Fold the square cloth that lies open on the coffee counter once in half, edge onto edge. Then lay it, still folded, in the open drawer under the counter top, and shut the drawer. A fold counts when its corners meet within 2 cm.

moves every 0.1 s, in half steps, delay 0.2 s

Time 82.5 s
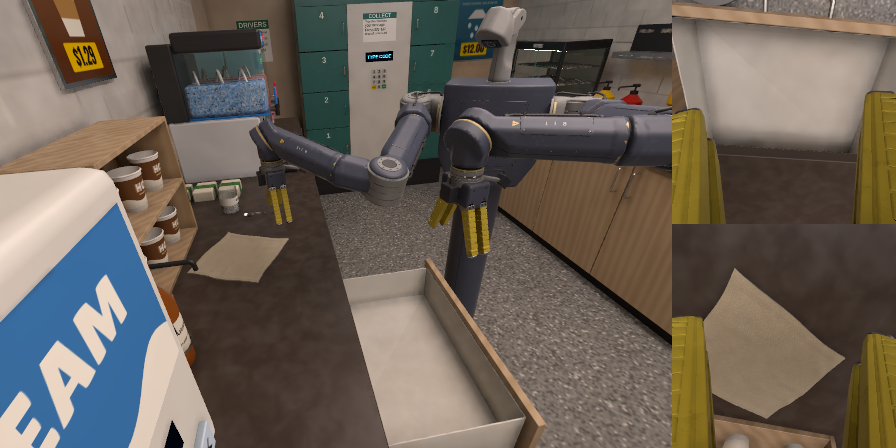C530 R450618474500600500533500406110e526580439 L563605407500600500533500406110e645545382

hold
R500500502
R496496507502500500500
R487492517506500501500
R481486528510500502500e481510510
R476478539514500503500e474516514
R471472552517500504500e467516519
R466464564521498505500e461518523
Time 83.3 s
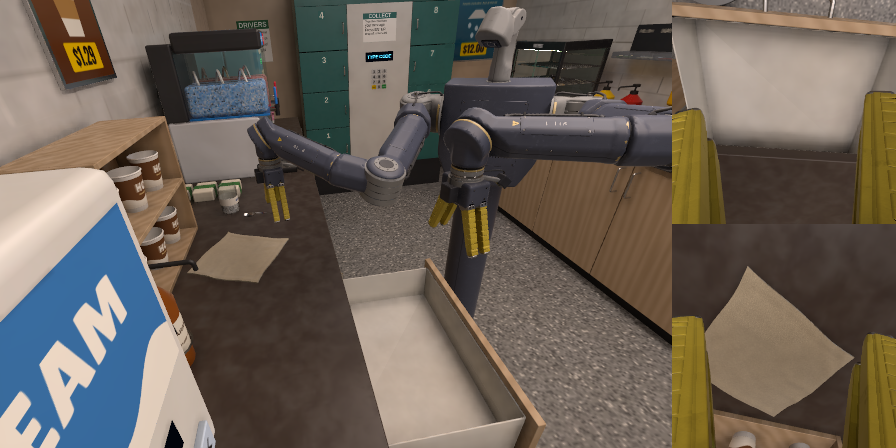C530 R447616479499600506533506406110e522581441 L563605407500600500533500406110e645545382

R461456573525500506500e454522528
R461448581532500506500e450524535
R462438587536500505500e445526540
R465428592538502503500e441526545
R470416598543504502500e438528553
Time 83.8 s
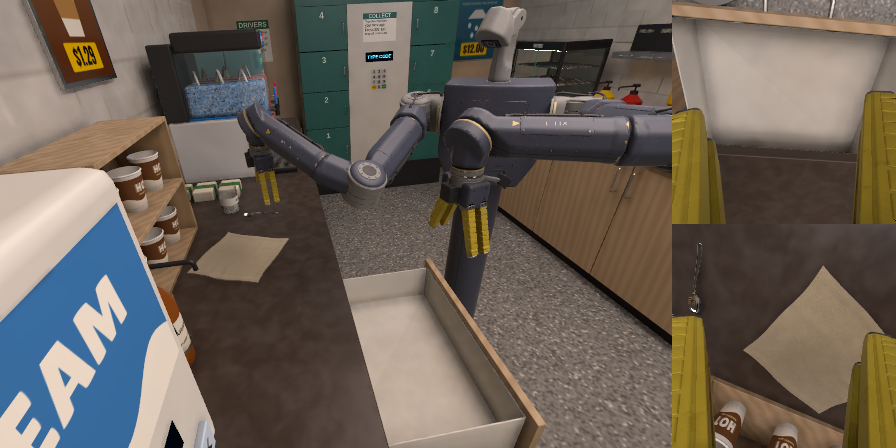C530 R437604498494595529533530410110e508587449 L563605407500600500533500406110e645545382

R476406597547506503500e438530561
R481396592551508502500e437530565
R489388588556510499500e437530573
R497382580558512498500e437528579
R506376565559516496500e438526584
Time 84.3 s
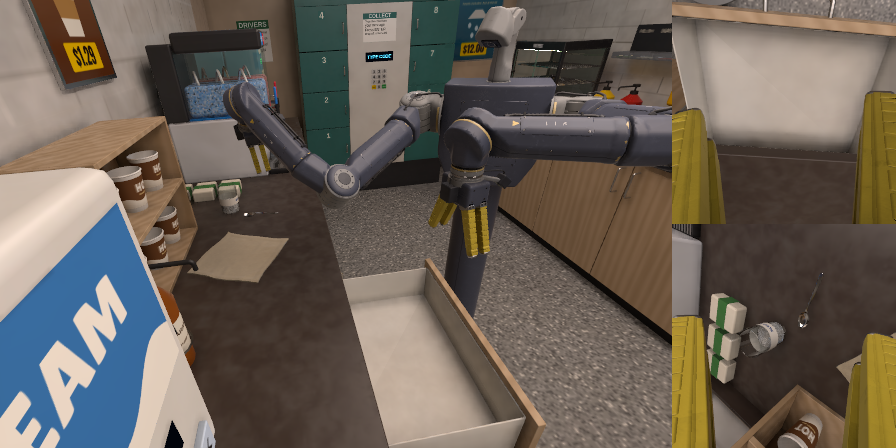C530 R430581522494578563528562426110e494592462 L563605407500600500533500406110e645545382

R517374549561520496500e441522588
R522374534561522494500e444520593
R527378517561526494500e447514596
R532386497563530495500e451510597
R534398480561532494500e457508599
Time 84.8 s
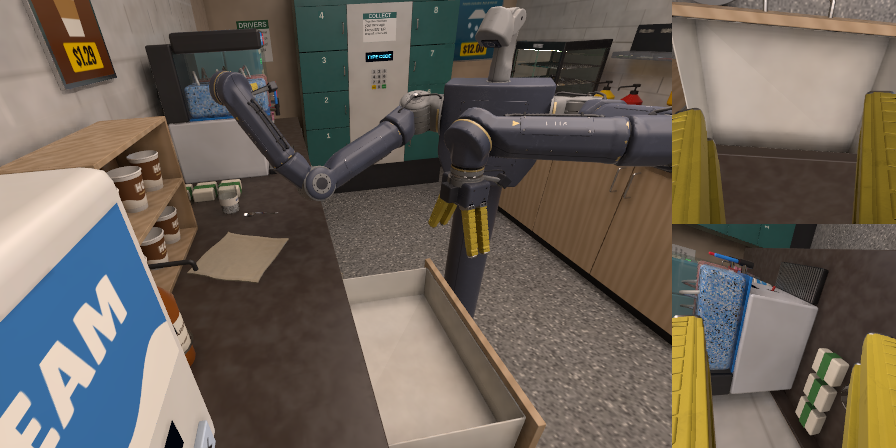C530 R434544538511528595522593470110e475598489 L563605407500600500533500406110e645545382

R533410465561532496500e461502600
R532424452558534498500e465498599
R530442444556536499500e470494596
R526460438553538501500e475490593
R520476435551536502500e478486587
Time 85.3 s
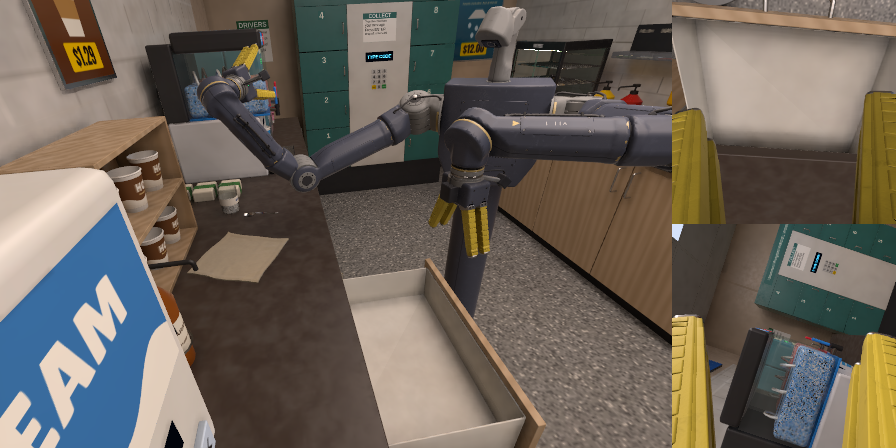C530 R442520531537479591522597513110e466598509 L563605407500600500533500406110e645545382

R516490434547534503500e482484582
R513500437544534505500e485482577
R508510444542532506500e489480571
R502520449537528507500e490480564
R500524457533524506500e495480554
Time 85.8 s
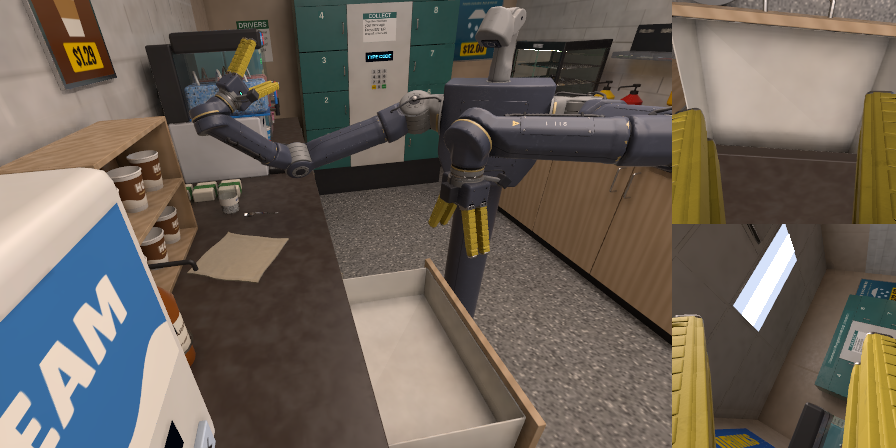C530 R447515513562446556530583547110e461594532 L563605407500600500533500406110e645545382

R498524465527522507500e497482547
R498524473523520508500e497482538
R497522479519516507500e498484533
R498518485516512504500e498488524
R499512489512506503500e500492516
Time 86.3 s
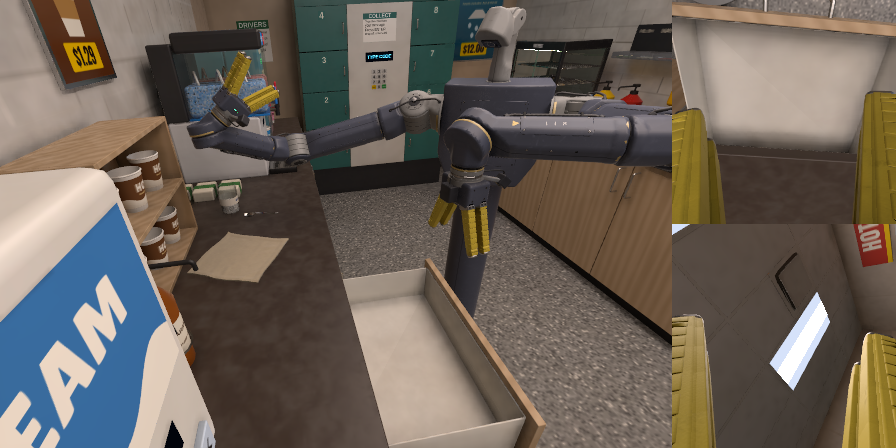C530 R447521502575438524537569562110e459589545 L563605407500600500533500406110e645545382

R499508494506504501500e500494508
hold
hold
hold
R500500498501500502500
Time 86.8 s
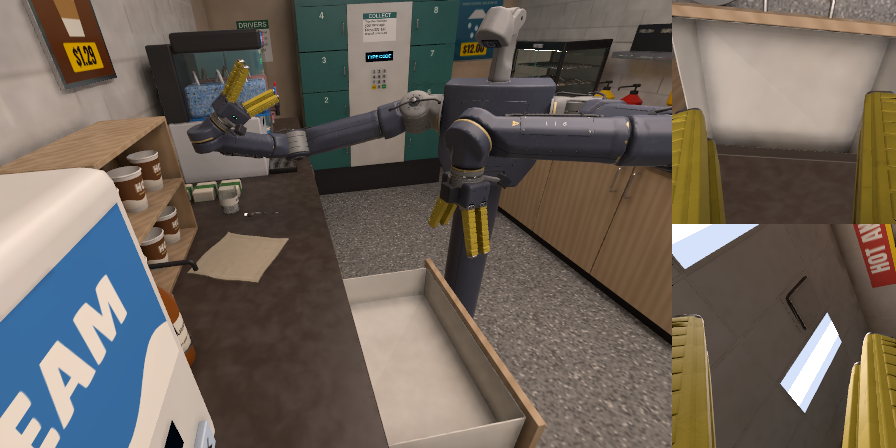C530 R447524500577438514540565565110e459587550 L563605407500600500533500406110e645545382

R506502491503500503500
R515508481509502506500
R524514469514502512500
R531522456520504519500
R539532444525506525500
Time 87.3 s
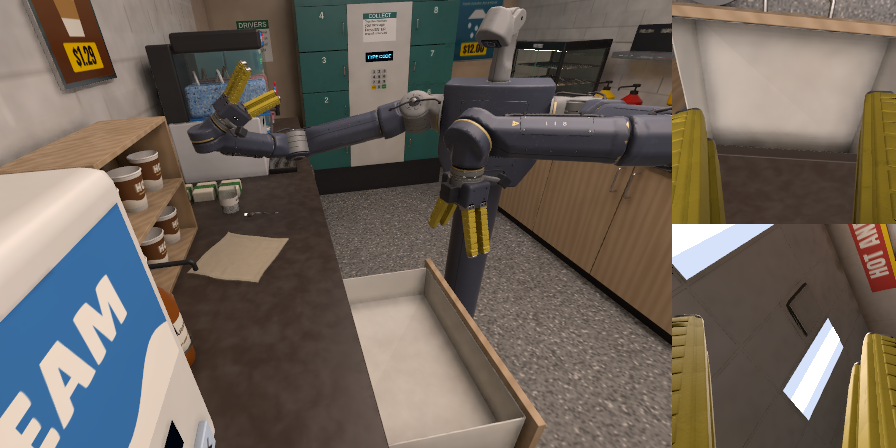C530 R450526496581442509537562569110e459586550 L563605407500600500533500406110e645545382

R544544437528506528500
R548556430533508533500e496484501
R551570426538510538500e495480503
R548586430539512543500e497482503
R544602431540512547500e498482501
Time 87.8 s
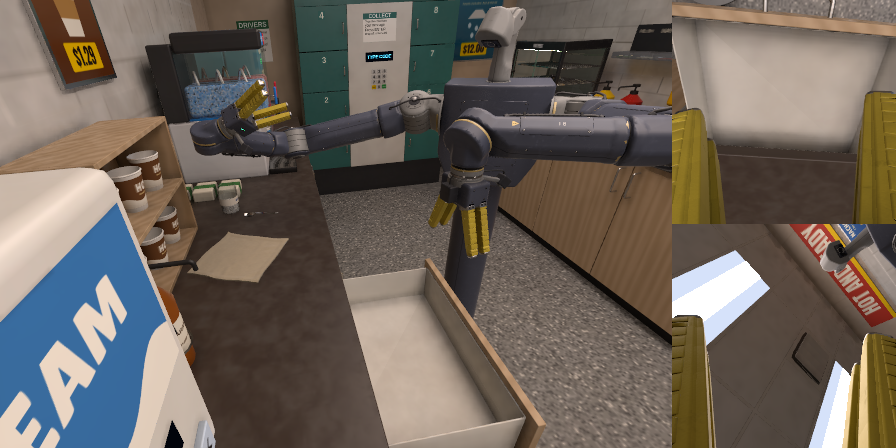C530 R461537480593463493527552581110e458585548 L563605407500600500533500406110e645545383

R536614437541514551500e496482501
R526624445542514554500e497482503
R511630455542514556500e497480503
R496636466541516560500e497478503
R483636477538514563500e497480505
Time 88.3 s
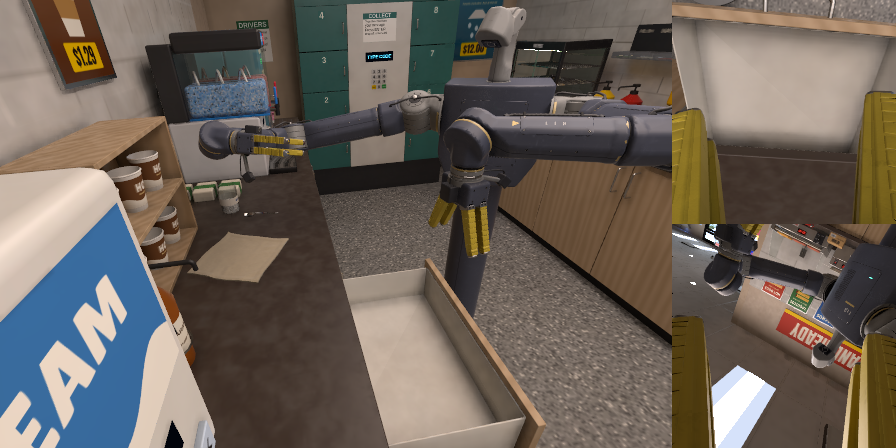C530 R471571462595519477518525595110e457579548 L563605407500600500533500406110e645545383

R469628490534512562500e497480503
R457620500532512562500e499482506
R445608507528512561500e499484506
R437594513524510560500e499484506
R434580519523508557500e499484506
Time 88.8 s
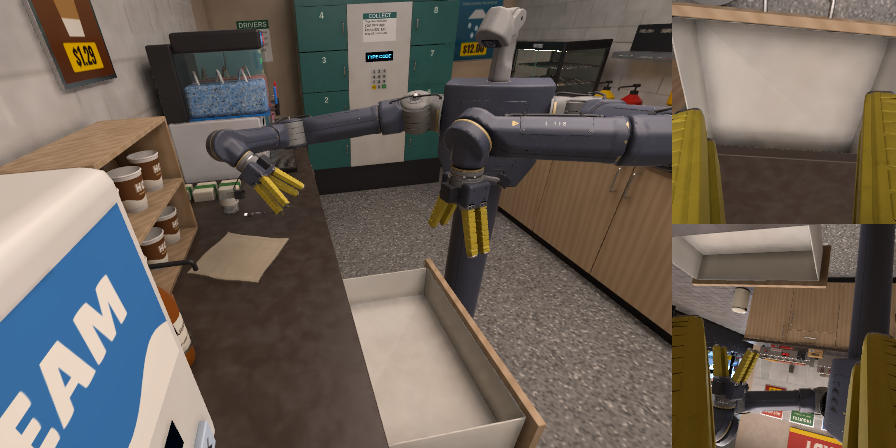C530 R462606459566573482521505598110e457575548 L563605407500600500533500406110e645545383

R431566520520506552500e499486506
R434552519515504549500e499488504
R438542518514502545500e499490506
R444530517511502540500e499490504
R451520515508500533500
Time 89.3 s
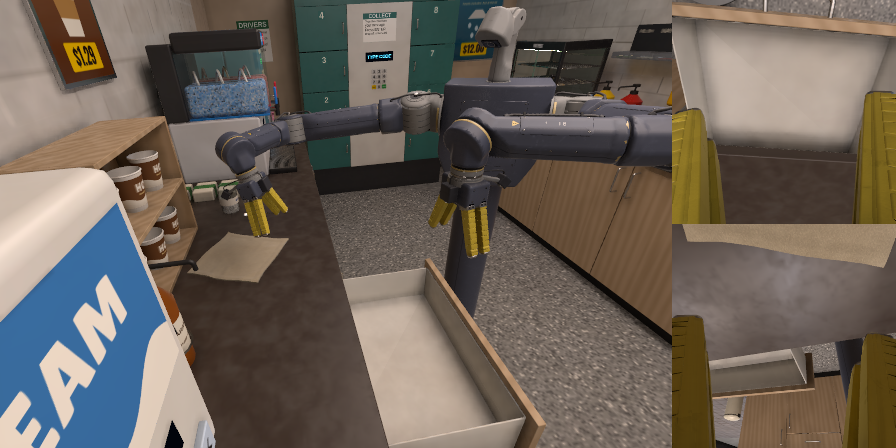C530 R443623465524597494526499597110e456571550 L563605407500600500533500406110e645545382

R460514513506500526500
R469510509505500520500
R480506505505500514500
R489502501502500509500
hold
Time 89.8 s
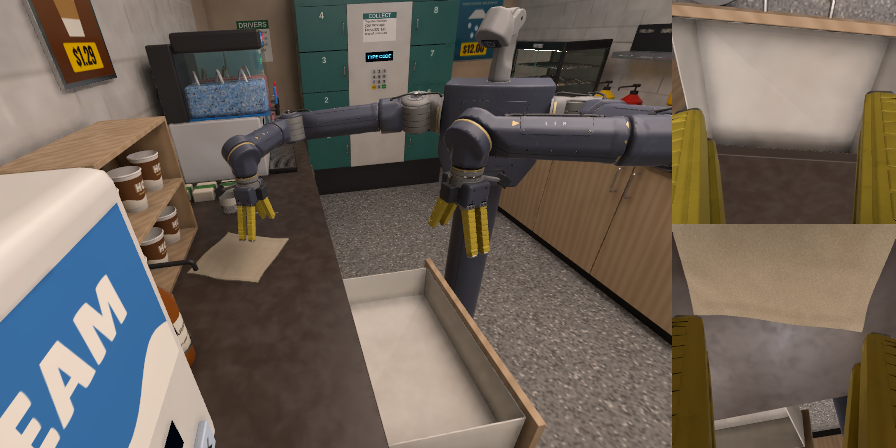C530 R433627467501600500526500597110e456570550 L563605407500600500533500406110e645545382

hold
hold
R502524500500500500487
R502548500500500500473
R500558500
R500560500500500500460
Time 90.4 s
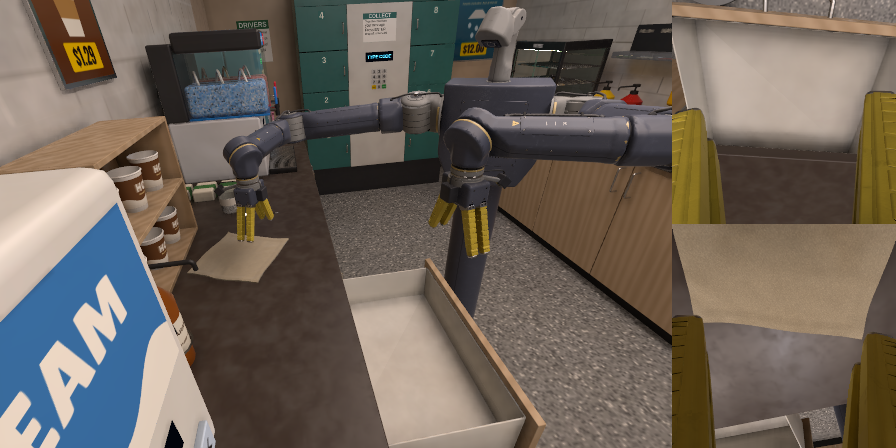C530 R433631468500600500526500597110e457572550 L563605407500600500533500406110e645545382

R500560500500500500466
R500556498498500500475
R500544498
R500534500
R500528500
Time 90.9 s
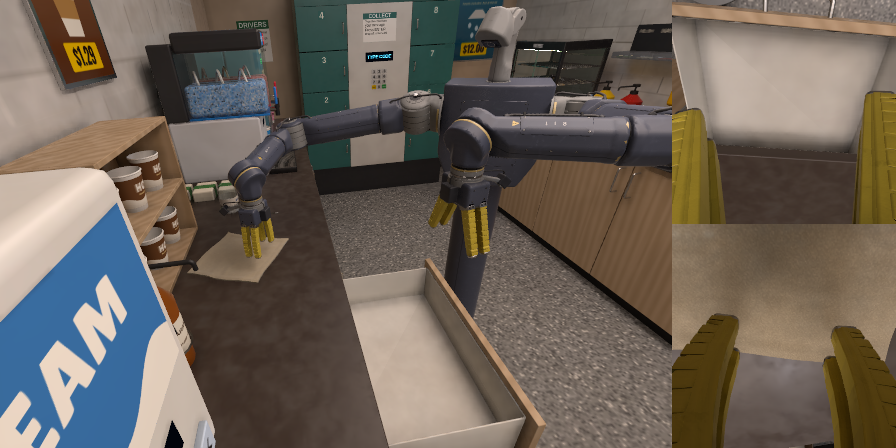C530 R433645468500600500526500597067e457577550 L563605407500600500533500406110e645545382

R500524500
R500514500
hold
R500506502
hold
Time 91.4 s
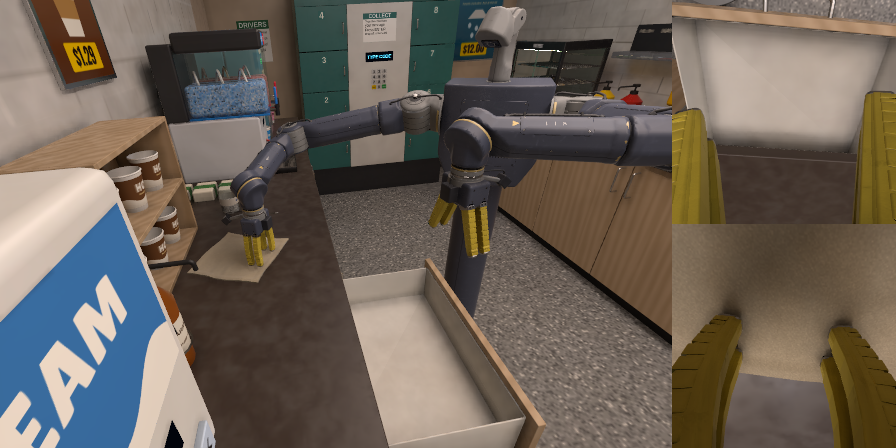C530 R433652467500600500526500597067e457580549 L563605407500600500533500406110e645545382

R504506499
R524506494
R548504487
R566504483
R575506481e500500492
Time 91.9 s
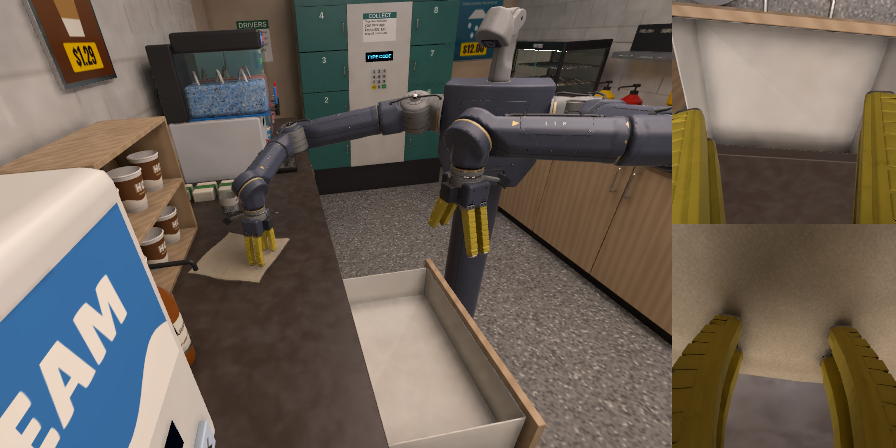C530 R436652466500600500526500597067e458580549 L563605407500600500533500406110e645545382

R579506480
R579504478
R579506478
R578506478
R579504480
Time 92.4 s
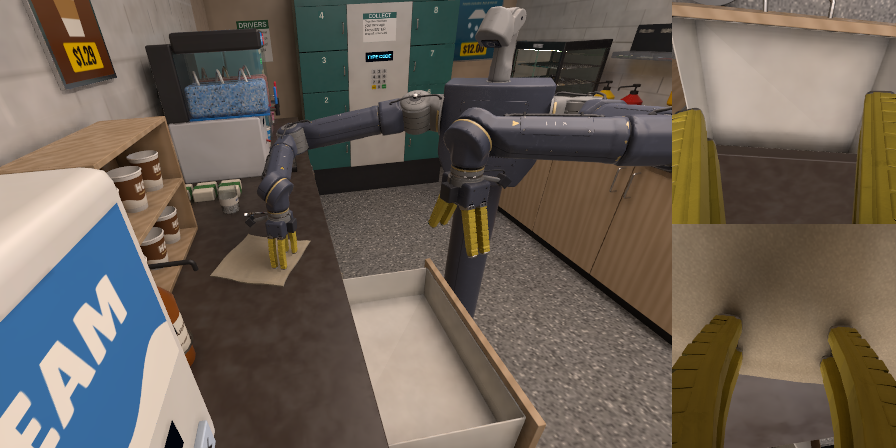C530 R454652462499600500526500597067e457580547 L563605407500600500533500406110e645545382

R577506480
R571506480
R560504484
R537504491
hold
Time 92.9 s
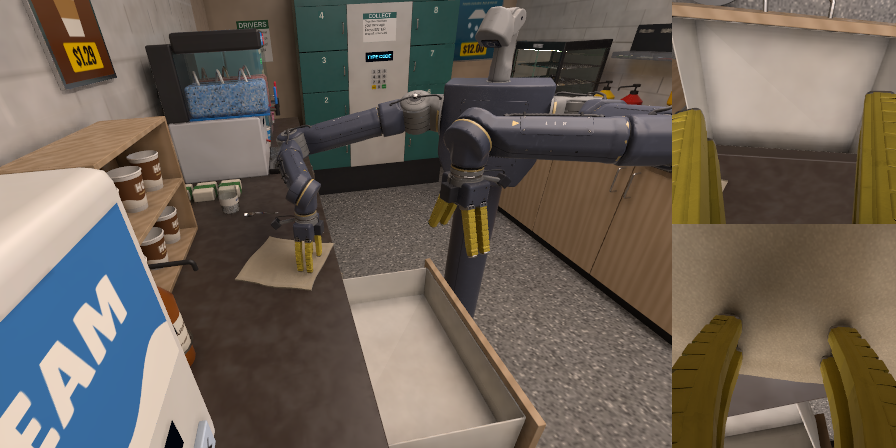C530 R474652456500600500526500597067e458584541 L563605407500600500533500406110e645545383

hold
hold
R502482500 L471512518501508506496
R500460502 L439524538503514511489
R487446503 L417532554504520516500
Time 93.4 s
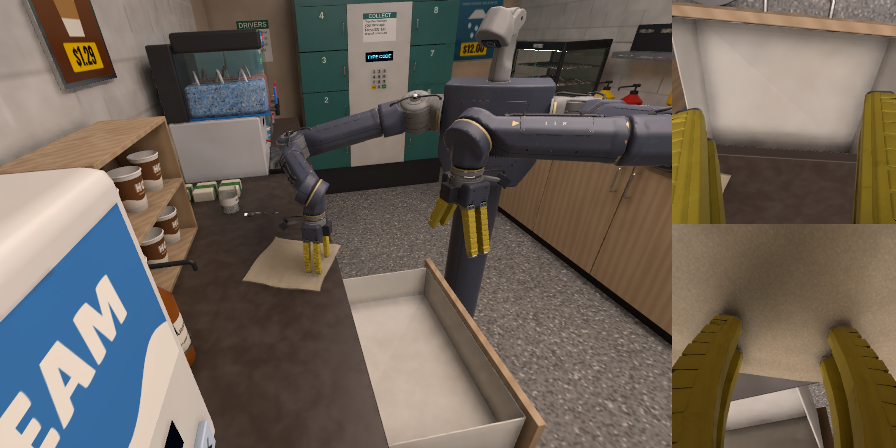C530 R478652455500600500526500597067e458585539 L563605407500600500533500406110e645545382

R478442507 L405534561503522519482e431570520
R463442509 L397538565501524521500e427578527
R450448512 L395540567501524523488e428578534
R436464519 L397538565501524523500e433576539
R422480522 L397538565501524523492e434578543
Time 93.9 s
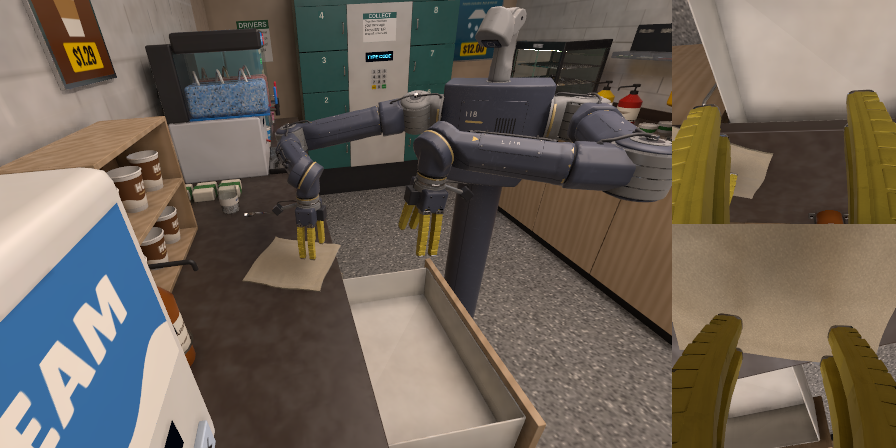C530 R472637457500600500526500597067e457577543 L537614423484599504512506401090e624564389

R416490523 L395540565498524524500
R416492523 L397538565496524526492
R421490522 L397538565496524526500
R429490520 L400536564496522524493
R438492516 L412532557497518522500
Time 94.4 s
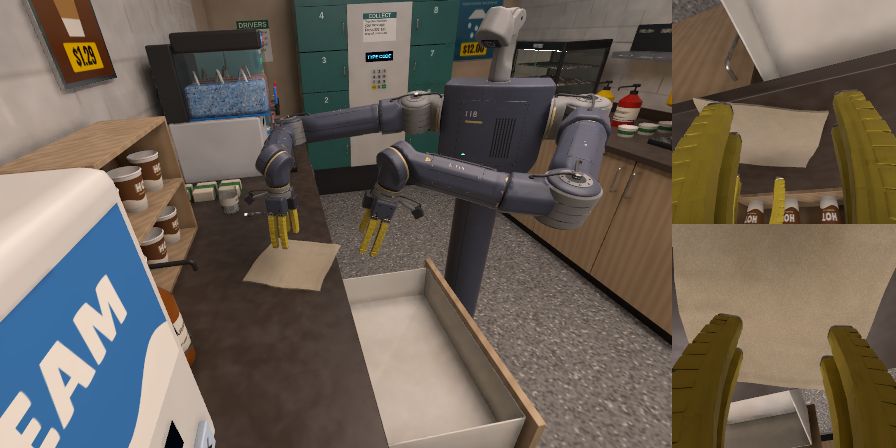C530 R451632463501600500526500597067e457573549 L509625440466594509488505401072e606583404

R449494514 L429526544495514519500
R471496509 L459516525497508512500
hold
R500500500
hold
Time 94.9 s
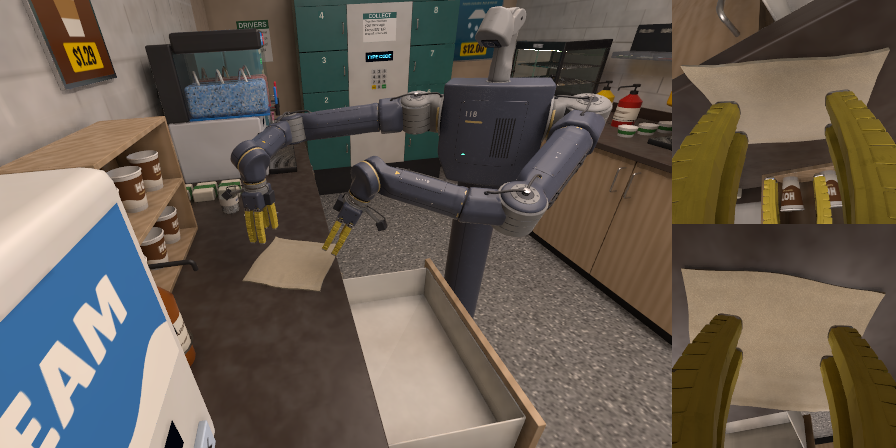C530 R438630466501600500526500597067e456571550 L491631452456589512474500403066e597591414

R498504500 L498502501
R500520498 L489516503
R502542499 L477534509
R501560502 L468550513
R501564502 L464556514
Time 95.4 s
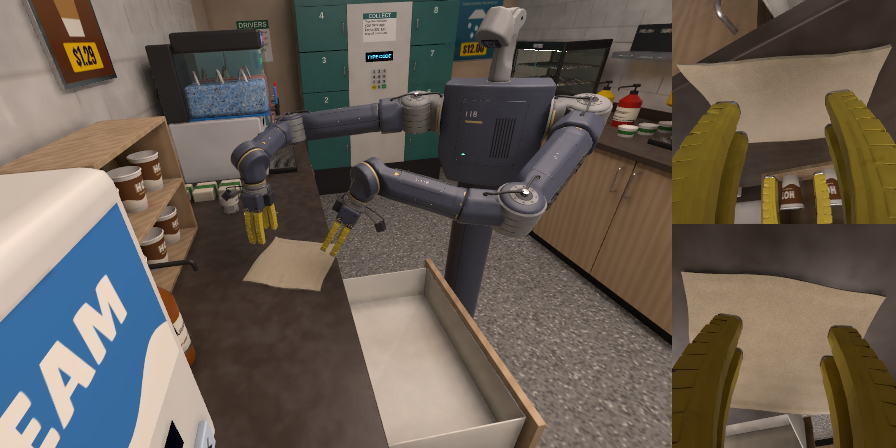C530 R438632466500600500526500597067e457572550 L490633452455588512474500403066e597592415

R502558500 L468552513
R502548500 L475542510
R502534500 L484530506
R500526500 L493524502
R500522498 L498522501
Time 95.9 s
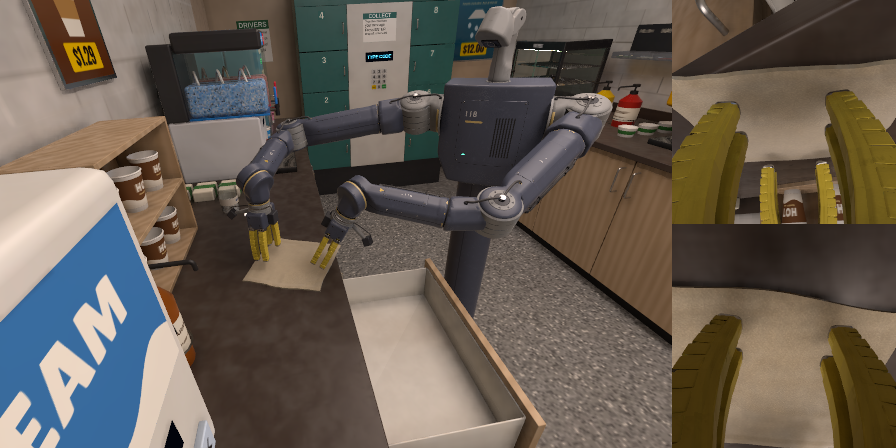C530 R438648466500600500526500597067e457578550 L481647455455589512474500403066e590599426

R500520500 L498520500
R500512500 L500514500
hold
hold
R500510502500500500490 L500512498500500500490
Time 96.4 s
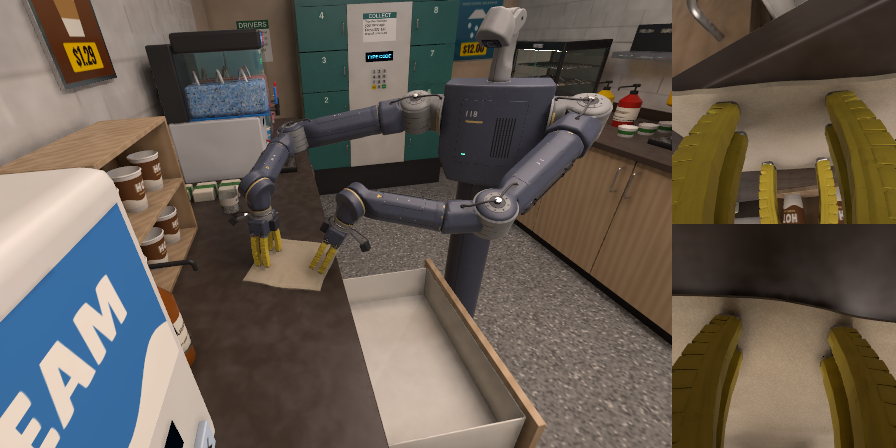C530 R438652466500600500526500597067e457579549 L480650456455588512474500403066e591601427

R500510502500500500490 L500512498500500500490
R500510500500500500490 L500512498500498500490
hold
R500510500500500500490
R500510502500500500490 L500512498500500500490
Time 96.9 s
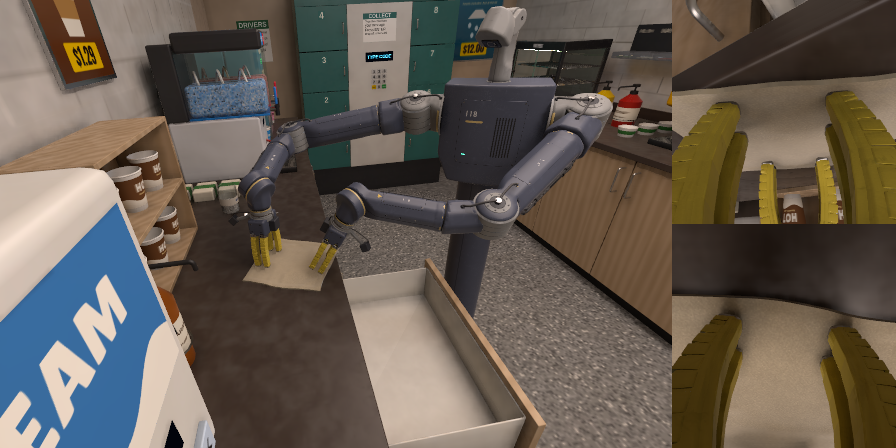C530 R438652466500600500526500597060e457579549 L480650456454588512474500403066e591601427

R500510502500500500490 L500512498500500500490
R500510502500500500490 L499512498500500500490
R500510500500498500490 L499512498500500500490
R500510500500498500490 L500512498500500500490
R500510500502500500490 L500512498500500498490
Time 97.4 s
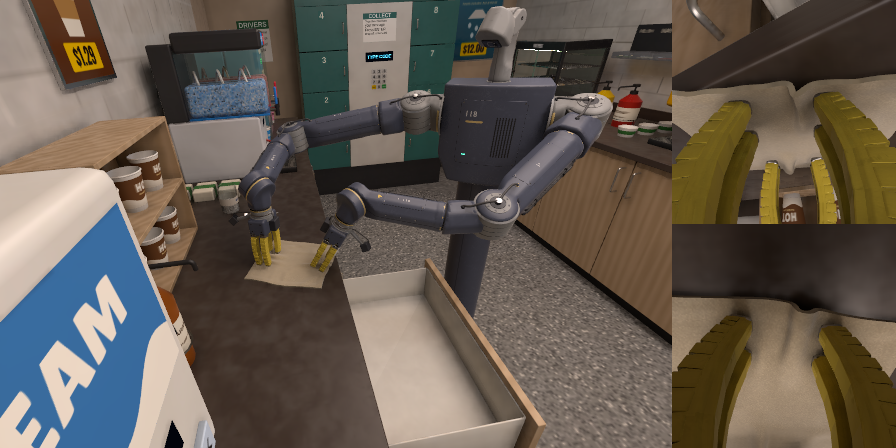C530 R438652466500600499526501597051e457579549 L480650456454588512474500403048e591601427

R500510502502500500490 L500512498500500498490
R500510502500500498490 L500512500500500500490
R500508502500500498490 L500512500500500500490
R500508500500500500490 L500512498500500500490
R500508500500500500490 L500512498500500500490
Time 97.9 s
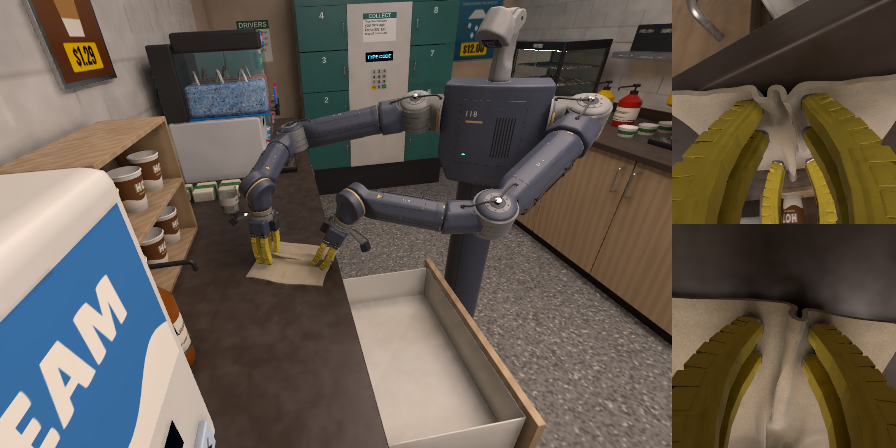C530 R438652466500600500525500597034e457580549 L480650456454588512474500403027e591601427

R500508502500500500490 L500510498500498500490
R500506502500500500490 L500510498500498500492
R500506502500500500491 L500510498500500500494
R498506500500500500493 L500510498500500500495
R498504500502500500494
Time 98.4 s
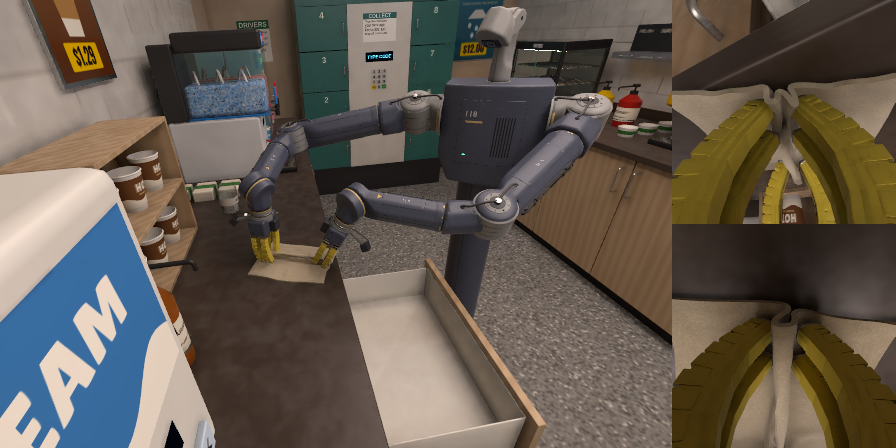C530 R438652466500600500526500597011e458580549 L480650456454588512475500403008e591601427

hold
R500504502500500500500
hold
hold
R500504500500500500490
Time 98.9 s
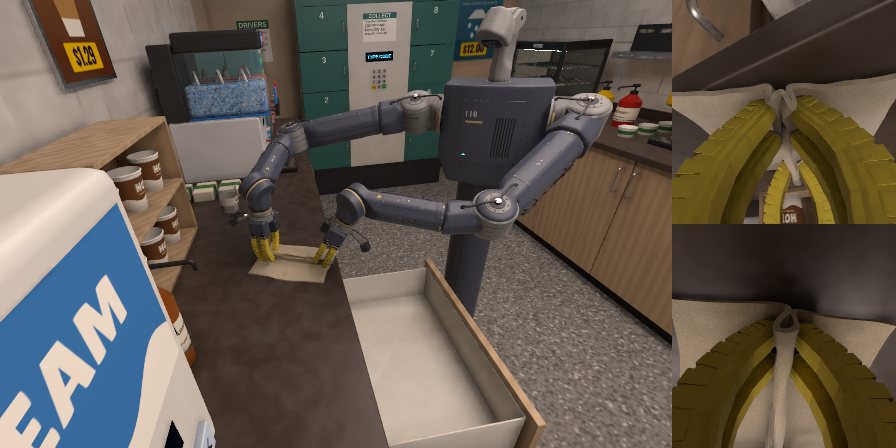C530 R438653466500600500526500597004e458580549 L480651456454588512475500403006e591601427

hold
hold
R500488502 L500494498
R500462502 L502468499
R500438500 L502440500
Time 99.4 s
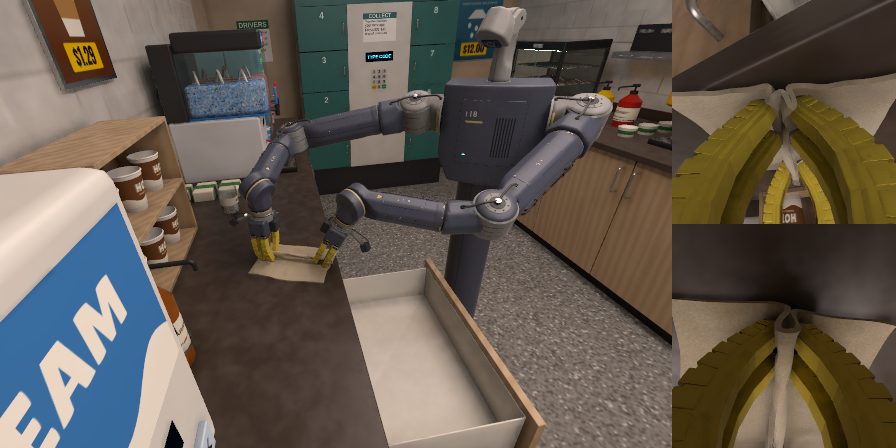C530 R438653466500600500526500597003e458580549 L480651456454588512475500403006e591601427

R502424500 L501422502
R501420502 L501420502
R503420503 L505420503
R510434509 L513434507500502502500
R522458518502502500500 L524460512501504504500
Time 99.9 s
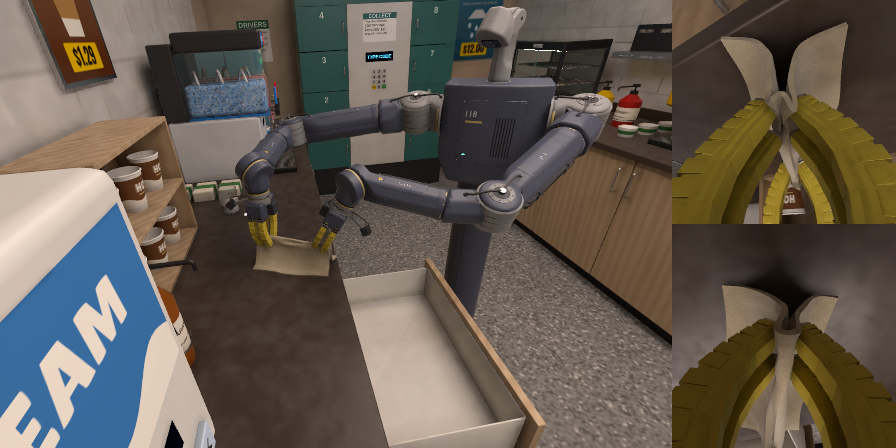C530 R439636466500600499526501597002e457574551 L481635456454588512475500403006e590592424

R522482520502504500500 L524482512503504505500
R512494511500502498500 L513494505501502502500
hold
R498502500
hold
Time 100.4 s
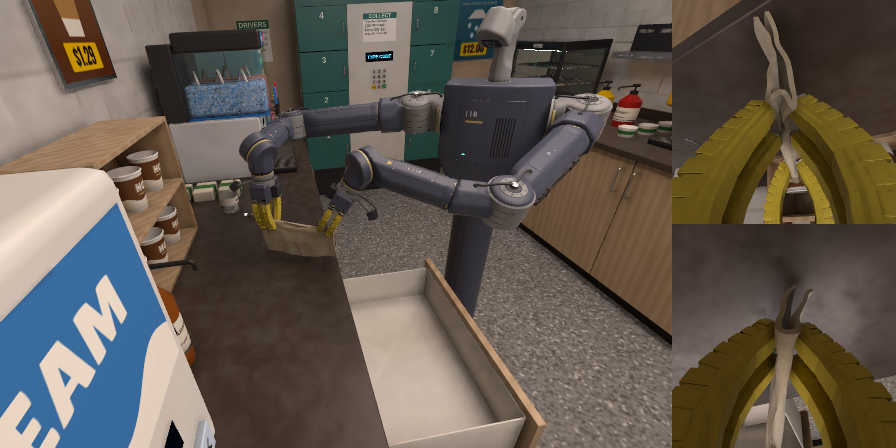C530 R443626470500600500527500596002e457570555 L485625458452586513473499404006e592589419

hold
hold
R500500500
hold
hold
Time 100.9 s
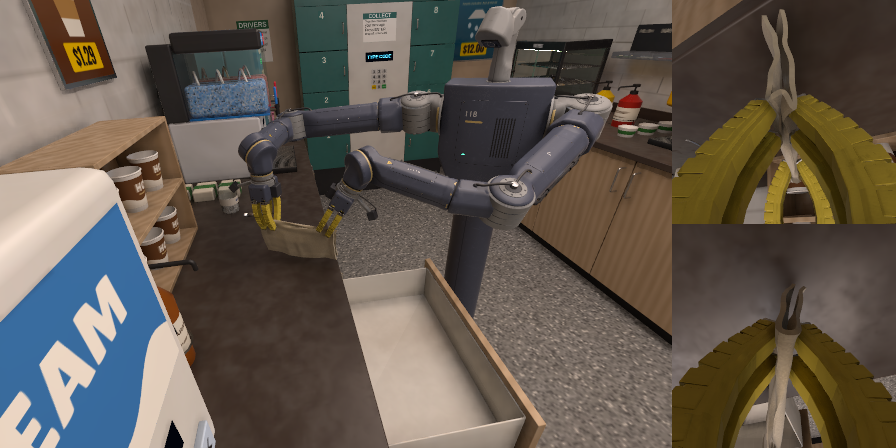C530 R443626470500600500527500596002e457570555 L485625458452587513473500404006e592588419

hold
hold
hold
hold
hold
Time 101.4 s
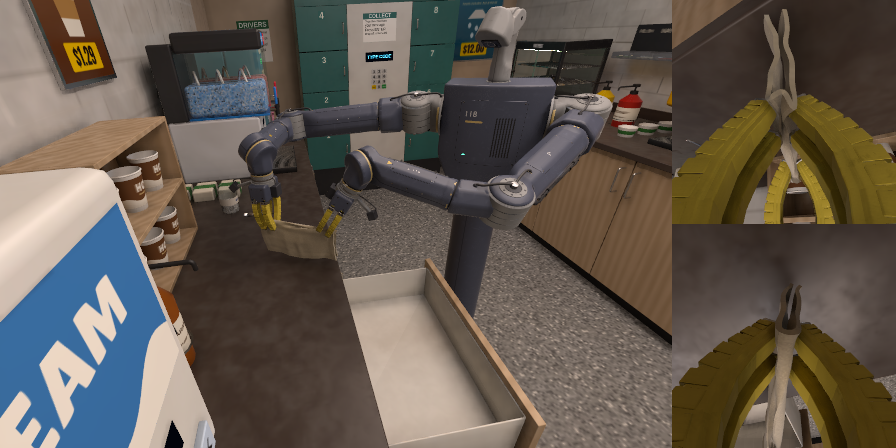C530 R443626470500600500527500596002e457570555 L485625458452587513473500404006e592588419

hold
hold
hold
hold
hold
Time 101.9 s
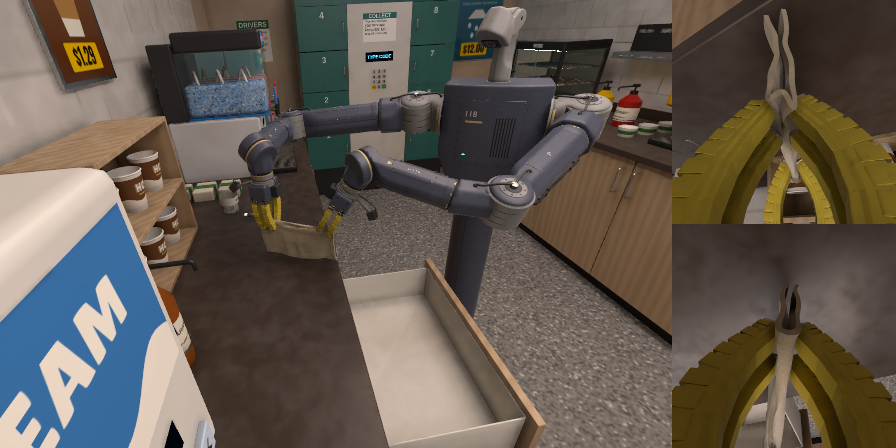C530 R443626470500600500527500596002e457570555 L485625458452587513473500404006e592588419

hold
hold
hold
hold
hold
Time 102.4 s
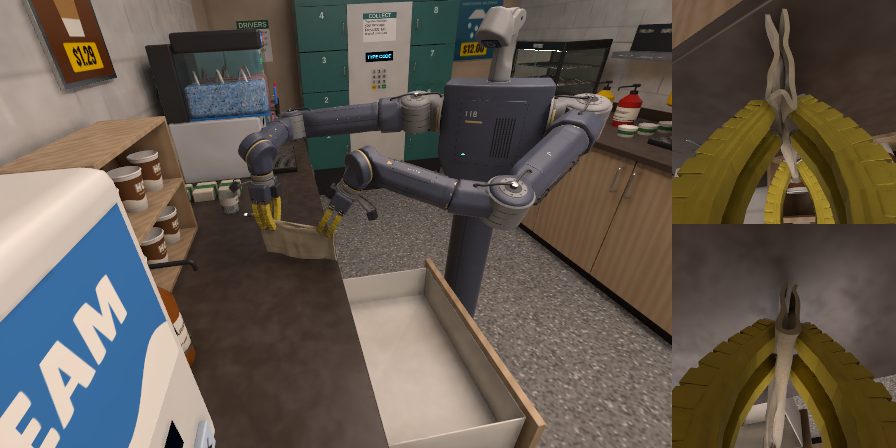C530 R443626470500600500527500596002e457570555 L485625458452587513473500404006e592588419

hold
hold
hold
hold
hold
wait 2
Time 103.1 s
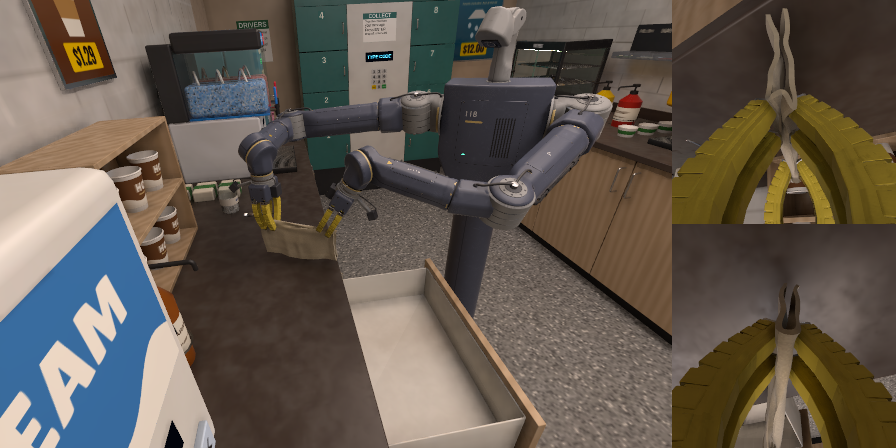C530 R443626470500600500527500596002e457570555 L485625458452587513473500404006e592588419

hold
hold
hold
hold
hold
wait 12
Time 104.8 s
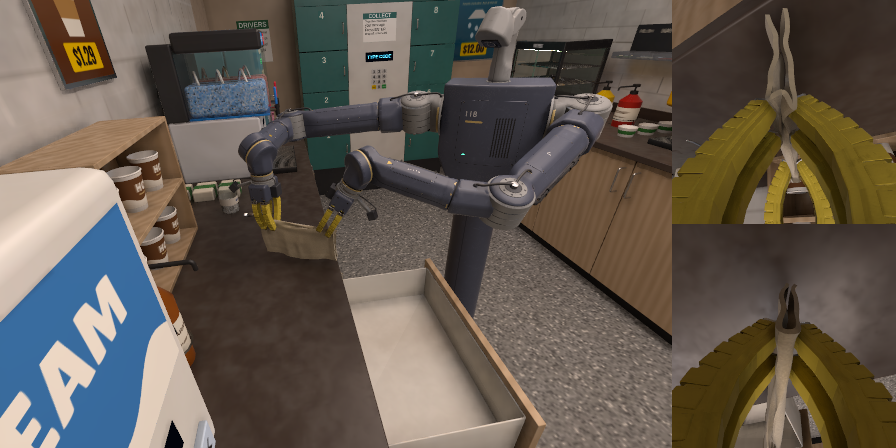C530 R443626470500600500527500596002e457570555 L485625458452587513473500404006e592588419

hold
hold
hold
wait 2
R495508480 L495508480
R489518460e496506460 L489516460
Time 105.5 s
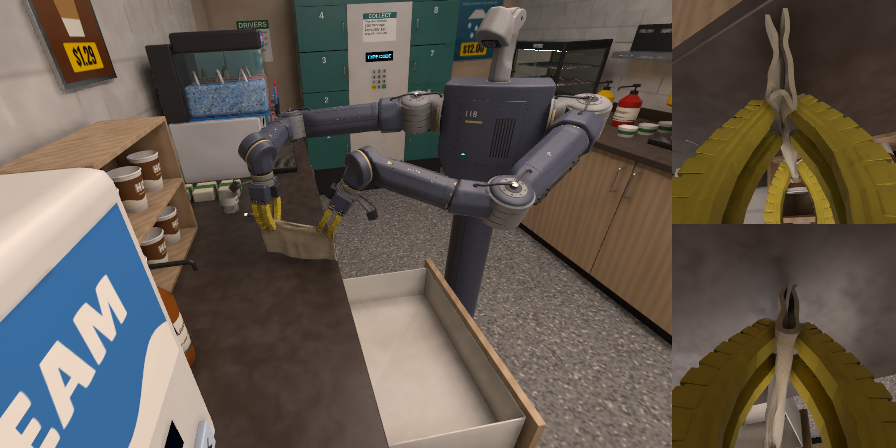C530 R443626470500600500527500596002e457570555 L485625458452587513473500404006e592588419

R486524449 L486524447
R484524447 L486526447
R486530449 L486532449
R486536449 L488536450
R487540453 L489540452
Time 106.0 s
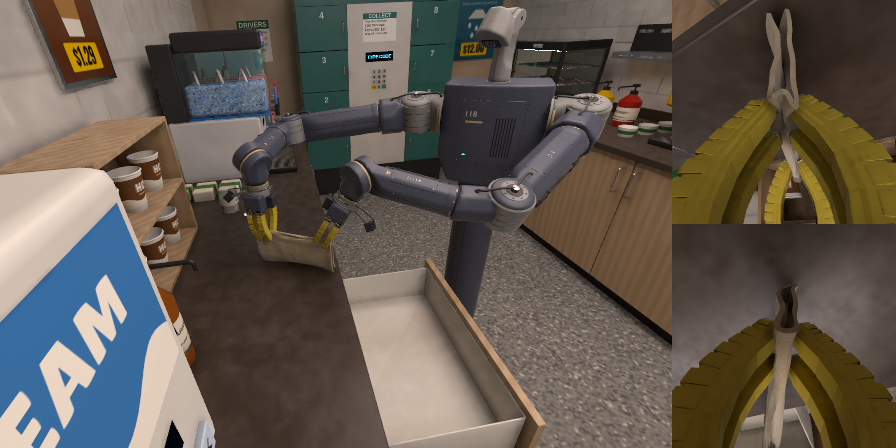C530 R440632458501600500527500596002e456573541 L482630447452587514473500404006e593591419

R486542455 L489542454
R486544457 L488544456
R488542458 L488542456
R489536460 L490538458
R489528462 L491532463
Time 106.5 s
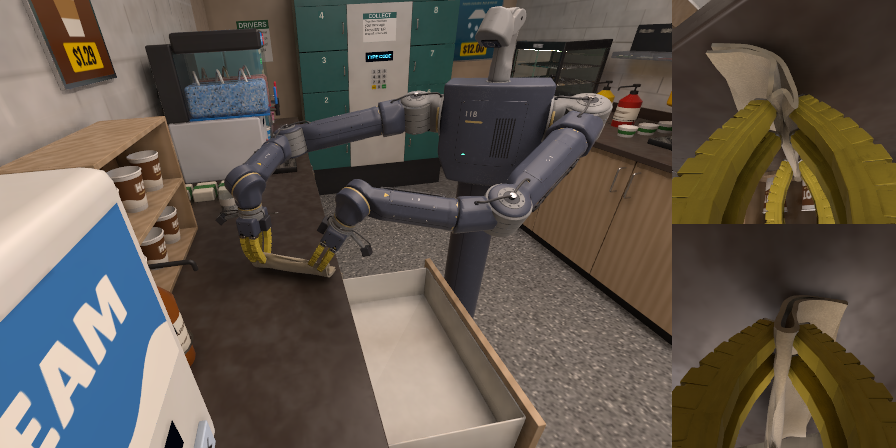C530 R436643446501600500527499596002e458580527 L478641434452587514472500404006e593596422

R490522465 L490524465
R490518467500500502540 L490518465500498502540
R493510478500500502540 L494510476500498502540
R497502489500500502540 L499504489498500500540
R498498493500500502540 L499500494498500500540
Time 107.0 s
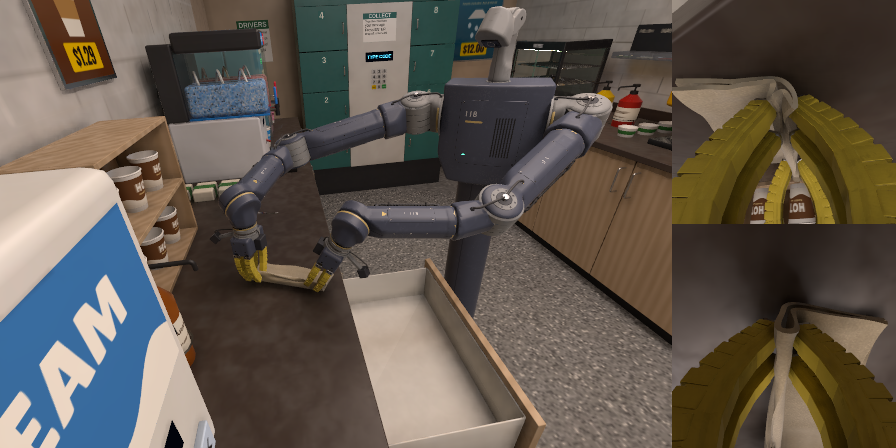C530 R434650436501600500527499596002e460583518 L476648425452586514473500404006e590596425

R498498491500500500540 L498500491500500500540
R498500491500500500540 L496498491500500500540
R498498493500500500530 L495496495500500500533
R498498493 L498498493
R500498492 L500500492
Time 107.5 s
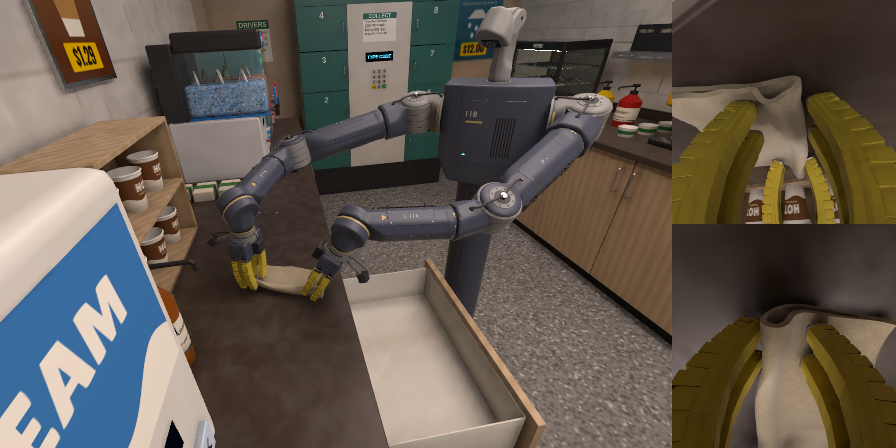C530 R433650434500600500527500596038e461583515 L475648422452587513473500404046e589595425

hold
hold
hold
hold
hold
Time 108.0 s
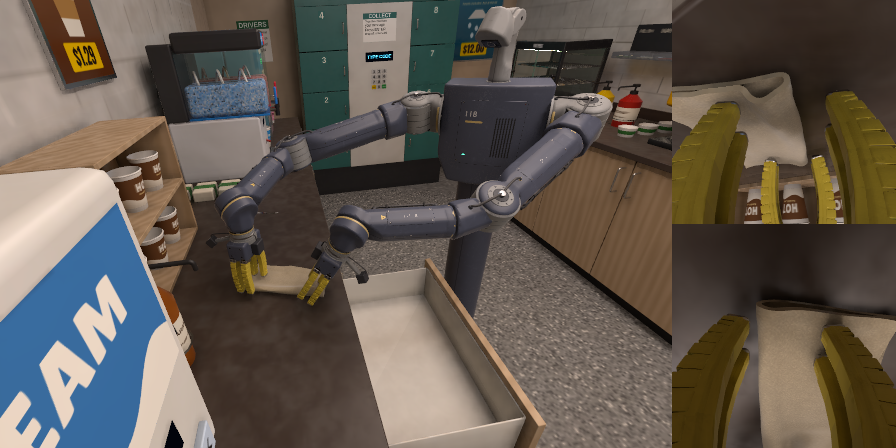C530 R433649432500600500527500596056e461583513 L475648421452587513473500404066e589595426

hold
R498478500 L516472496500500500494
R500454500500498500500 L533446492500500500488
R510444500498490500500 L555436487499500498500
R520450501500480500500 L573440487499500496500
R531458499500468500500 L596452485500500492500
R539468499500460500500 L615468485499500487500
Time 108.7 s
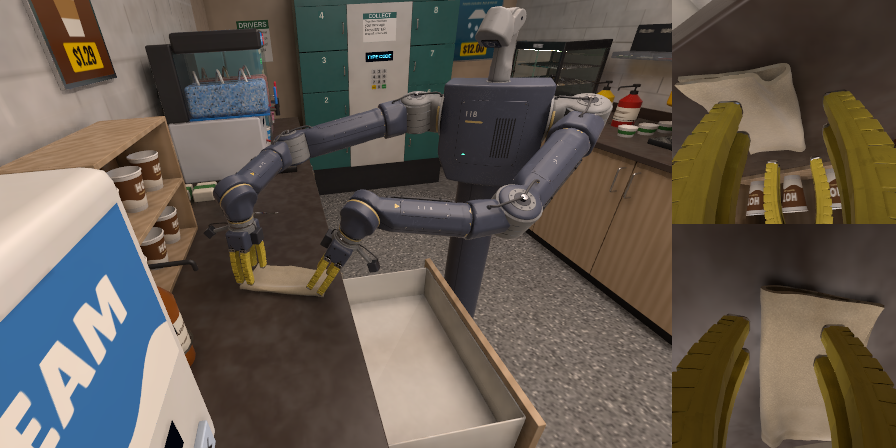C530 R434640433500600500522500598056e460579515 L484637419452587512473499404058e596594417

R543482502500454500500 L621476487498502485500
R547494501500450498500 L621476487498502485500
R549498500502448499500 L623476485500502484500
R549500502502448499500 L623476485500502484500
R549498502500448498500 L623478487498500483500
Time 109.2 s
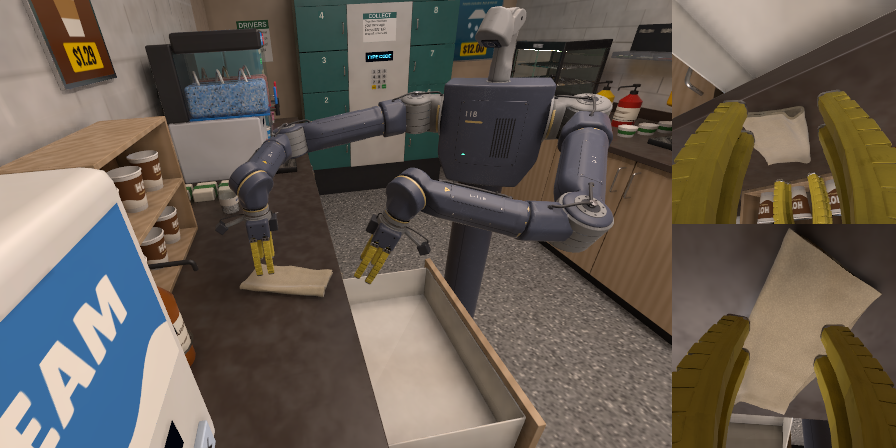C530 R446634433500600500480500598056e458574518 L515629416461592509473498404055e619591397

R549500502500448500500 L623476487498500483500
R549500500500448500500 L623476487498502483500
R551498500500448498500 L623476485498502485500
R549498500500448498500 L623476485498500483500
R549500500500448498500 L623476487498500483500e588452478
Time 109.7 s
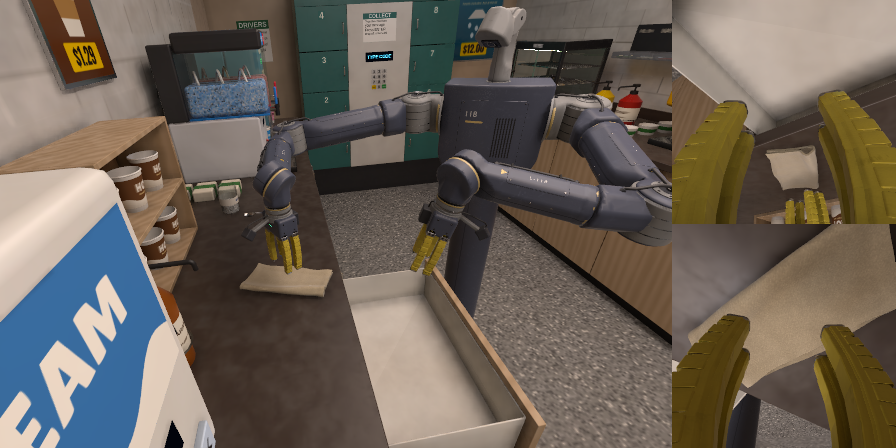C530 R461634433499600500431500573056e458572519 L552622412474596506473498404055e648577382

R549500502500450498500 L623478487498500483500e589456483
R547498501500450500500 L623476485498500483500e592454488
R545500501500452500500 L623474485498500485500
R539500499500460498500 L623476487498500485500
R523500499500476498500 L623476487498500483500
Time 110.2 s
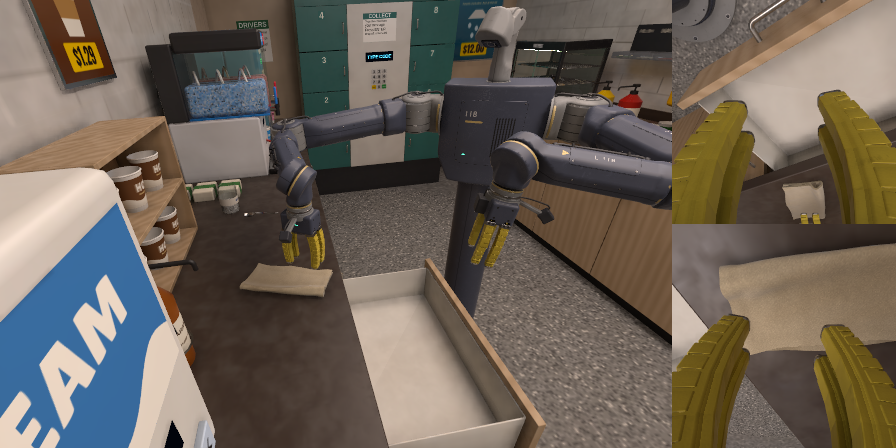C530 R474634433499600500405499532056e458570518 L586615408487599502473499404055e674565378

R506500501 L619476486498500483500
L606480487499500485500e587468513
L589484491499500487500e571478513
L551490494
L517496498
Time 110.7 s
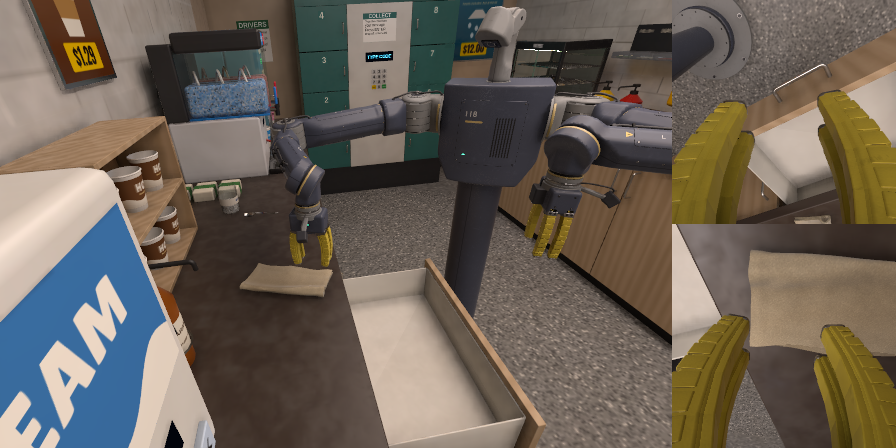C530 R477634434500600500402500522056e458570518 L613610405497600501473500404055e695556380

hold
hold
R500524500
R500548500500498500500
R500560500
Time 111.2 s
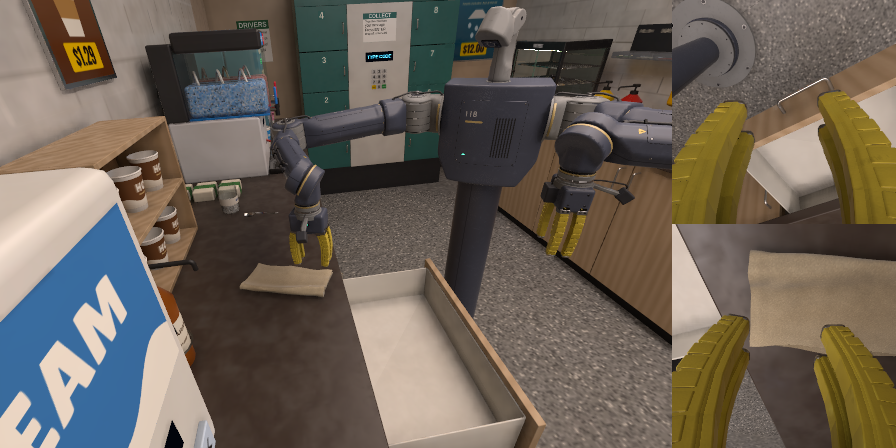C530 R477634434500600500402500522056e458570518 L618609405500600500473500404055e701554381

R500558500
R500548500500498500500
R500534500
R500526500
R502522500
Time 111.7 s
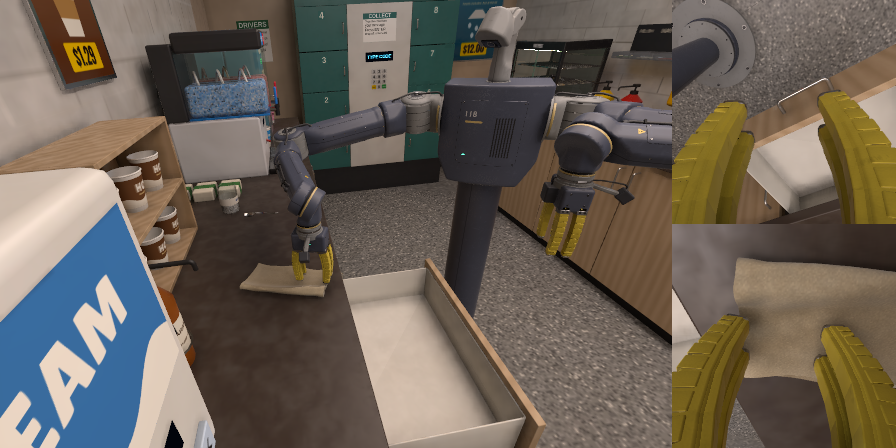C530 R477649434500600500402500520056e459578517 L618609405500600500473500404055e700554381

R502514500
hold
hold
R500510502500500500490
R500510502500500500490
R500510500500500500490
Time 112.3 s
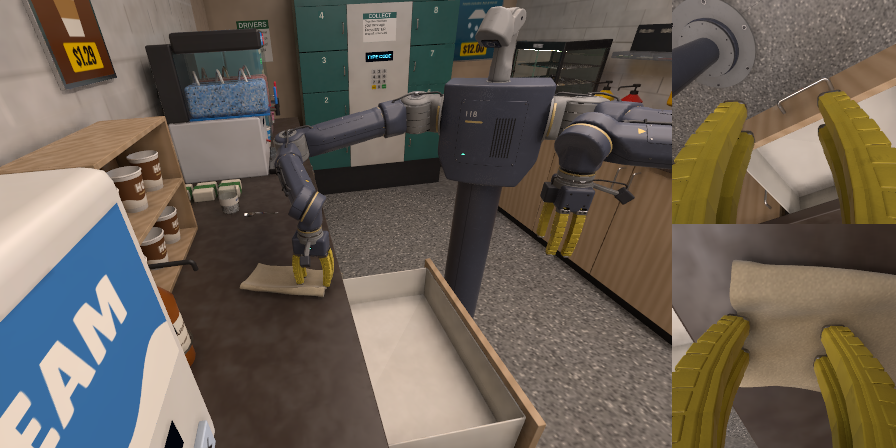C530 R477651434500600500402500521056e459579517 L618609405500600500473500404055e700554381

hold
R501510502500500500490
R501510502500500500490
R500510502502500499490
R500510502502500499490
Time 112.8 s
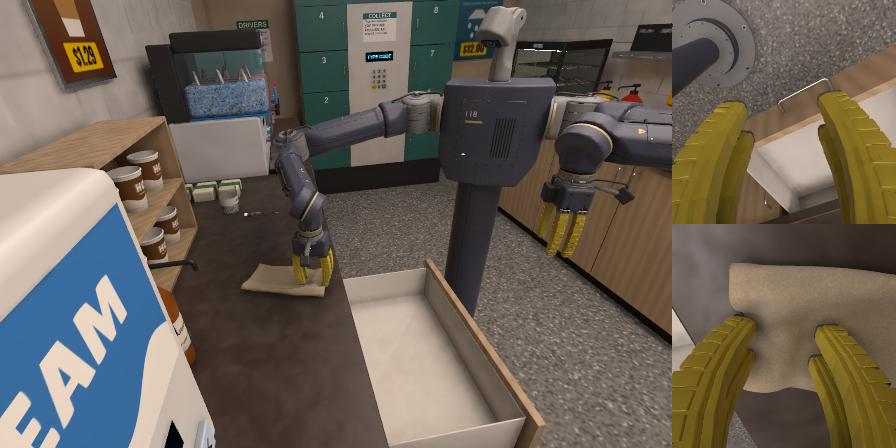C530 R477651433500600499402500520045e459579517 L618609405500600500473500404055e701554381

R501510502500500500490
R501508502500500500490
R501508502500500500490
R500508500500500500490
R500508500500500498490
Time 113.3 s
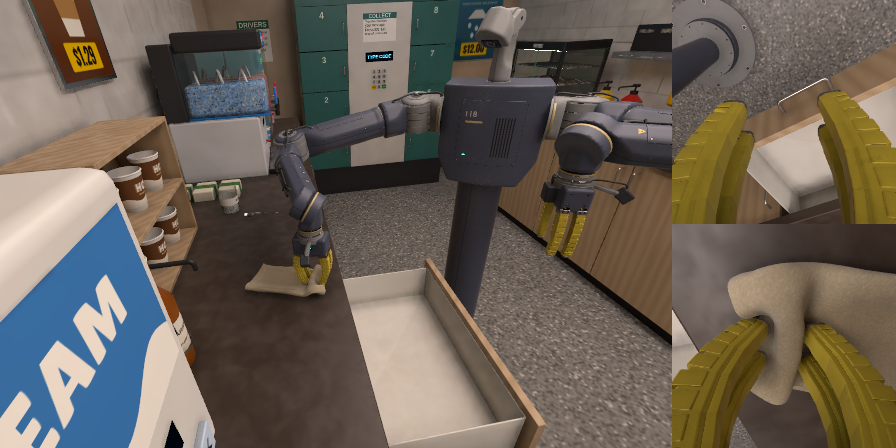C530 R477652434500600500402500521021e459579517 L618609405500600500473500404055e700554381

R500506500500500498492
R501506502500500500493
R501506502500500500495
R501506502500500500495
hold
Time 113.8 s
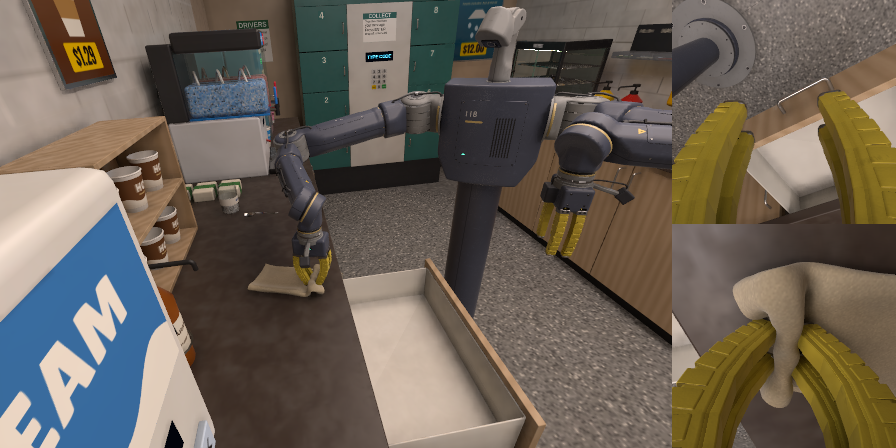C530 R477652434500600500402500521008e459579517 L618609405500600500473500404055e700554381

R500494502
R495472503
R491450502
R489434501
R491428502
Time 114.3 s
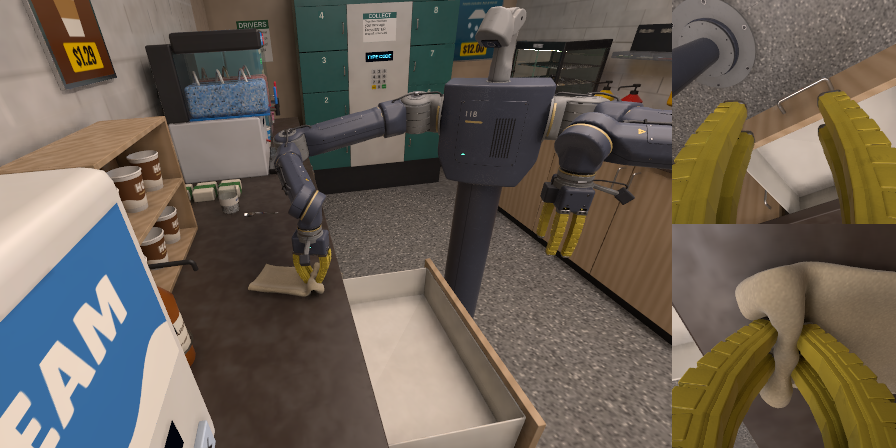C530 R476648434500600500402500521007e459576518 L617609405500600500473500404055e700554381

R493426502
R496420501
R498414501
R500412502
R501410502
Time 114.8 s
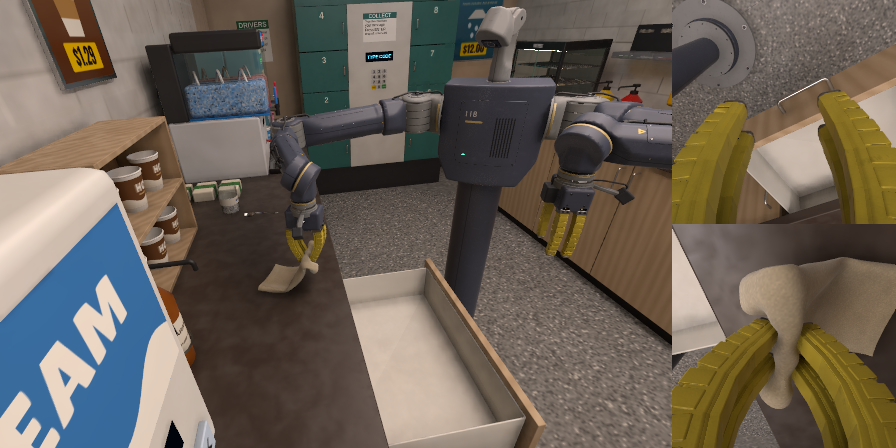C530 R474629434500600499402500521007e458568520 L617609405500600500473500404055e700554381

R501418502
R502434500
R502458500
R500482500
R500496500
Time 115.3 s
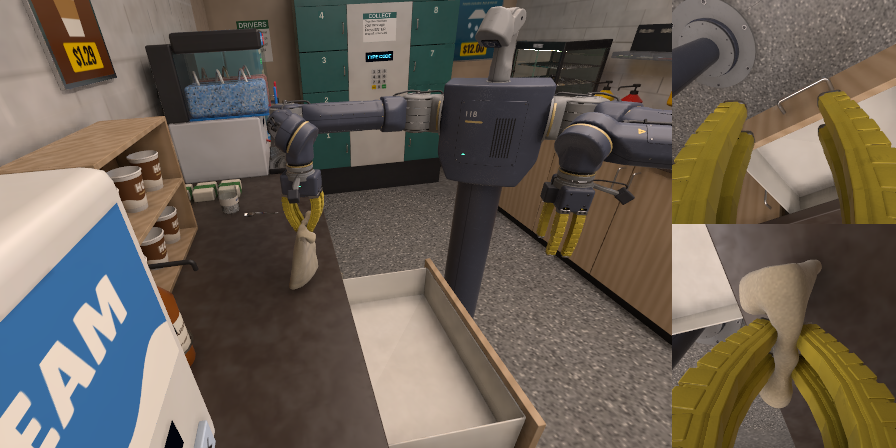C530 R474606435500600499402500521007e458556519 L618609405500600500473500404055e700554381

hold
hold
hold
hold
hold
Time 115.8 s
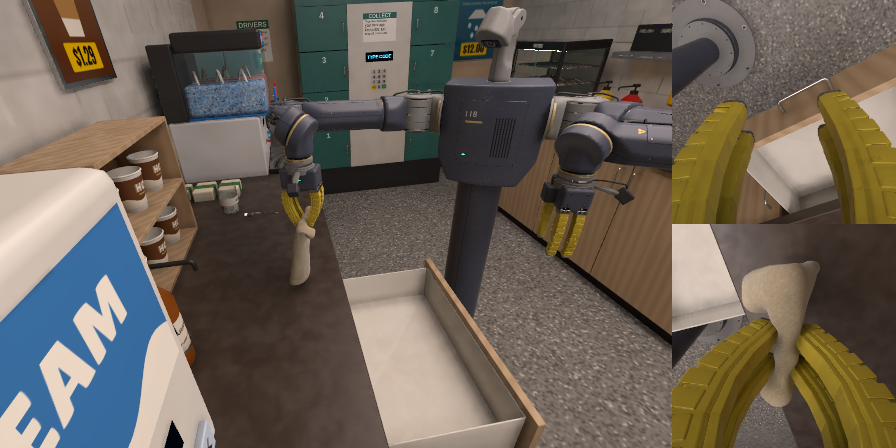C530 R474605435500600500402500521007e458555519 L618609405500600500473500404055e700554381

hold
hold
hold
hold
hold
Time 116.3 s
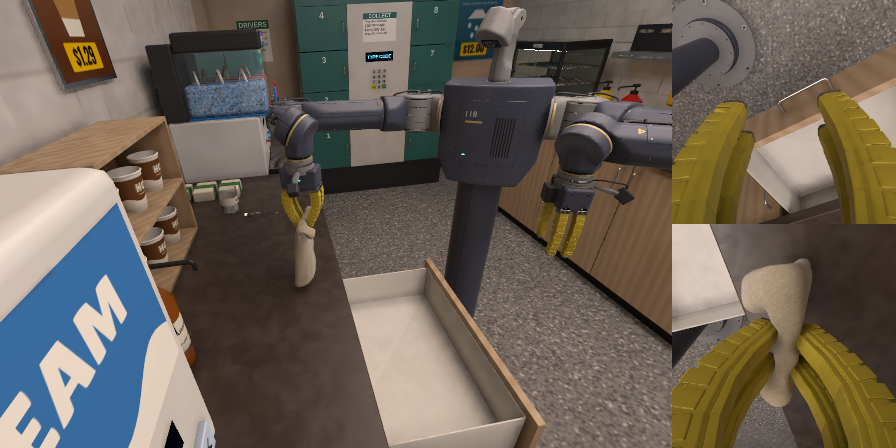C530 R474605435500600500402500521007e458555519 L618609405500600500473500404055e700554381

hold
hold
hold
hold
R523500499500512500500
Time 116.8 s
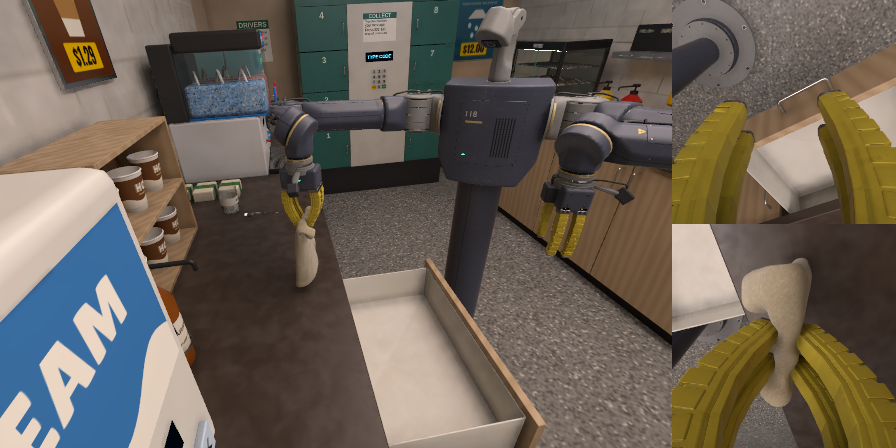C530 R474605435500600500402500521007e458555519 L618609405500600500473500404055e700554381

R548502499500526500500
R570502499500536500500
R585502498500544500500
R593502498500550498500
R597502497500552498500
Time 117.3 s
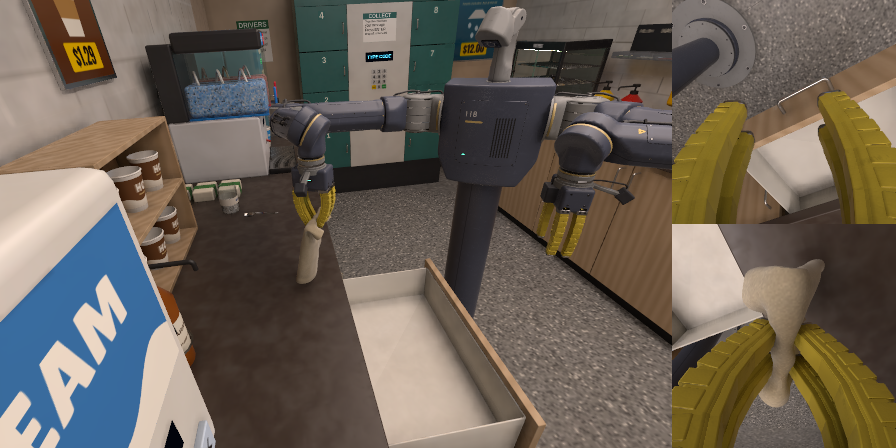C530 R486605435499600499409500541007e458558515 L617609405500600500473500404055e700554381

R597502497500552498500
R599502498500552498500
R599504498500554498500
R596510497500554500500
R590530495502550499500
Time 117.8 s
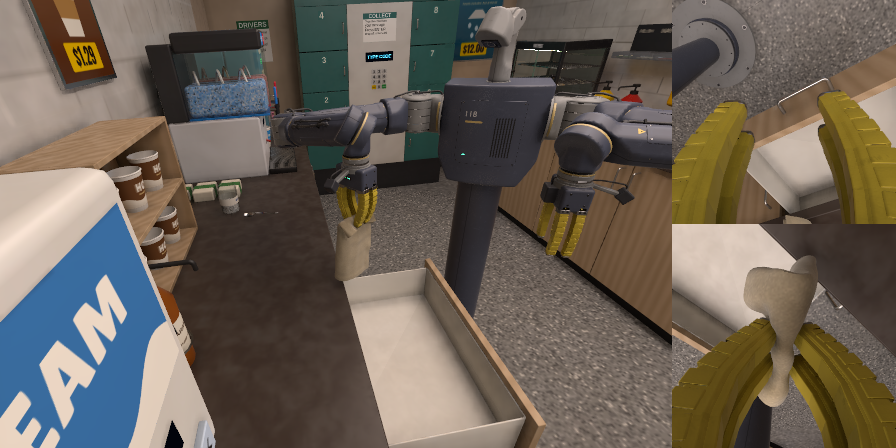C530 R510605434500600499435500576007e462562504 L618609405500600500473500404055e700554381

R580550495500546498500
R555570495500536498500
R530584495500524500500
R514592495500516500500
R505594495500510500500e512572511
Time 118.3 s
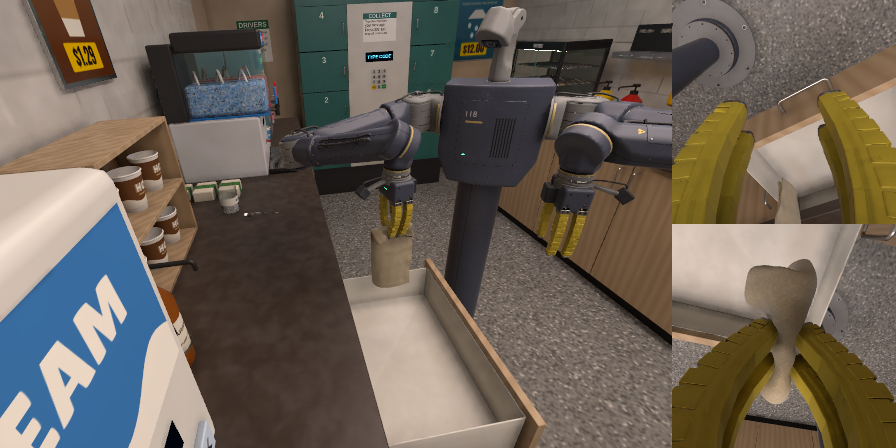C530 R533616433500600500473500596007e469575489 L618609405500600500473500404055e700554381

R501592494498508500500
R499588494498508500500
R499572496
R500554498498504500500
R500528500
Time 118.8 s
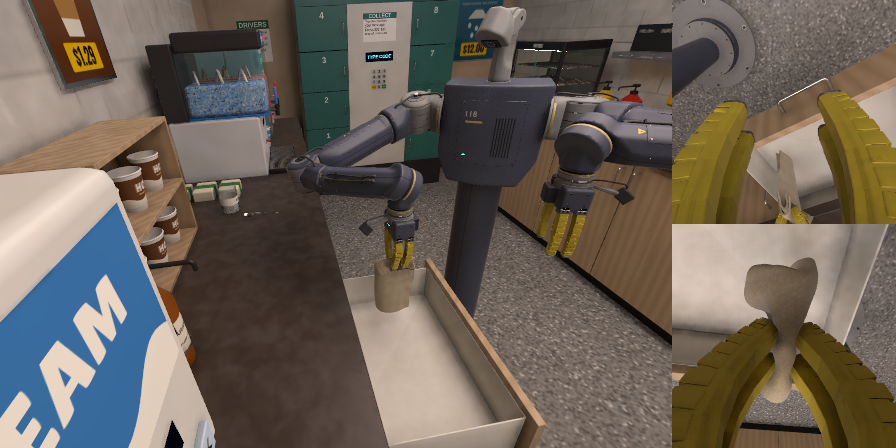C530 R535641432500600501484499599007e473593491 L618609405500600500473500404055e700554381

R499510496
R504506476
R507512454
R510516436e524490452
R509518428500502502500e527486447
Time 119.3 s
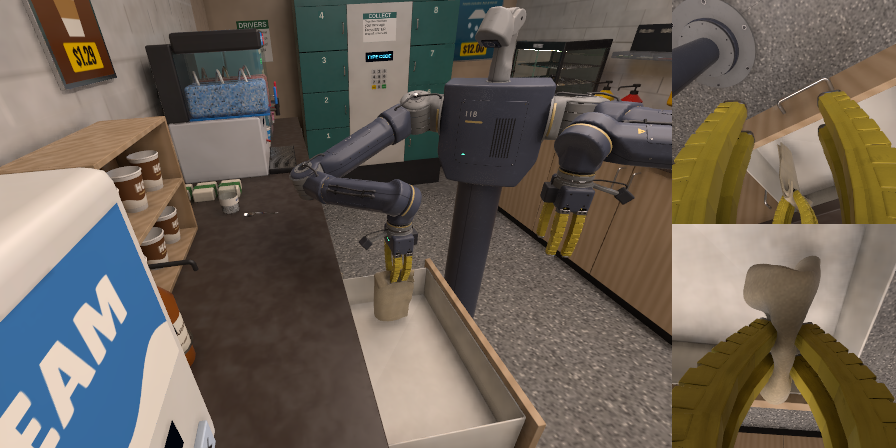C530 R535649429500600500485500599007e474599491 L617609405500600500473500404055e700554381

R510518426e533496448
R510520426
R510522424
R510524426
R509530432
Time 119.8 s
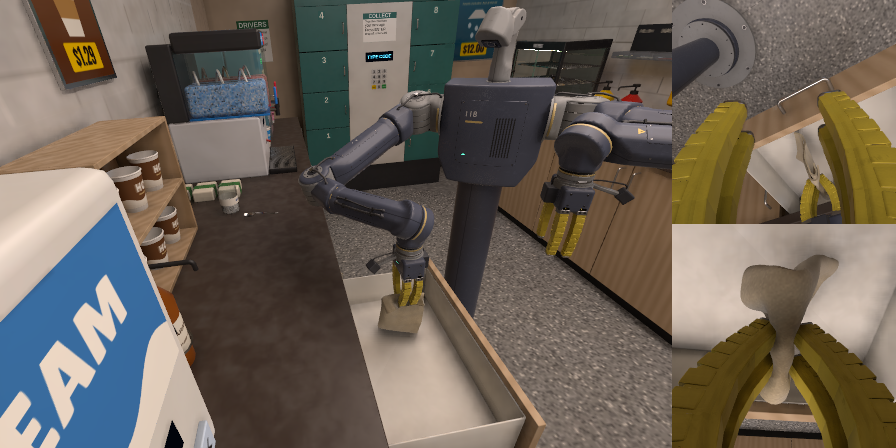C530 R538655408500600501486499599007e485598474 L617609405500600500473500404055e700554381

R510538436e538508462
R509544440e538504462
R508546444e541510467
R507550446
R509550447
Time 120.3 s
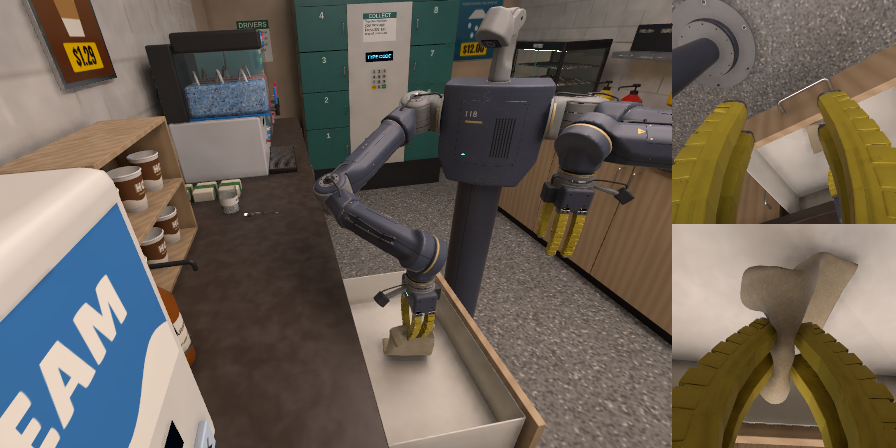C530 R540665390500600501486499599007e497600463 L618609405500600500473500404055e700554381

R508548444
R507548446
R508546450
R508542452
R507534456
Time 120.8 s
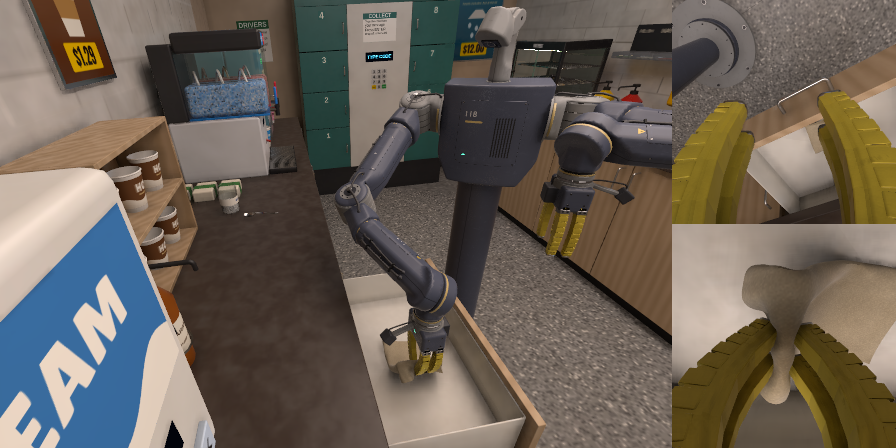C530 R542677377500600501486499599007e510604455 L618609405500600500473500404055e700554381

R505528462
R503516478
hold
hold
hold
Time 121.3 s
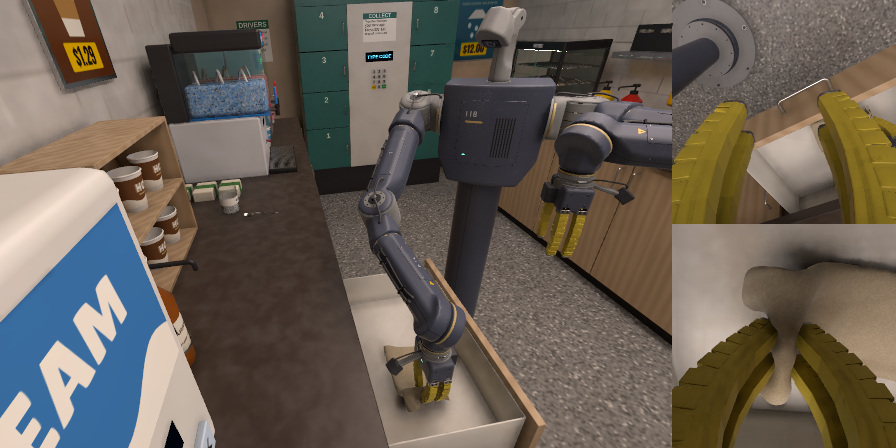C530 R544686367500600501486499599007e524606448 L618609405500600500473500404055e700554381

R501500494500500500508
R500498490500500500522
R503494488
R500494490500502500533
R501494488
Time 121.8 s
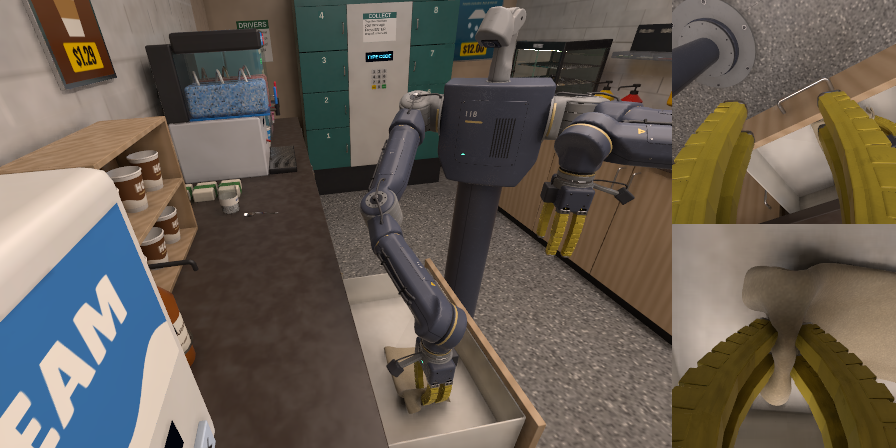C530 R544686366500600500485500599009e526606447 L618609405500600500473500404055e700554381

R501496488500500500522
R503496488
R502492490
R501472494
R500450498
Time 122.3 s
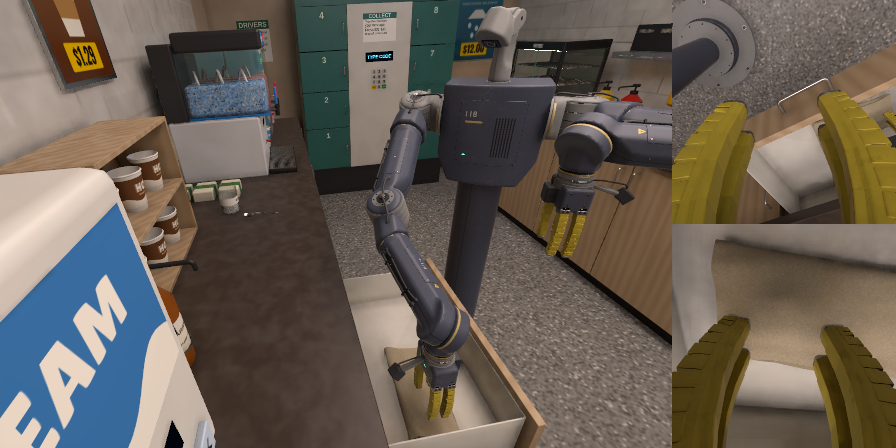C530 R544684363500600500486500599055e530604445 L618609405500600500473500404055e700554381

R498430501
R500418502
R500412502
R500412502
R500424500
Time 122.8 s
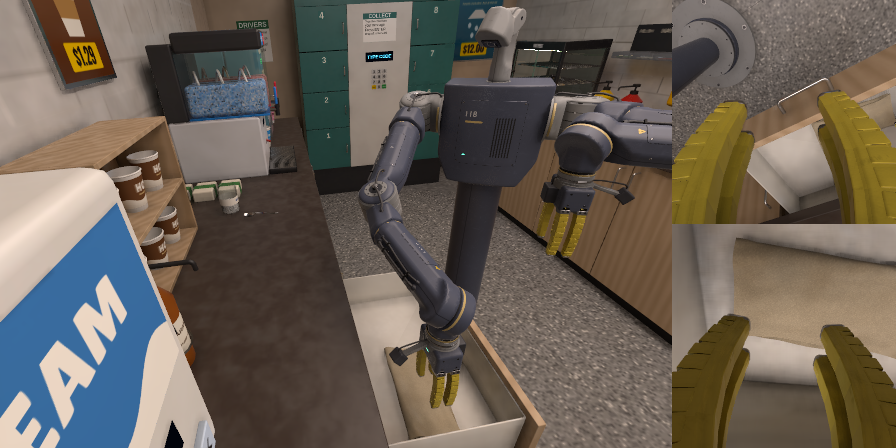C530 R545667362500600500486500599055e521594444 L618609405500600500473500404055e701554381

R500442500
R502468500
R500488500
hold
hold
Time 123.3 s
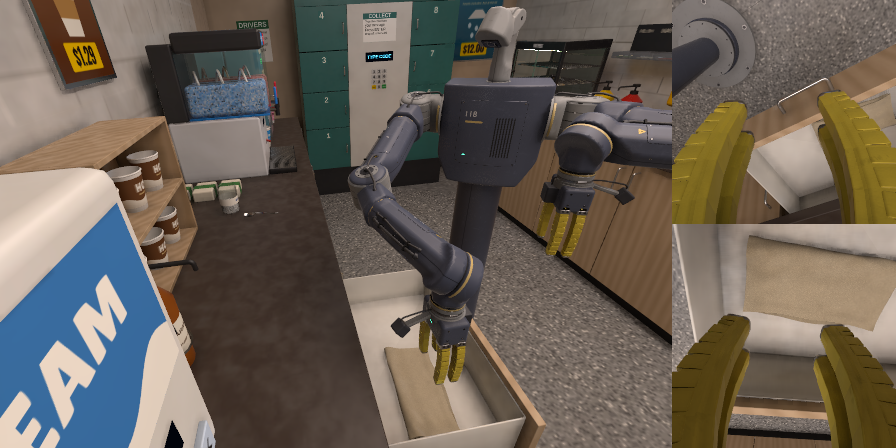C530 R545652362500600500486500599055e517586444 L618609405500600500473500404055e701554381

R494472507 L493528486498496510493
R485444519 L486558472497490522485
R464436547e427476538 L483582461498486533500
R444444577 L479594453497484538476
R430450590 L477600451498482541500
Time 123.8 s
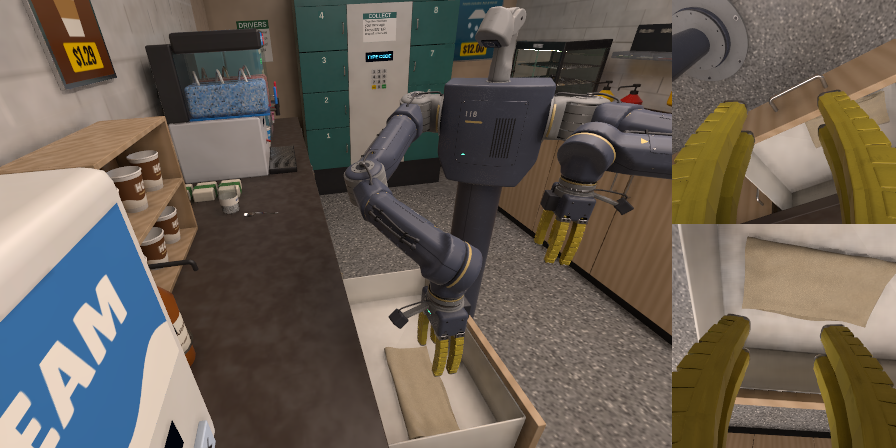C530 R543645364500600500486500599055e513582445 L616615402493600499477497403055e704562382

R429454594 L478600449498482541471
R429454594 L479600450500482541500
R429454596 L479602450500484541487
R429454596 L479602450500484543500
R429454596 L479600450502484544490
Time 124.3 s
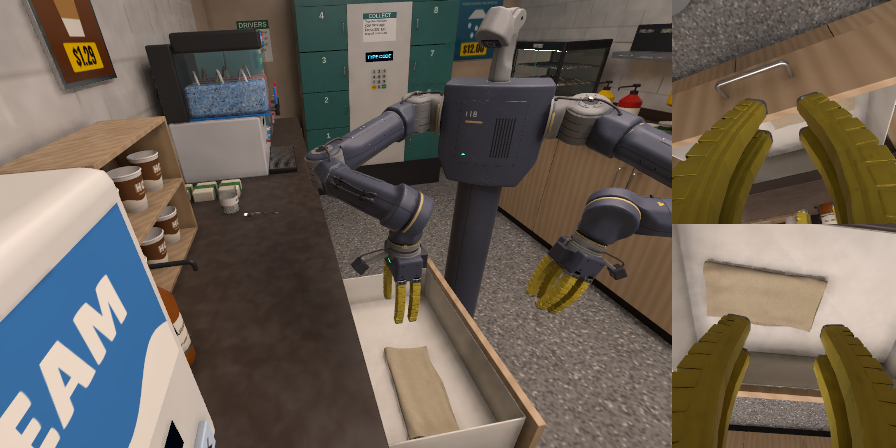C530 R524630390499600499486501599055e482575469 L609644387456590495496493400021e723597396

R429454594 L479600450504484542500
R429454594 L479598452504486542491
R428454593 L475594459502488533500
R430454592 L471584468502490525500
R439460580 L464562481
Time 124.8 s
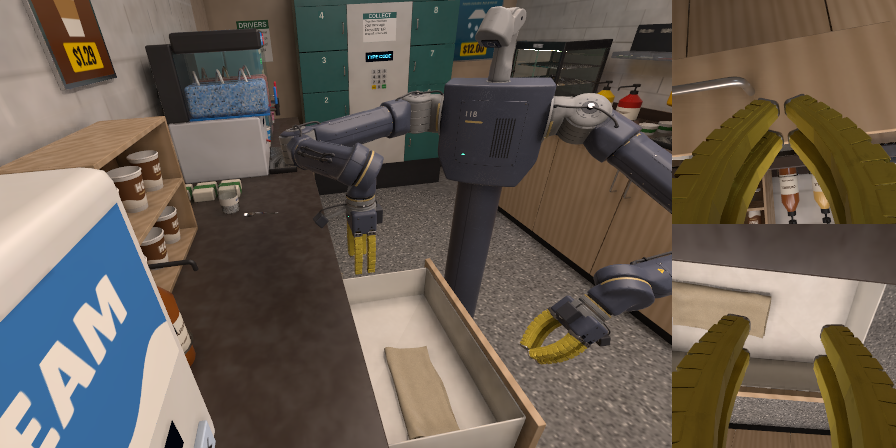C530 R506619413500600499486501599055e468569490 L604669375429570491510498401000e727614407

R451468564 L459540490
R472482538 L456520493
L456508493
L456504493
L452502492
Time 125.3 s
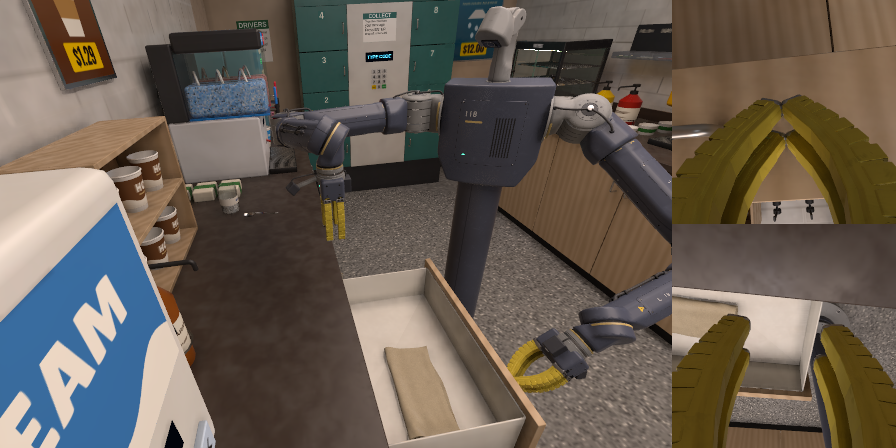C530 R492609432500600500486500599055e459562511 L593683370422562489514500401000e717625409

L438500493
L420500491
L410500488
L408500490
L406500489
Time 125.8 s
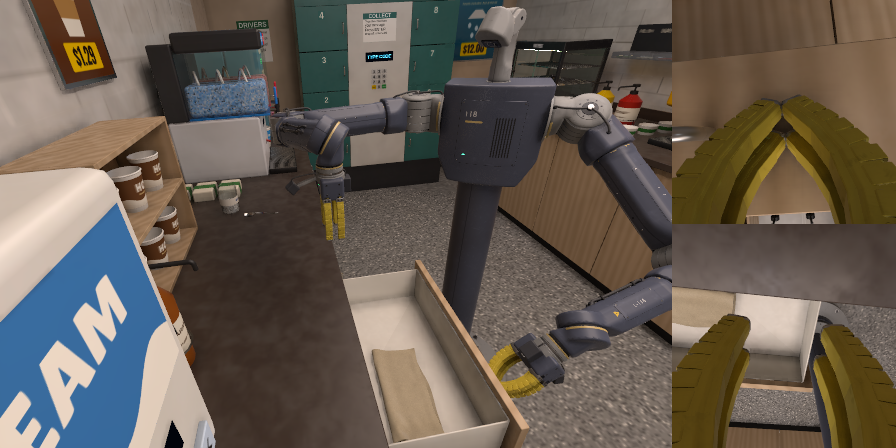C530 R492609432500600500486500599055e459562511 L576684367422562489514500401000e697630405

L406500489
L406498489
L406498489
L406498489
L406500487500500502500
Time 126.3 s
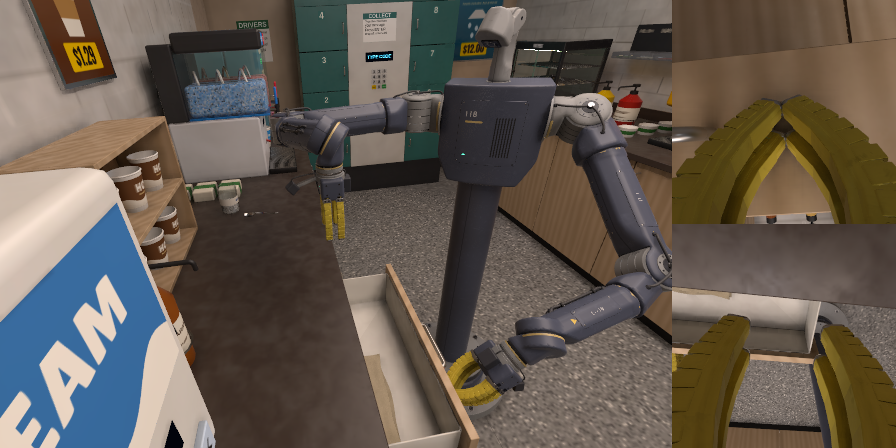C530 R492609432500600500486500599055e460562511 L551684364422562489514500401000e672631403

L406500487
L406500487
L408498488
L412498489
L428498491
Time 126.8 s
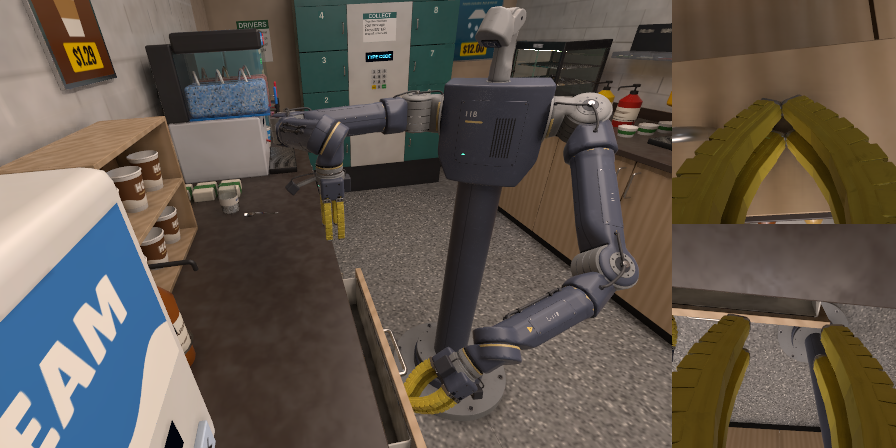C530 R492609432500600500486500599055e460562511 L525684360422562489514500401000e643627405

L448498493
L462500495
L468500494
L472498495
L476500496
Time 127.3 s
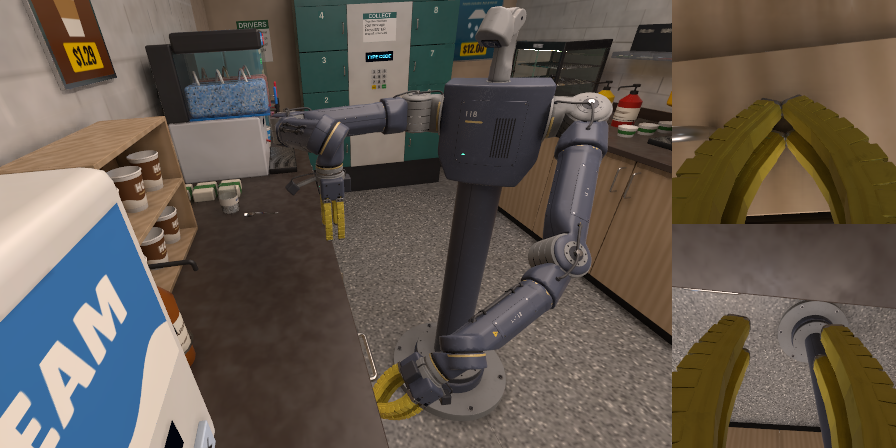C530 R492609432500600500486500599055e460562511 L510684358422561489514500401000e623622411

L484500498
hold
hold
L492498498
hold
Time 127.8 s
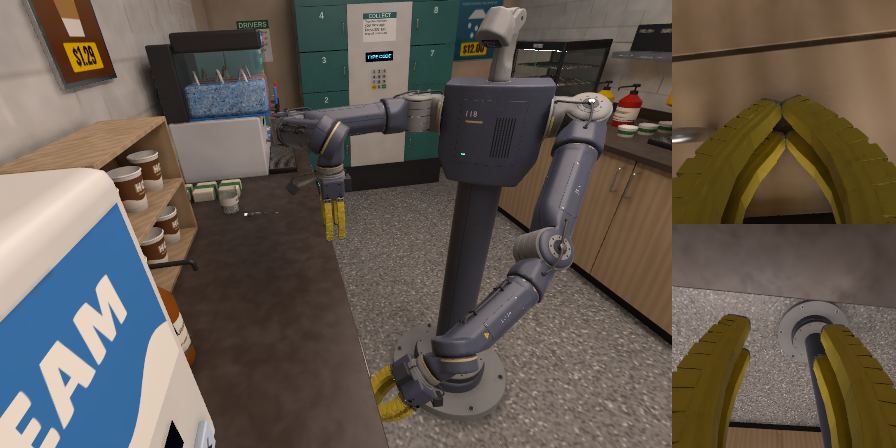C530 R492609432500600500486500599055e460562511 L507684357422561489514500401000e619620413

hold
L492498500
R498500500
hold
R498502500
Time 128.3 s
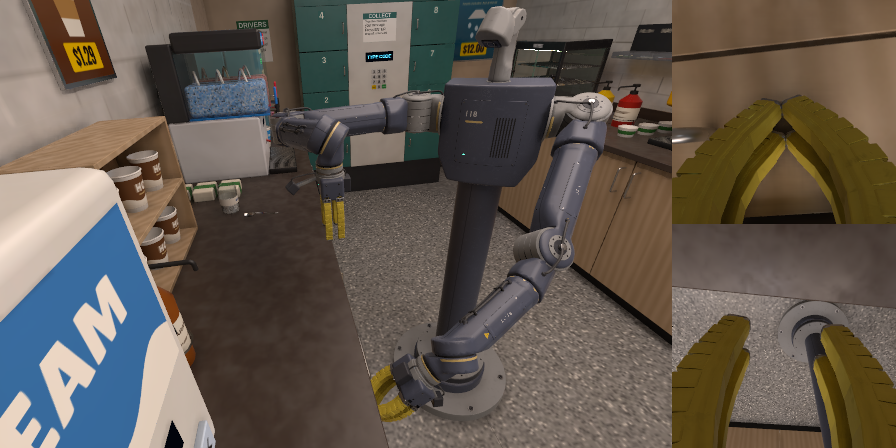C530 R492609432500600500486500599055e459562511 L507684357422561489514500401000e619620412

R499502498
L490498500
L502498500500500500510
L522498503
L548494506500500498528
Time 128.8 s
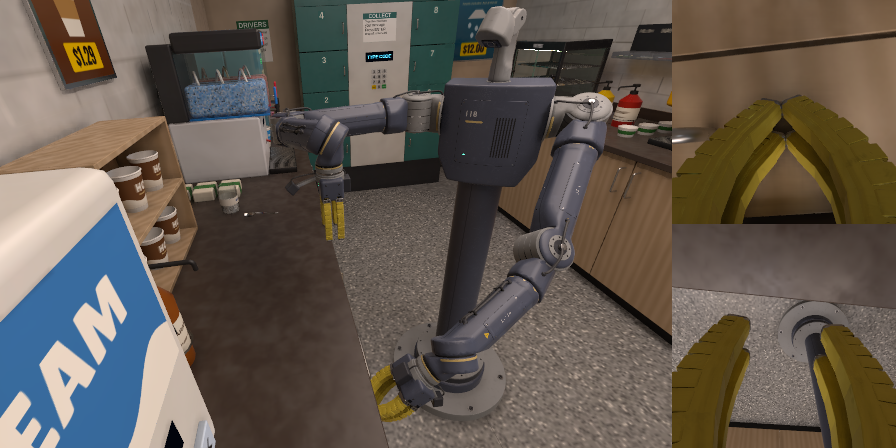C530 R492609432500600500486500599055e459562511 L507684357422561489514500401000e619620412

L572486508
R500500500 L580474511500500500540
L579466513502502500540
L571464511502502500540
L558468508502502500540
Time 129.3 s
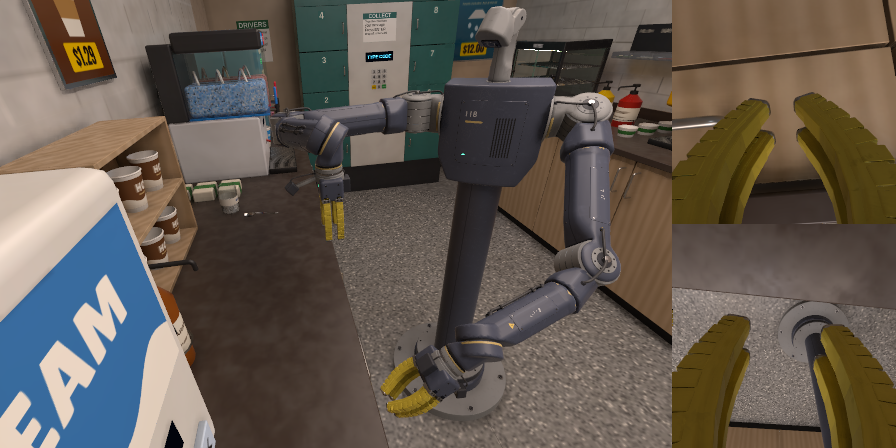C530 R492609432500600500486500599055e459562511 L525678360422562488515500401032e647626403

L537480507500502500531
L516492504
hold
hold
hold
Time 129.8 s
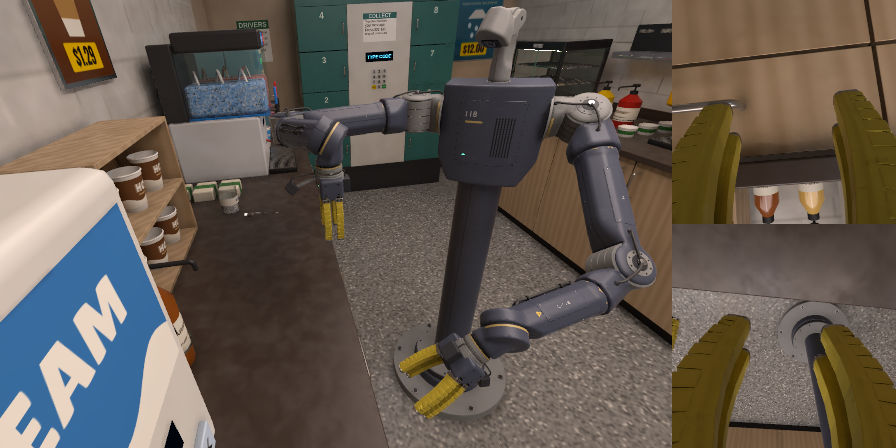C530 R492609432500600500486500599055e459562511 L533674361422562488514499401077e658626400

hold
hold
L502500500
hold
L500500500
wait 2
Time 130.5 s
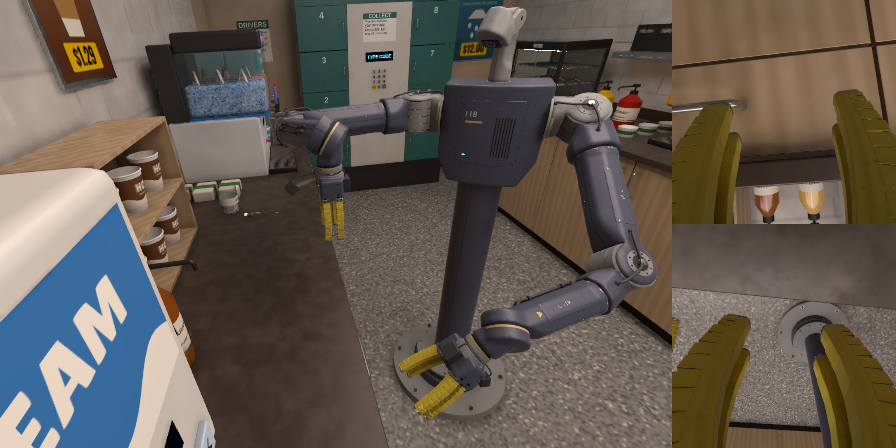C530 R492609432500600500486500599055e459562511 L533674361422562489514500401077e659626400

hold
hold
hold
hold
hold
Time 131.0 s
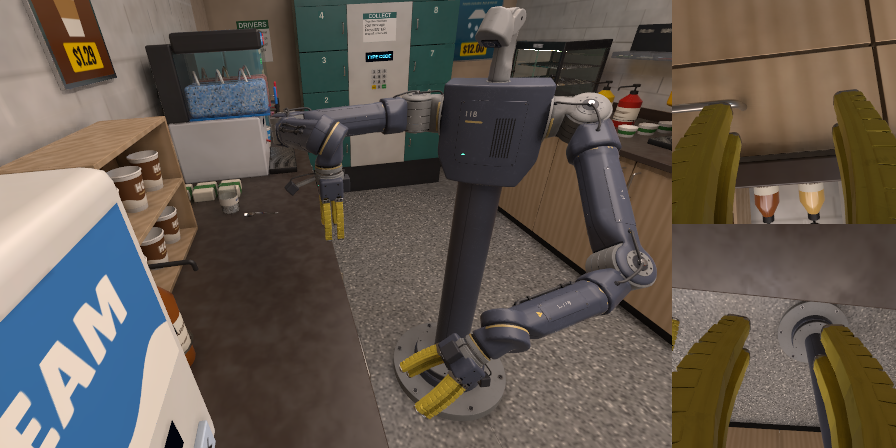C530 R492609432500600500486500599055e459562511 L533674361422562489514500401077e658626400

hold
hold
hold
hold
hold
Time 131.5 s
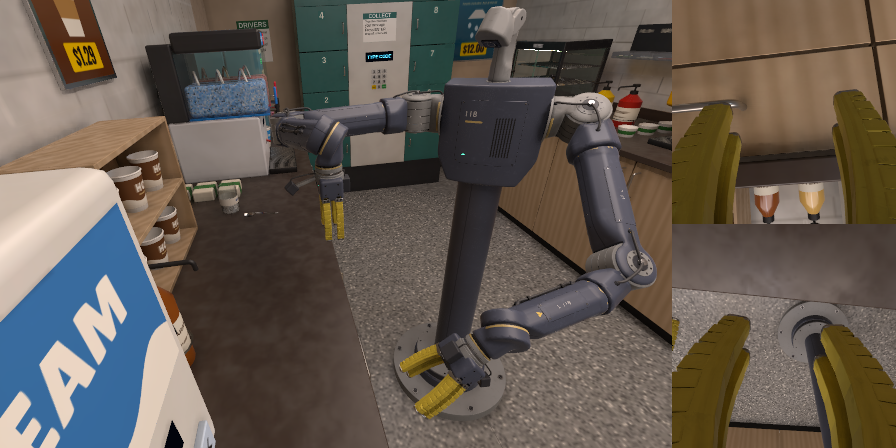C530 R492609432500600500486500599055e459562511 L533674361422562489514500401077e658626400

done
